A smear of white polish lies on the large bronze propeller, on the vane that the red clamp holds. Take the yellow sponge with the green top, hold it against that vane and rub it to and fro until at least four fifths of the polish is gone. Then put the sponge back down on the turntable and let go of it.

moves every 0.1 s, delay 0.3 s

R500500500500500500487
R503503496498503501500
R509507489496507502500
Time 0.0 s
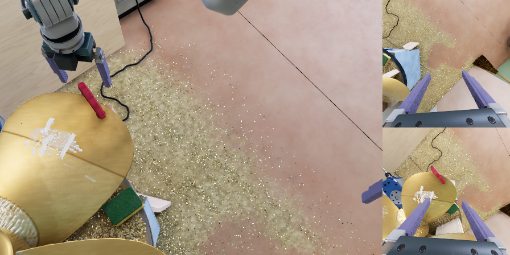C566 R443679357500600500599500489080e418614406 L582663291500600500599500489080e604603342

R514510482494510503500
R515511479492512504500
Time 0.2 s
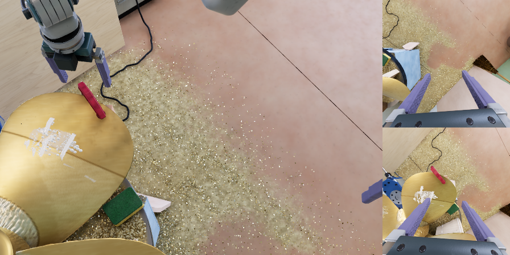C566 R443679357500600500599500488080e418614406 L582663291500600500599500489080e604603342

R516512477492513505500
R516513477492514505500
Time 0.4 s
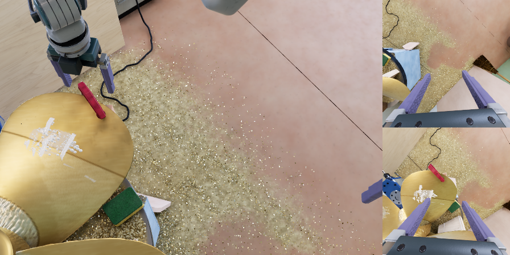C566 R445681354498600496598502482076e420617405 L582663291500600500599500489080e604603342

R516513476491514505500
R515513477491513505500
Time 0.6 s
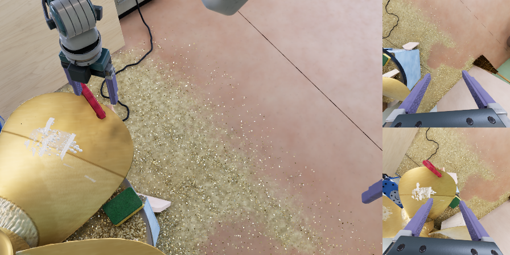C566 R449684349494599491596504472067e424623403 L582663291500600500599500489080e604603342

R516513477491513504500
R516513478491513504500
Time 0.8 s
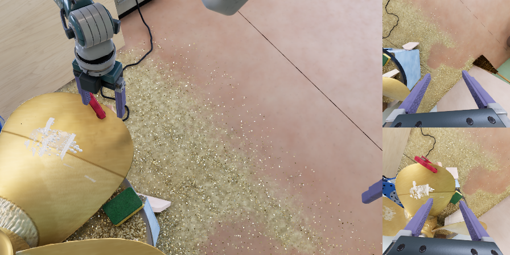C566 R452687344489598486592505462067e429629401 L582663291500600500599500489080e604603342

R516513478492513505500
R516512478492513505500
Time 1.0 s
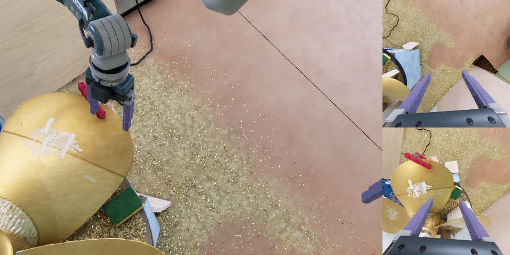C566 R456689339483597481588506452067e435633398 L582663291500600500599500489080e604603342

R516512478491513504500
R516512479491513504500
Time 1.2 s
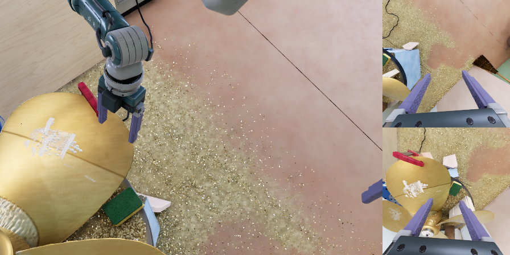C566 R459693334478595477582505443067e441637396 L582663291500600500599500489080e604603342

R515511479492512504500
R514510481493511504500
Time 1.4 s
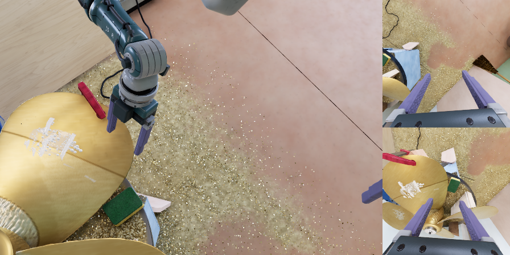C566 R463695329472592474576505435067e448640392 L582663291500600500599500489080e604603342

R510507487495508502500
hold
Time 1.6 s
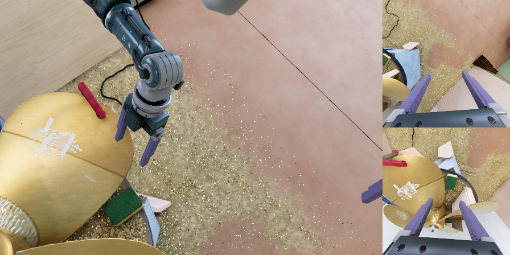C566 R466698324466590471569503428067e455642389 L582663291500600500599500489080e604603342

R501500499499500500500
R500500500
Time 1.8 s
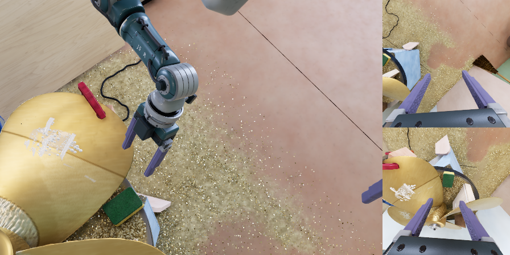C566 R469700320461587470563501422067e461642386 L582663291500600500599500489080e604603342

hold
R500502501 L500502500
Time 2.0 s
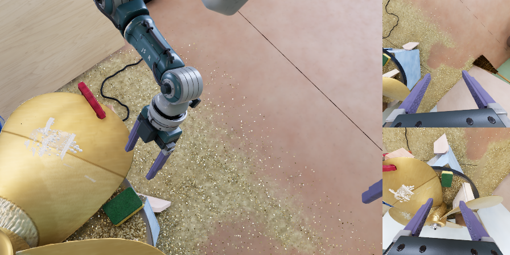C566 R470700320461587469562500421067e463642384 L582663291500600500599500489080e604603342

R500507500e499506499 L500507500e500507500
R500513500e499514499 L500513500e500514500
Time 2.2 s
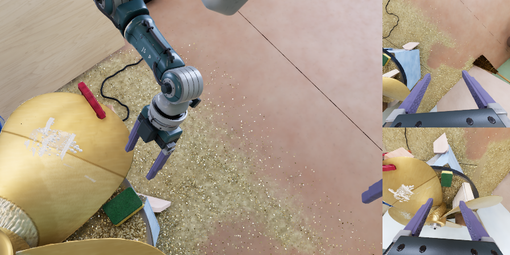C566 R470700320461587469562500422067e463642385 L582663291500600500599500489080e604603342

R499519500e499520500 L500519500e500519500
R500524500e500521500 L500524500e500522500
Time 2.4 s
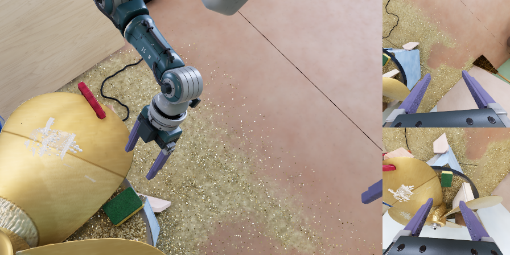C566 R470701320461587469562500422067e463642385 L582663291500600500599500489080e603603342

R500525500e501521500 L500525500e500523500
R500523500e501521500 L500524500e500522500
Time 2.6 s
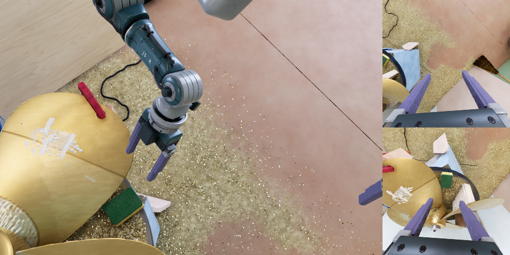C566 R470704320461587469562500422067e463645384 L582667291500600500599500489080e603606342

R500522500e500521500 L500522500e500521500
R500520500e500520500 L500520500e500521500
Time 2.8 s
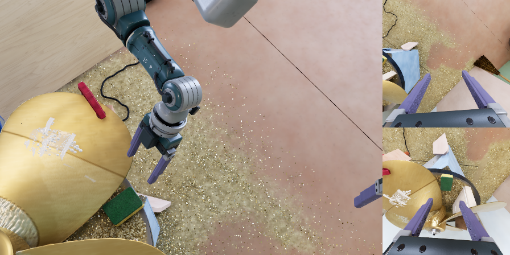C566 R470710320461587469562500422067e463650384 L582673291500600500599500489080e603611342

R500520500e500520500 L500519500e500520500
R500520500e500520500 L500520500e500520500
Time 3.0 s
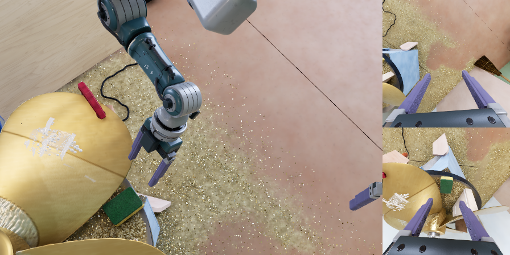C566 R469715320461587469562500422067e463655385 L582678291500600500599500489080e603616342

R500519500e500520500 L500519500e500519500
R500520500e500520500 L500520500e500520500
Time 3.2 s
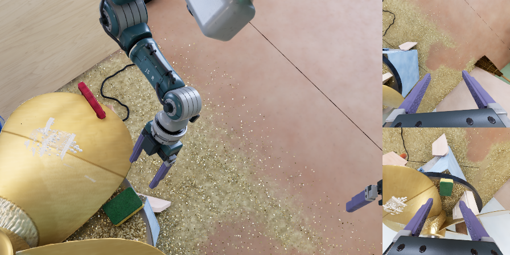C566 R470720320461587469562500422067e463659384 L582682291500600500599500489080e603620342

R500520500e500520500 L500520500e500520500
R500519500e500520500 L500519500e500520500
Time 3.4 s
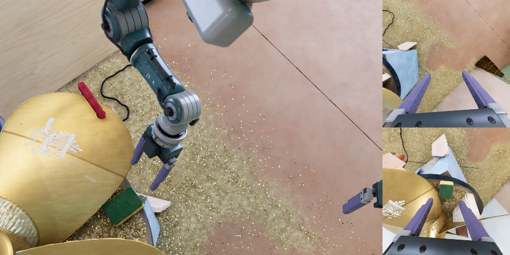C566 R470724320461587469562500422067e463663385 L582687291500600500599500489080e603625342

R500518500e500520500 L500518500e500519500
R500516500e499520500 L500516500e501518500
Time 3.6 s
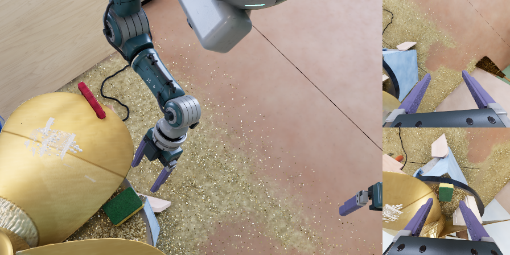C566 R470729320461587469562500422067e463668385 L582691291500600500599500489080e603629342

R500510500e499516500 L500510500e501514500
hold
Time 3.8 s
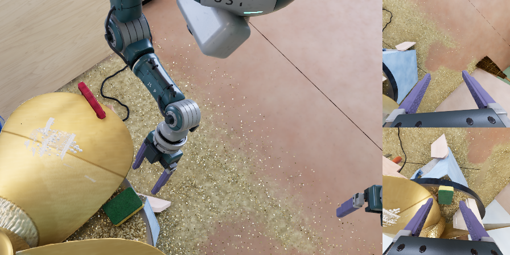C566 R470733320461587469562500422067e463672385 L582695291500600500599500489080e603634342

R500501500
hold
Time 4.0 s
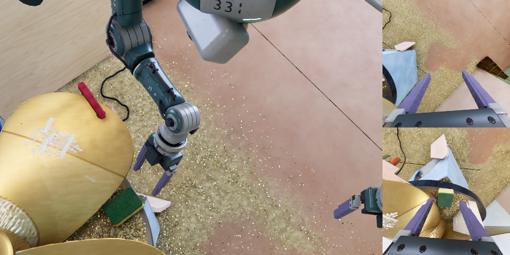C566 R470736320461587469562500422067e463677385 L582699291500600500599500489080e603638342

hold
hold
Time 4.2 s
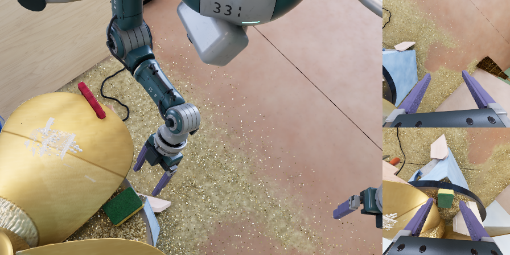C566 R470736320461587469562500422067e463679385 L582699291500600500599500489080e604639342

R497507498
R494513495
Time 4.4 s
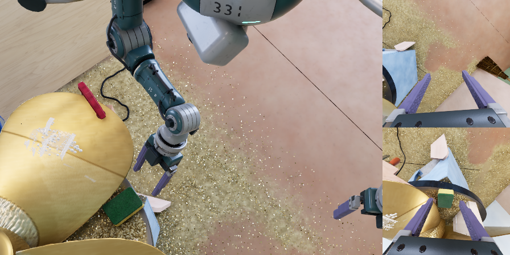C566 R470736320461587469562500422067e463678385 L582699291500600500599500489080e604639342

R491518493
R490520492
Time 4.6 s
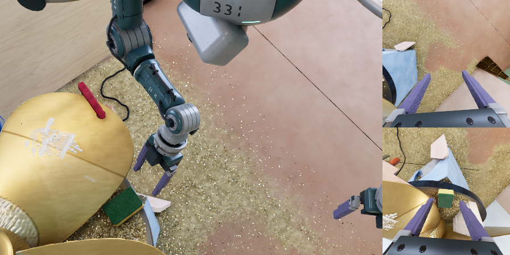C566 R469737320461587469562500422067e463678385 L582699291500600500599500489080e603639342

R491520492
R492518493
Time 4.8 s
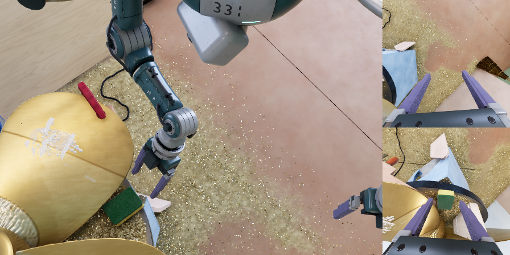C566 R468740318461587469562500422067e463678384 L582699291500600500599500489080e603639342

R493515493
R494513493
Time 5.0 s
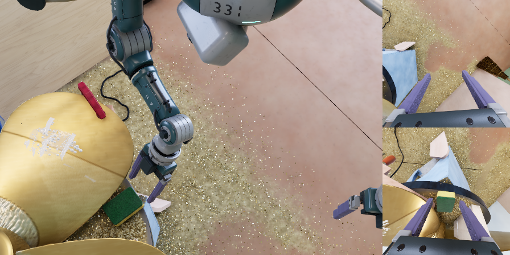C566 R465745316461587469562500422067e463678382 L582699291500600500599500489080e603639342

R494509492
R493506491
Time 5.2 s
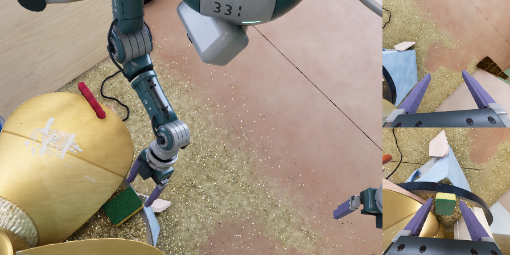C566 R464749315461587469562500421067e464677380 L582699291500600500599500489080e603639342

R493504491
R493503491
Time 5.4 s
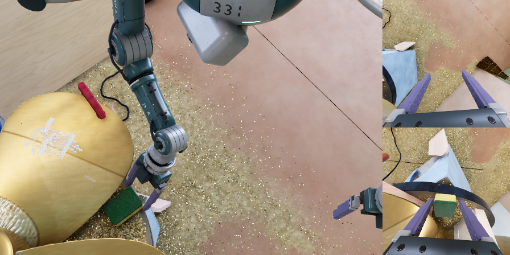C566 R462751313461587469562500422067e465677378 L582699291500600500599500489080e603639342

R493503491
R494503492
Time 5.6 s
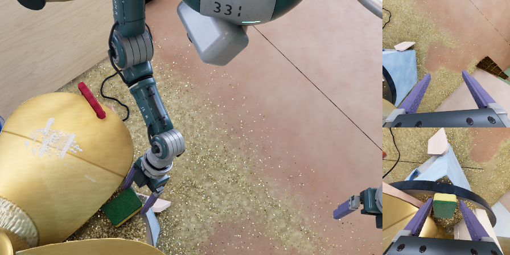C566 R461752311461587469562500422067e465676376 L582699291500600500599500489080e603639342

R497502495
R499500499
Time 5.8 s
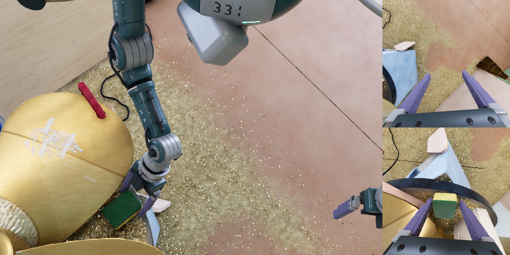C566 R459753309461587469562500422067e465675374 L582699291500600500599500489080e603639342

hold
R499500501500500500468
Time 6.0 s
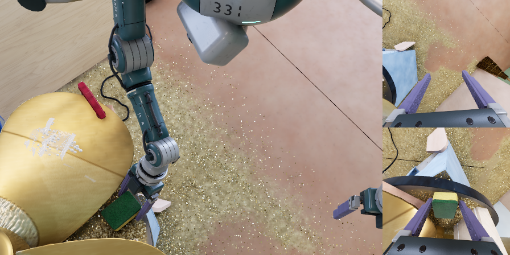C566 R458754308461587469562500422067e466674372 L582699291500600500599500489080e603639342

hold
hold
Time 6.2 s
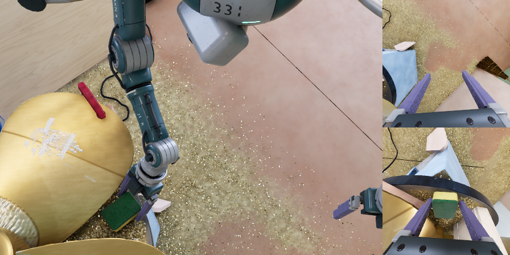C566 R458754307461587469562500422067e466674372 L582699291500600500599500489080e603639342

hold
hold
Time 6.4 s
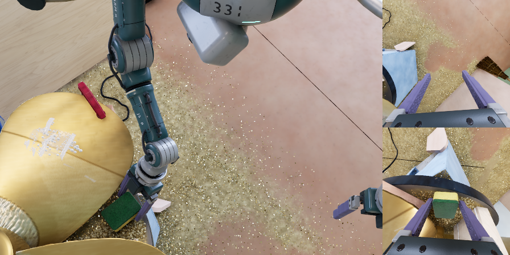C566 R458754308461587469562500422067e466674372 L582699291500600500599500489080e603639342

R500501500
hold
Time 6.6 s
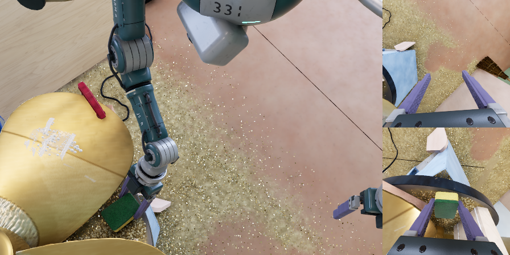C566 R458754308461587469562500422055e466674372 L582699291500600500599500489080e603639342

hold
R500500500500500500497
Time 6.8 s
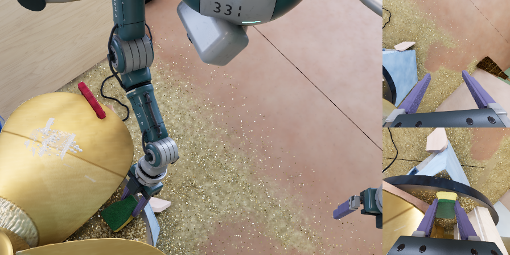C566 R458753308461587469562500422038e466674372 L582699291500600500599500489080e603639342

hold
hold
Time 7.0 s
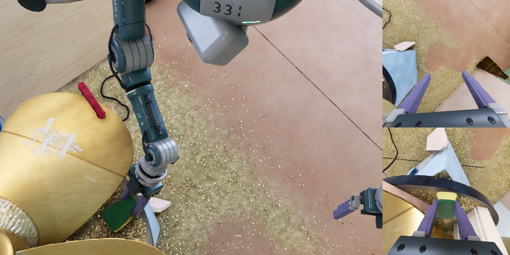C566 R458754308461587469562500422037e466674372 L582699291500600500599500489080e603639342

R500501500
hold
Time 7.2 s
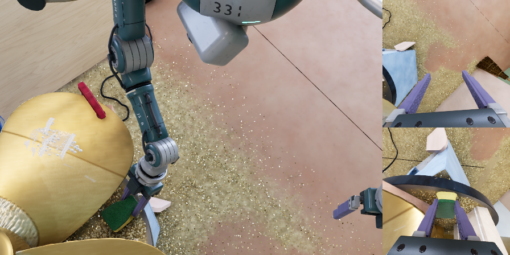C566 R458753308461587469562500422037e466674372 L582699291500600500599500489080e603639342

hold
hold
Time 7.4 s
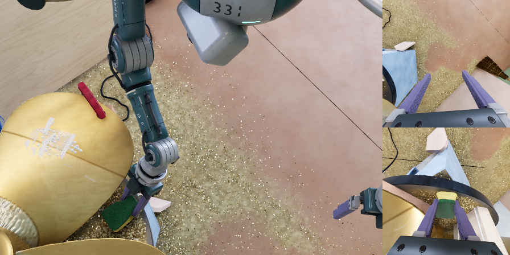C566 R458753308461587469562500422037e466674372 L582699291500600500599500489080e603639342

hold
hold
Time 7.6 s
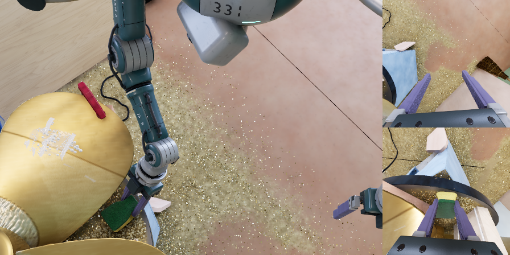C566 R458754308461587469562500422037e466674372 L582699291500600500599500489080e603639342

hold
hold
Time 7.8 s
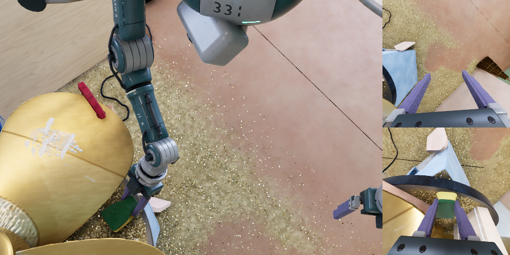C566 R458754308461587469562500422037e466674372 L582699291500600500599500489080e603639342

hold
R500499500
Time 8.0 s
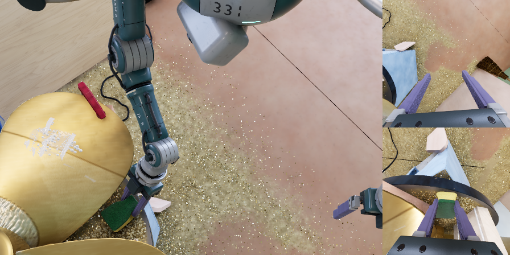C566 R458754308461587469562500422037e466674372 L582699291500600500599500489080e603639342

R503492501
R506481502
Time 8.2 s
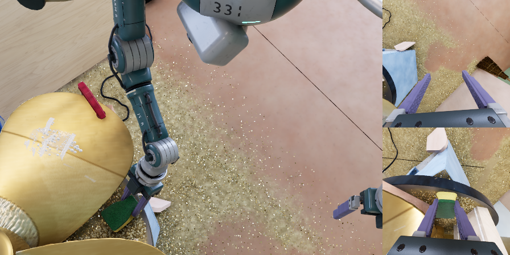C566 R458754308461587469562500422037e466674372 L582699291500600500599500489080e603639342

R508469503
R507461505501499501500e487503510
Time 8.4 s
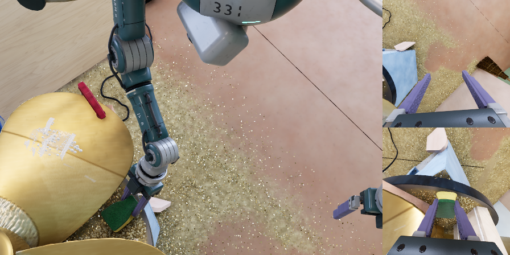C566 R458753308461587469562500422037e466674372 L582699291500600500599500489080e603639342

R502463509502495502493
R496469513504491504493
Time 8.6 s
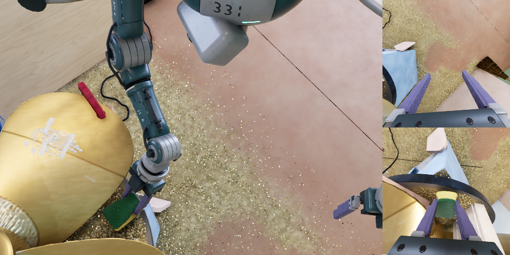C566 R460748308461587469562500422044e464675374 L582699291500600500599500489080e603639342

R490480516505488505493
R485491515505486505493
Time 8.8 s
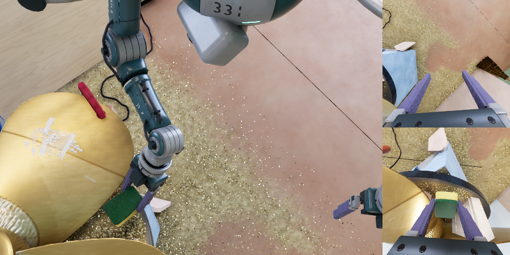C566 R461739309461587469563500423053e462676377 L582699291500600500599500489080e603639342

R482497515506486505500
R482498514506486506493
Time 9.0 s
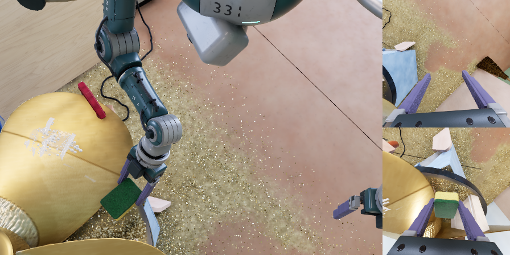C566 R460733313461587468569505428057e458676379 L582699291500600500599500489080e603639342

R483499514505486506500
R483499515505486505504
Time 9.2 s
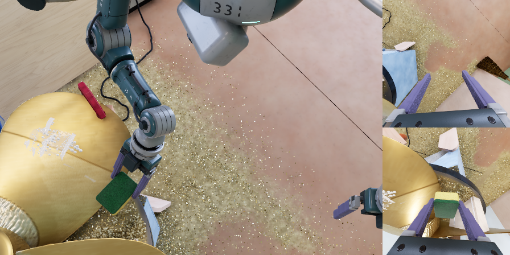C566 R456731316462586467577510436059e453676383 L582699291500600500599500489080e603639342

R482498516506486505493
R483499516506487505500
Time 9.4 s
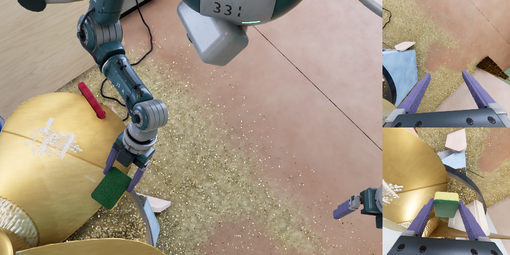C566 R453731319461586467582516445057e448675385 L582699291500600500599500489080e603639342

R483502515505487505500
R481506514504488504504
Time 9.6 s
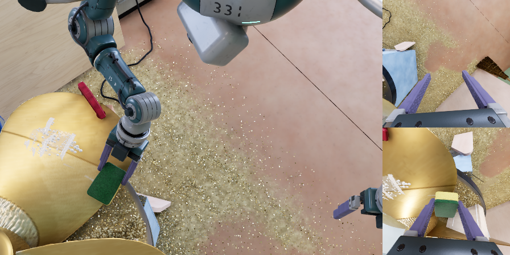C566 R449731323462586466587521456054e443673389 L582699291500600500599500489080e603639342

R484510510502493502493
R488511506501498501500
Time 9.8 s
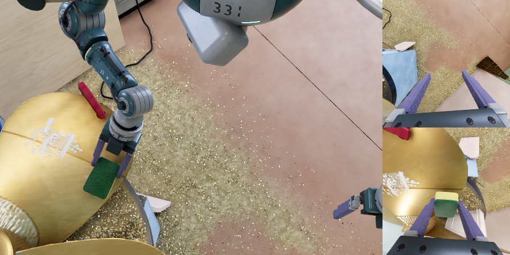C566 R445731326462586466590526465051e439671391 L582699291500600500599500489080e603639342

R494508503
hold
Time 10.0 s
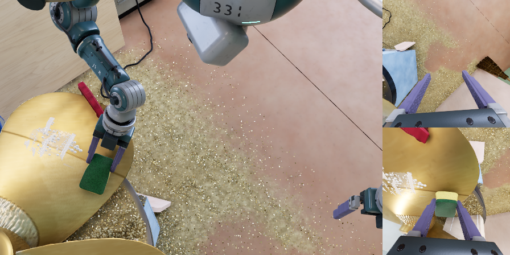C566 R441732329462586465592529474049e434669394 L582699291500600500599500489080e603639342

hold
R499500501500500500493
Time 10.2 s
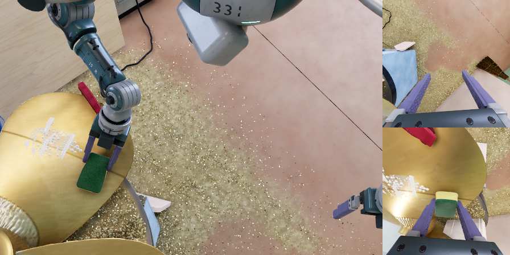C566 R439735330462586465592530475050e433668396 L582699291500600500599500489080e604639342

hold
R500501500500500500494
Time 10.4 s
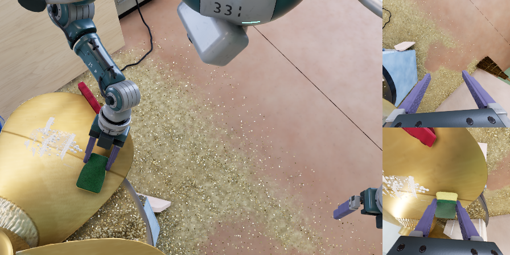C566 R439735330462586465592530474044e433668396 L582699291500600500599500489080e603639342

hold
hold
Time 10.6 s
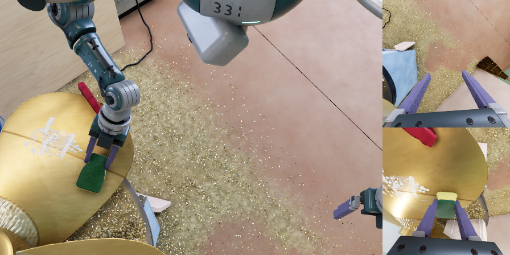C566 R439735330462586465592530474039e433668396 L582699291500600500599500489080e603639342

hold
R484498507499500501500
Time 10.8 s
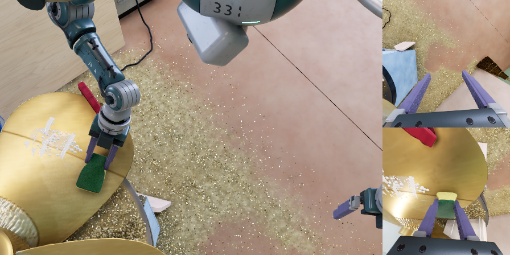C566 R439735330462586465592530474036e433668396 L582699291500600500599500489080e603639342

R467494514498500501496e475478515
R455489519497500500508
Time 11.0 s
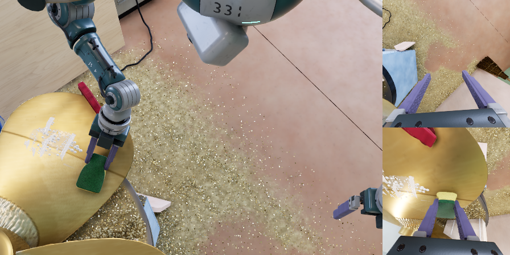C566 R439735330462586465592530474036e433668396 L582699291500600500599500489080e603639342

R449487521497500500490
R448486522498500500490
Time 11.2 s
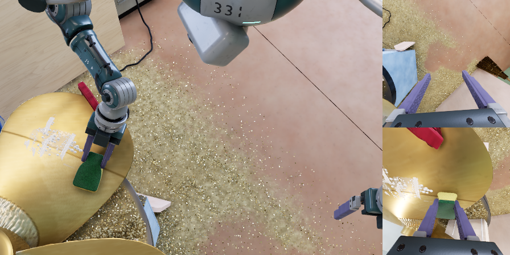C566 R435734331462585463592530474035e431666398 L582699291500600500599500489080e603639342

R449486522498500499497
R454488520498500498500
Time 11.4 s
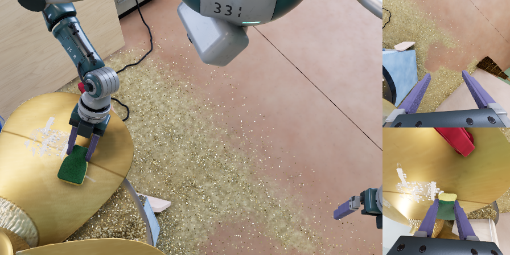C566 R425731335463584461592529474035e424659402 L582699291500600500599500489080e603639342

R463491516499501498500
R492500506500501500505
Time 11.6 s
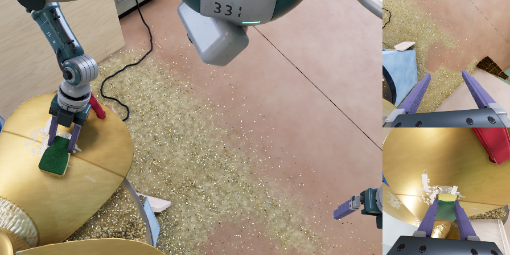C566 R414728340463583459592528474037e417649405 L582699291500600500599500489080e603639342

R521508497502501502500
R541513491503501502500
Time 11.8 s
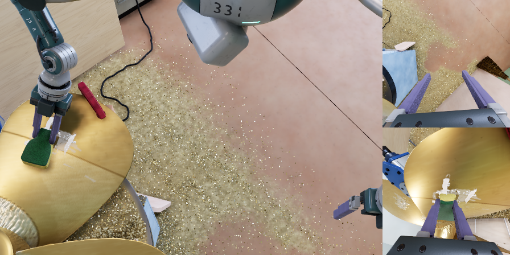C566 R405725344465583457593525474033e413637406 L582699291500600500599500489080e603639342

R550515488503500501500
R551516487503500501500
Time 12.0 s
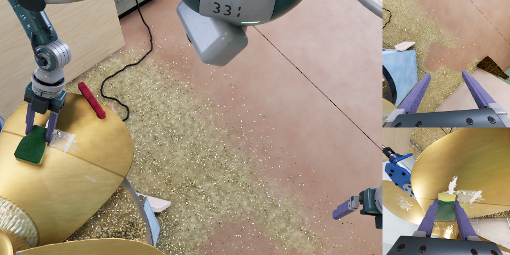C566 R405725344464583457593526473037e412634405 L581699291500600500599500489080e604639342

R550516486503500500500
R546516486503500499500e529536483
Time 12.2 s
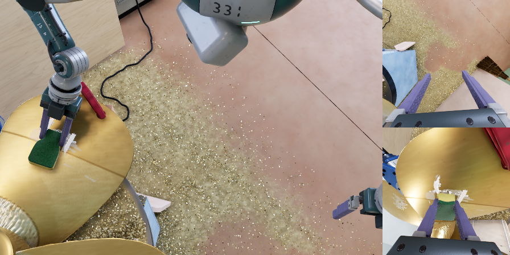C566 R414728342463583459592528473037e415644407 L582699291500600500599500489080e603639342

R537514489503500499500
R507505499501500499500
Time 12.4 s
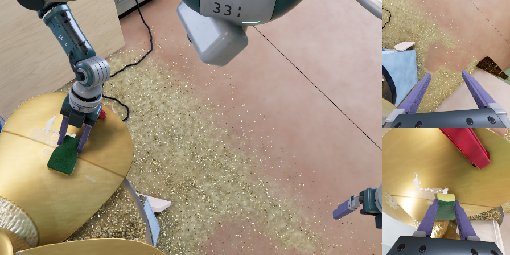C566 R425731339462584461592530473037e421654406 L582699291500600500599500489080e603639342

R477495511499500499500
R457489519498500500500
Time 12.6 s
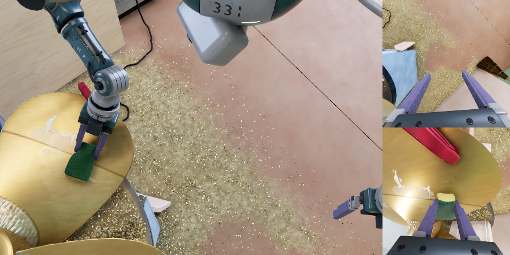C566 R434734336462585463592530474037e427662403 L582699291500600500599500489080e603639342

R451487520497500500500 L498501501
R450487521497500499500
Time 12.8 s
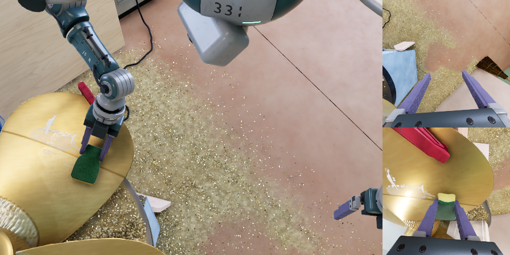C566 R434734336463585463592529474037e429664401 L582699291500600500599500489080e603639342

R449487522498500499500
R453489520499500498500
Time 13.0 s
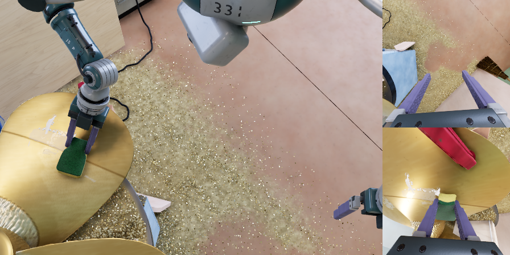C566 R424731340463584461592529473037e423657405 L582699291500600500599500489080e603639342

R463492516499500498500
R492500505500501500500
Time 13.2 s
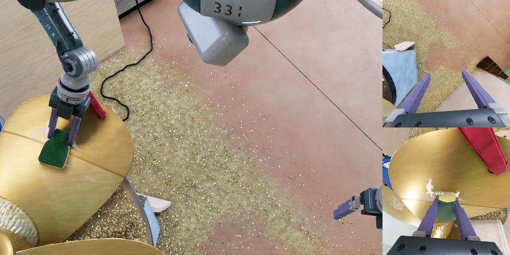C566 R416728343464583459592527473037e416646408 L582699291500600500599500489080e603639342

R522508495502501502500
R541513490503501502500e515547512
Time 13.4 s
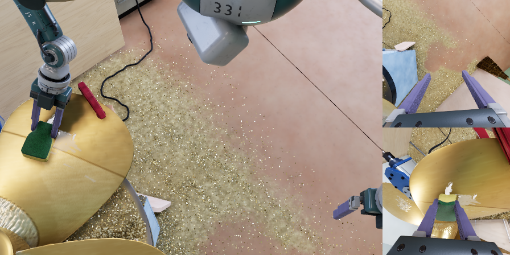C566 R404725348466583457593525473037e412634407 L582699291500600500599500489080e603639342

R549515488503500501500
R551515486503500500500
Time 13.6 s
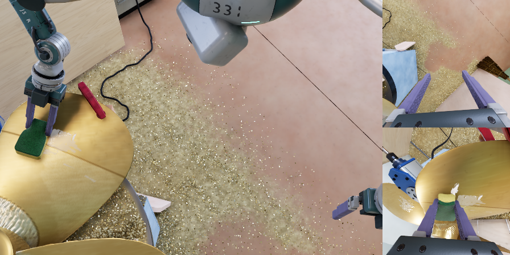C566 R404725348465583457593526473037e411631405 L581699291500600500599500489080e603639342

R550516486504500500500
R547515487503500499500
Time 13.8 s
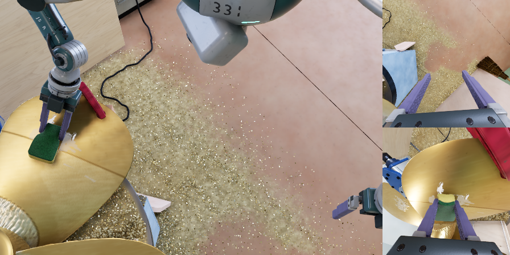C566 R414728346463583459592528473037e414640408 L582699291500600500599500489080e603639342

R538512490502500498500
R509504500501500499500
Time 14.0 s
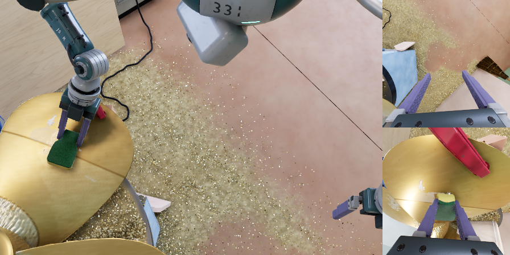C566 R424730343462584461592529473037e419651408 L582699291500600500599500489080e603639342

R478496510499500500500
R457491518498500500500
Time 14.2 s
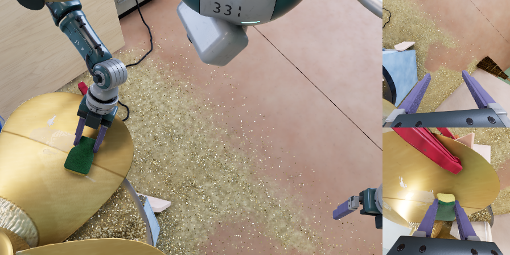C566 R433733340463585462592529474037e426661406 L582699291500600500599500489080e603639342

R448489521498500500500
R446487523498500499500e469441502
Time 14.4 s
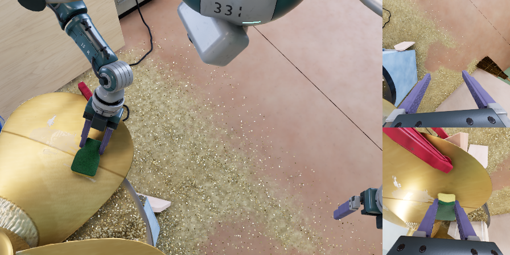C566 R434733340463585462592528474037e427663405 L582699291500600500599500489080e603639342

R448486523498500499500
R452488521498501498500
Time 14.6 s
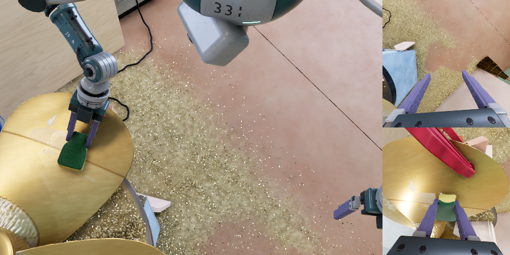C566 R424730344463584460592528474037e422655408 L582699291500600500599500489080e603639342

R464492516499500498500
R494499505501500500500
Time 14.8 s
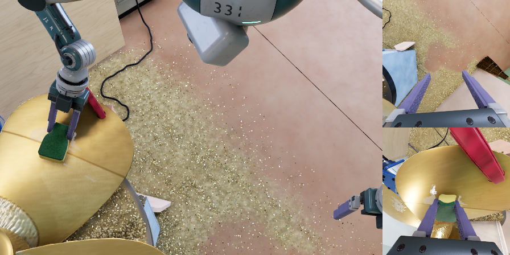C566 R413727349464584458593526473037e415643409 L582699291500600500599500489080e603639342

R523507495502501502500
R542514490502502502500
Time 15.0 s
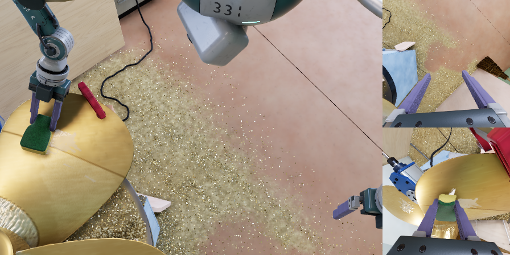C566 R403725352466583456593524473037e411629405 L582699291500600500599500489080e603639342

R550517486503501501500
R554518484504500500500
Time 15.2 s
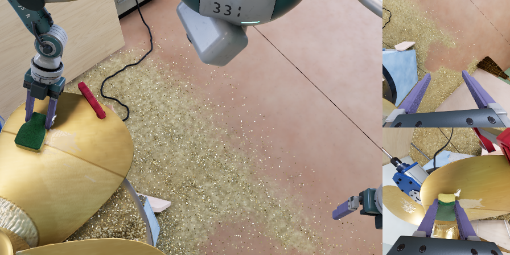C566 R404725352465583457593525473037e410626402 L581699291500600500599500489080e603639342

R552518485
R549517487503500498500
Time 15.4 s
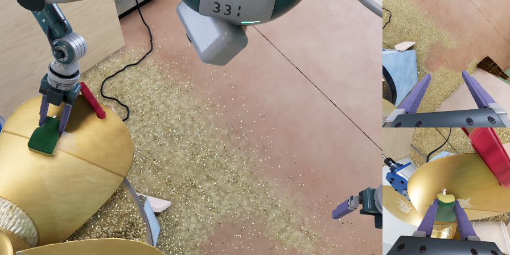C566 R413727350463583459592527472037e413637410 L581699291500600500599500489080e603639342

R539513491503500498500
R510503501
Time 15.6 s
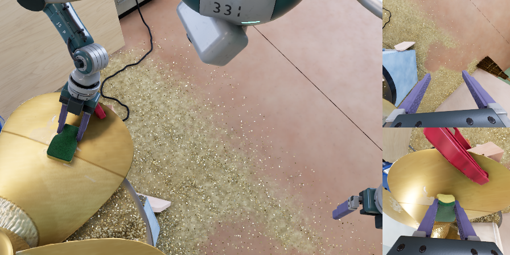C566 R424730346463584461592528473037e419650412 L582699291500600500599500489080e603639342

R479495513499499499500e479475507
R458490521498500500500
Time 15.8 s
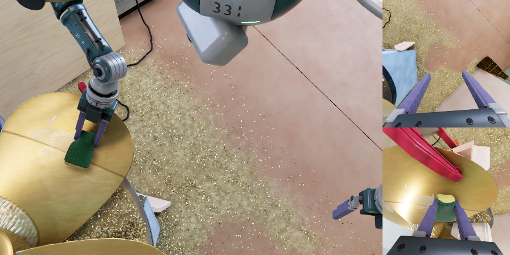C566 R433733343463585462592528473037e426660410 L582699291500600500599500489080e603639342

R450488523498500500500
R449487522498500499500
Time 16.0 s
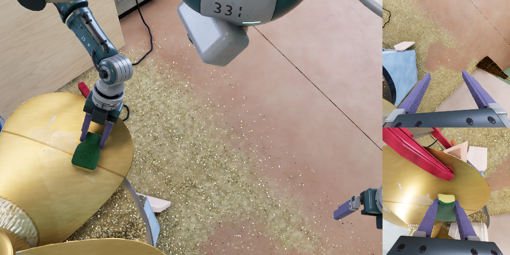C566 R433733344464585462592528474037e428662409 L582699291500600500599500489080e603639342

R451487520498500499500
R456489517498500498500
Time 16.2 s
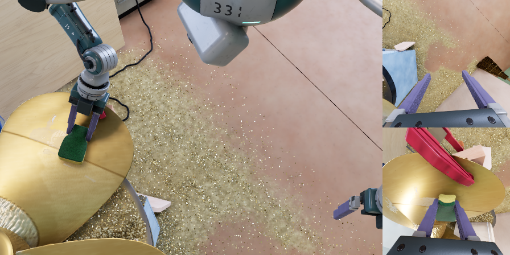C566 R424730349464584460592527473037e421653412 L582699291500600500599500489080e603639342

R463491515499500497500e490451455 Le500500500
R477494509
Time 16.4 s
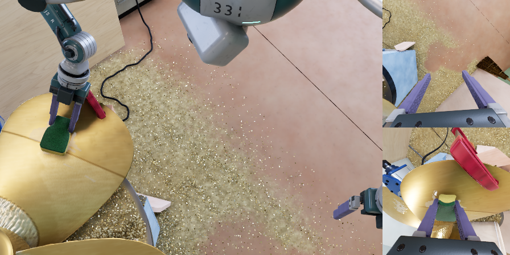C566 R413727353465584458593526473037e414640412 L582699291500600500599500489080e603639342

R487496506
hold
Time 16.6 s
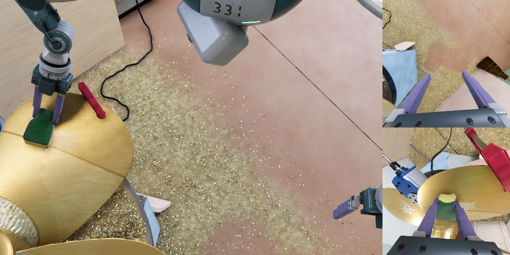C566 R405725356467584456594523474037e410626403 L582699291500600500599500489080e603639342

hold
R509503498501501501500
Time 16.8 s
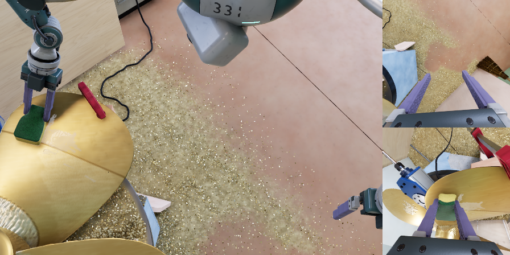C566 R401723358468584456594522474037e410620397 L582699291500600500599500489080e603639342

R522506494501501502500
R535510491502501502500e506541536
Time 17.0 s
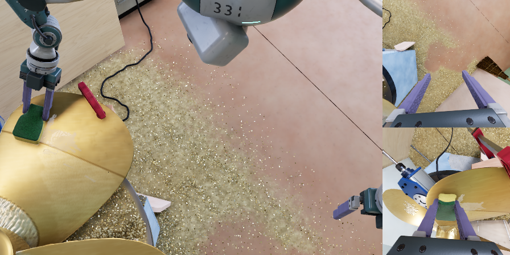C566 R400723358468584456594522473037e410620397 L582699291500600500599500489080e603639342

R544513489503500502500
R549514487503500500500
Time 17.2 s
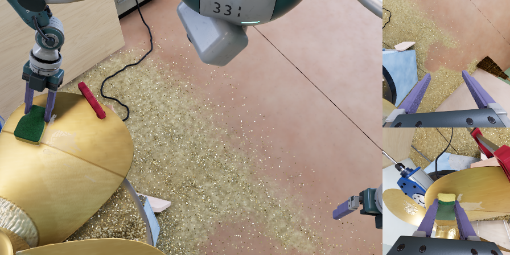C566 R403724357466584457593524473037e410621398 L582699291500600500599500489080e603639342

R551515486503500499500
R551512484503500499500e528550499
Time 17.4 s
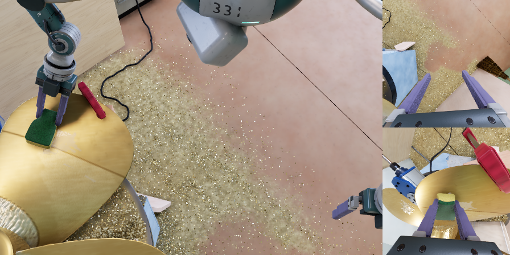C566 R411726355464584458593526472037e411629405 L582699291500600500599500489080e603640342

R550506483502500498500
R545498479501502497500
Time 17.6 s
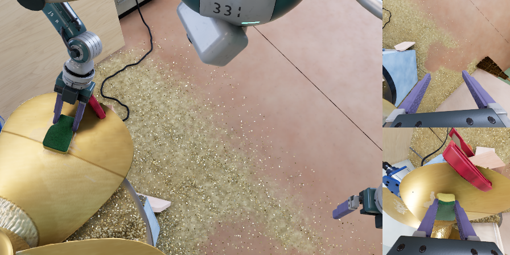C566 R421728352464584460592527473037e415642412 L582699291500600500599500489080e603640342

R539492476500506497500
R531494471497510496500
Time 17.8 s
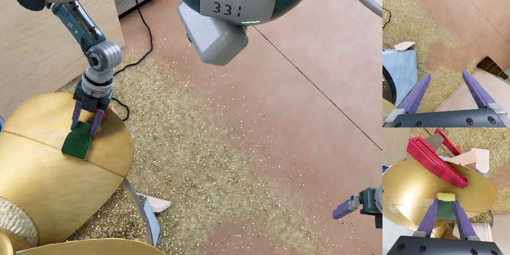C566 R432730349464585462592527473037e421654412 L582699291500600500599500489080e603639342

R523500468495514495500
R519502467495516495500
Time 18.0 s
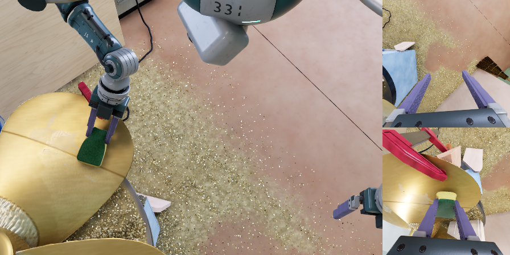C566 R441730344465586464592525471037e427662409 L582699291500600500599500489080e603639342

R518503468494516495500
R517503469494515495500
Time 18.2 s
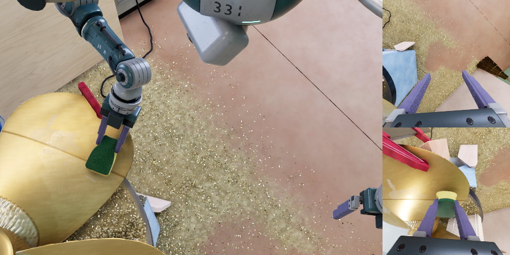C566 R447729338464586465590522462037e434668404 L582699291500600500599500489080e603639342

R517502470494515495500
R517503469494516495500
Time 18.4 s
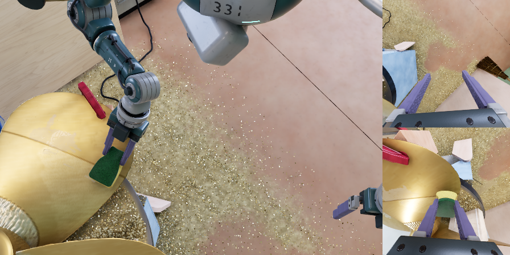C566 R451729330463587466585517450037e442673399 L582699291500600500599500489080e603639342

R517507468495516495500
R513517471495513496500
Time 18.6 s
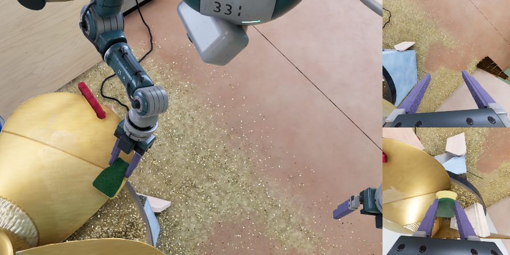C566 R455730324462586467579512440037e448676393 L582699291500600500599500489080e603639342

R507527476496510497500
R499533486498505498500
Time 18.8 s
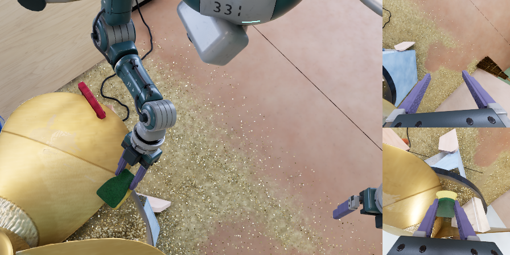C566 R459731317461587468571506430037e455677387 L582699291500600500599500489080e603639342

R494534493
R492530498
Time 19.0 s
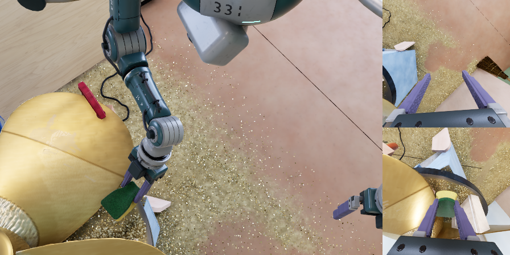C566 R461736310461587469564502423037e461677381 L582699291500600500599500489080e603639342

R494523500
R495517500
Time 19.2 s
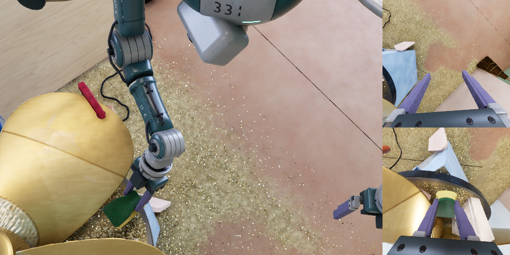C566 R461743308460587470562501422037e465676376 L582699291500600500599500489080e603639342

R496513500
R498507500
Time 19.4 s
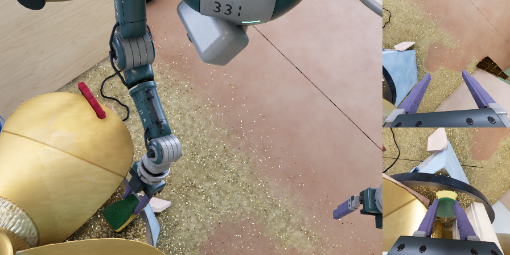C566 R459749308461587470562501422037e466675374 L582699291500600500599500489080e603639342

hold
hold
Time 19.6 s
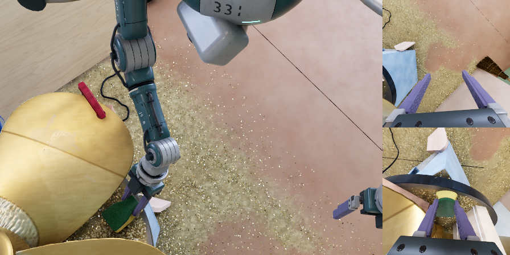C566 R458753307461587469562501422037e467674373 L582699291500600500599500489080e603639342

hold
hold
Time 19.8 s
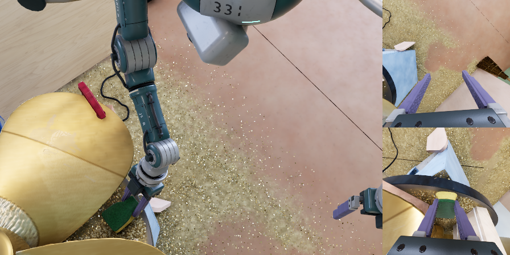C566 R458753307461587469562500422037e468674372 L582699291500600500599500489080e603639342

hold
hold
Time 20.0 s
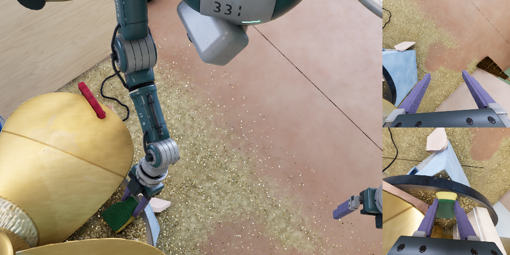C566 R458753307461587469562500422037e468674372 L582699291500600500599500489080e603639342

hold
hold
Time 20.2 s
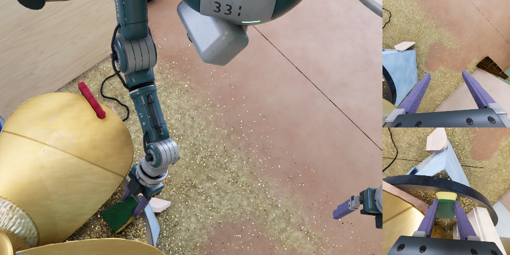C566 R458753307461587469562500422037e468674372 L582699291500600500599500489080e603639342

hold
hold
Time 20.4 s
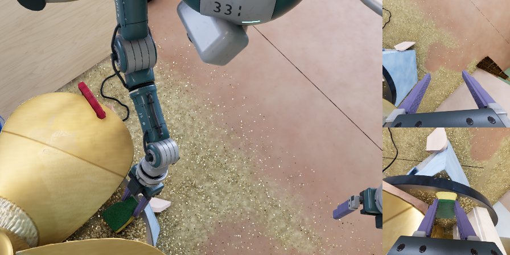C566 R458753307461587469562500422037e468674372 L582699291500600500599500489080e603639342

hold
hold
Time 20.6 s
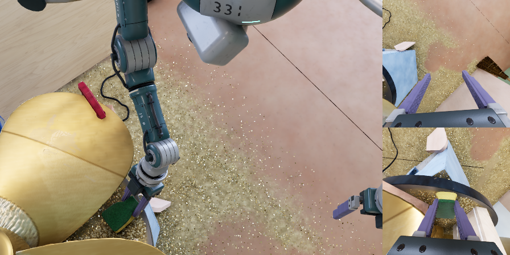C566 R458753307461587469562500422037e468674372 L582699291500600500599500489080e603639342

hold
hold
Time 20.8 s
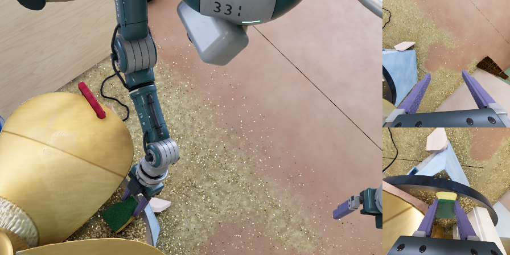C566 R458753307461587469562500422037e468674372 L582699291500600500599500489080e603639342

hold
hold
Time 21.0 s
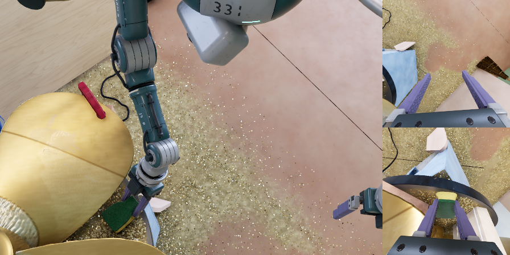C566 R458753307461587469562500422037e468674372 L582699291500600500599500489080e603639342

hold
hold
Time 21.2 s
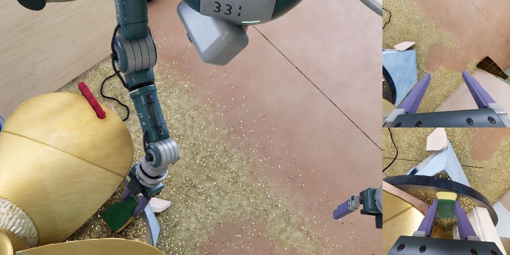C566 R458753307461587469562500422037e468674372 L582699291500600500599500489080e603639342

hold
hold
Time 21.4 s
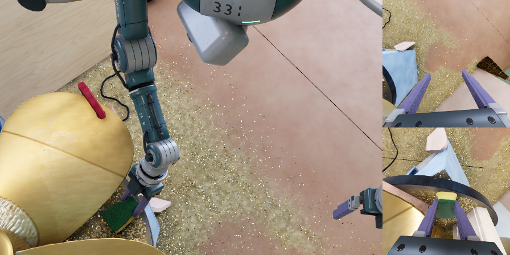C566 R458753307461587469562500422037e468674372 L582699291500600500599500489080e603639342

hold
hold
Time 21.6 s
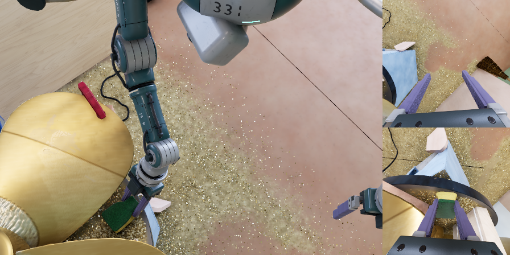C566 R458753307461587469562500422037e468674372 L582699291500600500599500489080e603639342

hold
R499501501500500500527
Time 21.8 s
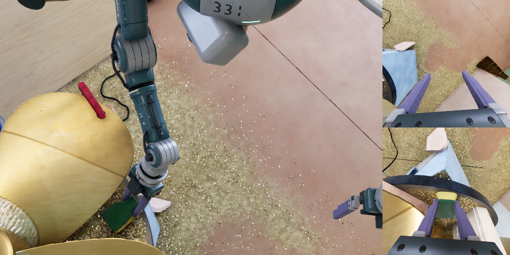C566 R458753307461587469562500422037e468674372 L582699291500600500599500489080e603639342

hold
hold
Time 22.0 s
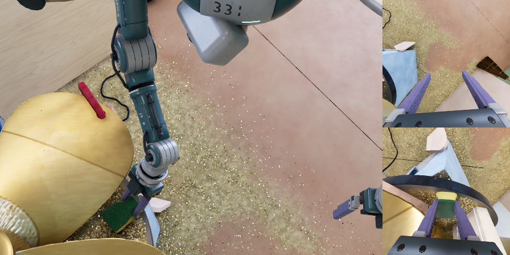C566 R458753307461587469562500422037e468674372 L582699291500600500599500489080e603639342

hold
hold
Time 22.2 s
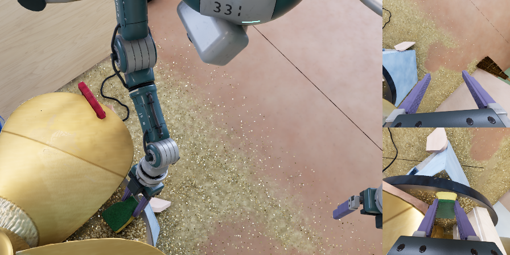C566 R458754307461587469562500422037e468674372 L582699291500600500599500489080e603639342

hold
R501498500
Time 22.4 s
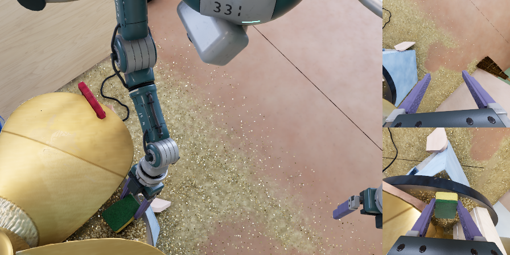C566 R458754307461587469562500422055e467674372 L582699291500600500599500489080e603639342

R505493503
R510487507e494506512
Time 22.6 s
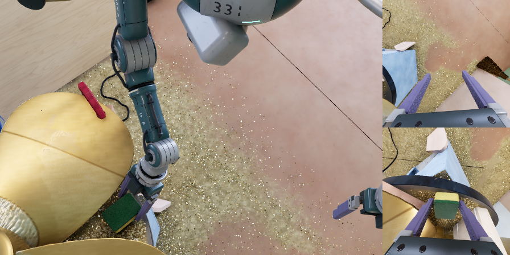C566 R458754308461587469562500422064e467674372 L582699291500600500599500489080e603639342

R513480511
R514474512
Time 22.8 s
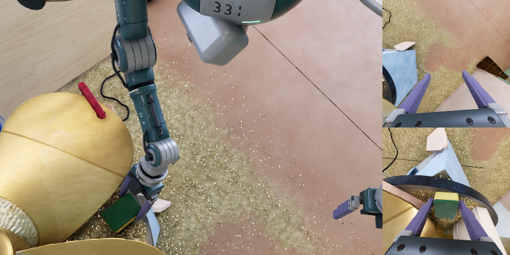C566 R459753308461587469562500422064e467674372 L582699291500600500599500489080e603639342

R515467510
R514462508
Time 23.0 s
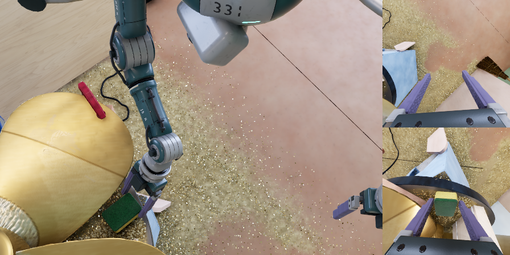C566 R461749309461587469563500422064e466675375 L582699291500600500599500489080e603639342

R513459508
R512462509
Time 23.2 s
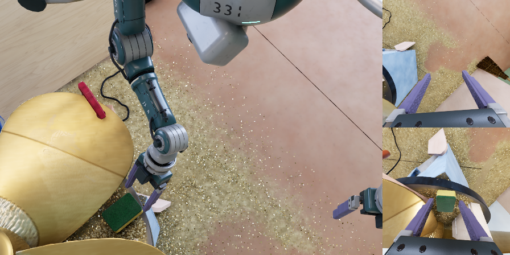C566 R464743312461587469563500422064e465677379 L582699291500600500599500489080e603639342

R510470507
R507480504
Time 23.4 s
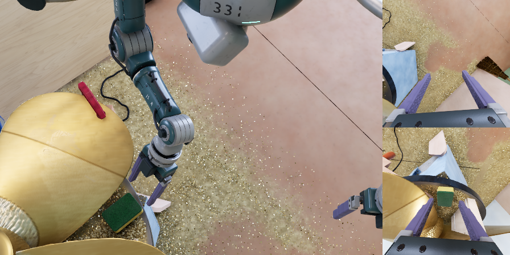C566 R467734314461587469563500422064e465678381 L582699291500600500599500489080e603639342

R503489502
hold
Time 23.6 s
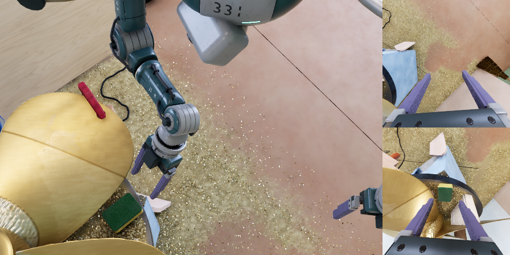C566 R470726316462587469563500422064e465678383 L582699291500600500599500489080e603639342

R500500500
hold
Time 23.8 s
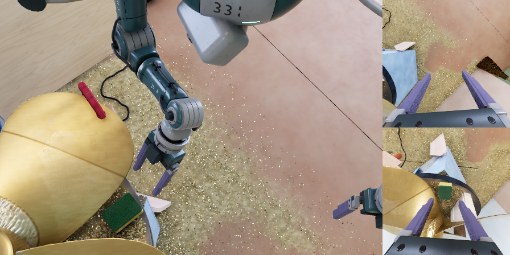C566 R471723317461587469563500422064e466678382 L582699291500600500599500489080e603639342

hold
hold
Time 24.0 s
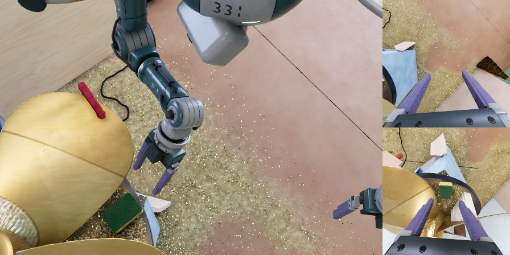C566 R471722317461587469563500422064e466678382 L582699291500600500599500489080e603639342

hold
hold
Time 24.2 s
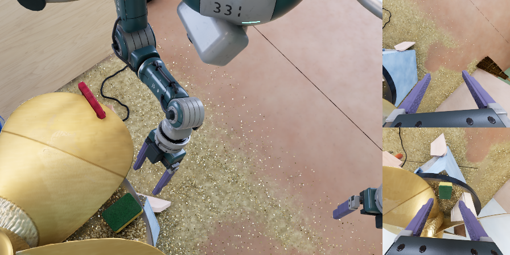C566 R471722317461587469563500422064e466678382 L582699291500600500599500489080e603639342

hold
hold
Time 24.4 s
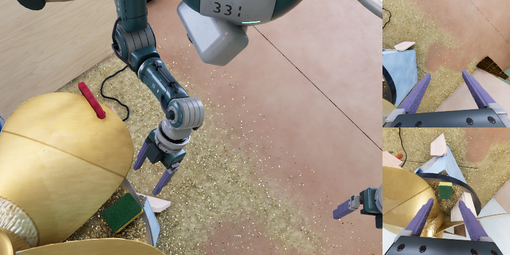C566 R471722317461587469562500422064e466678382 L582699291500600500599500489080e603639342

hold
hold
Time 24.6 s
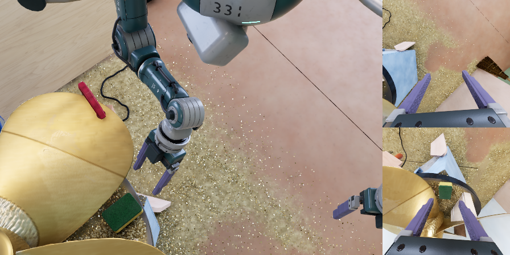C566 R471722317461587469562500422064e466678382 L582699291500600500599500489080e603639342

hold
hold
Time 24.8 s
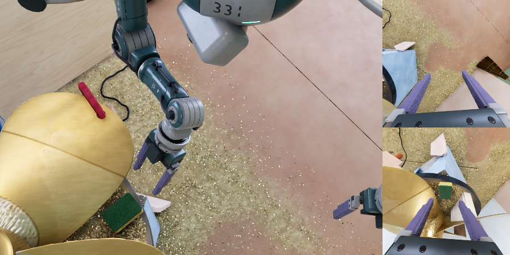C566 R471722317461587469562500422064e466678382 L582699291500600500599500489080e603639342

hold
hold
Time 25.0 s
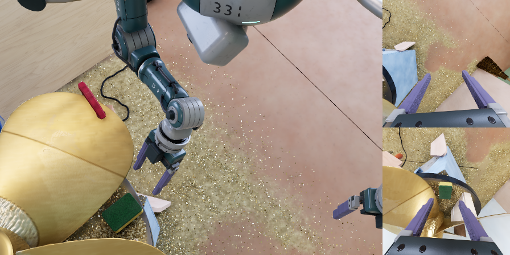C566 R471722317461587469562500422064e466678382 L582699291500600500599500489080e603639342

hold
hold
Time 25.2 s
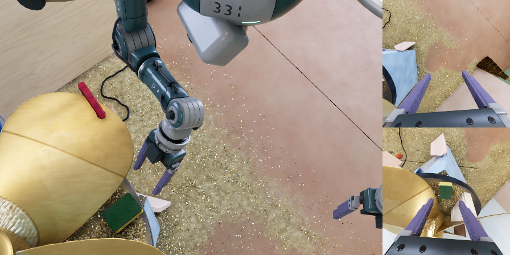C566 R471722317461587469562500422064e466678382 L582699291500600500599500489080e603639342

hold
hold
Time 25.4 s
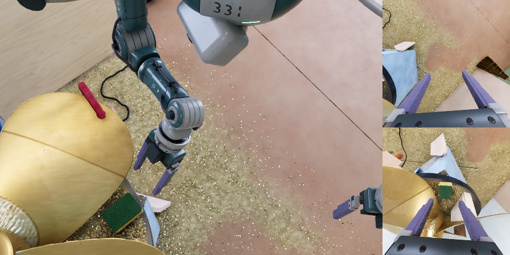C566 R471722317461587469562500422064e466678382 L582699291500600500599500489080e603639342

hold
hold
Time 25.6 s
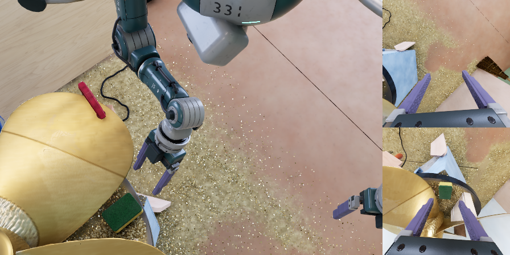C566 R471722317461587469562500422064e466678382 L582699291500600500599500489080e603639342

hold
hold
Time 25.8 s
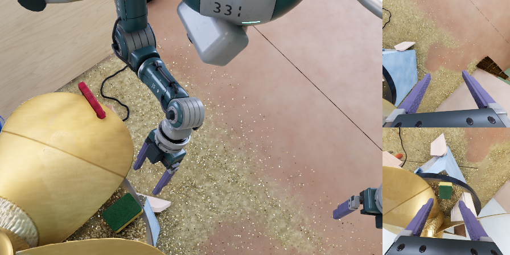C566 R471722317461587469562500422064e466678382 L582699291500600500599500489080e603639342

hold
hold
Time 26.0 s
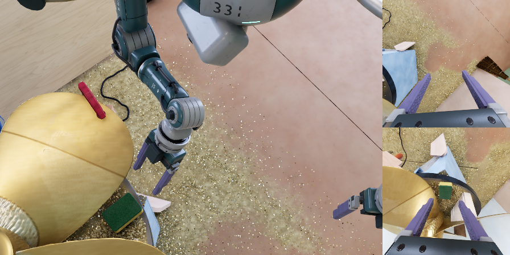C566 R471722317461587469562500422064e466678382 L582699291500600500599500489080e603639342

hold
hold
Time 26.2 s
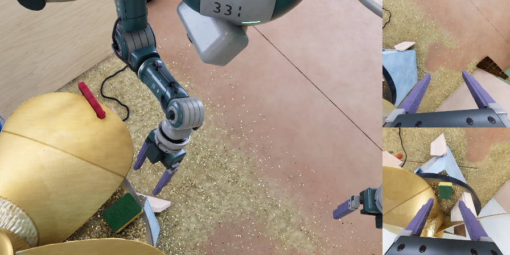C566 R471722317461587469562500422064e466678382 L582699291500600500599500489080e603639342

hold
hold
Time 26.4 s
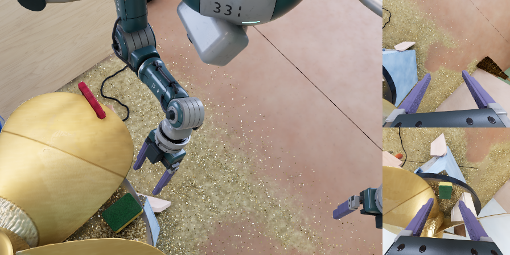C566 R471722317461587469562500422064e466678382 L582699291500600500599500489080e603639342

done
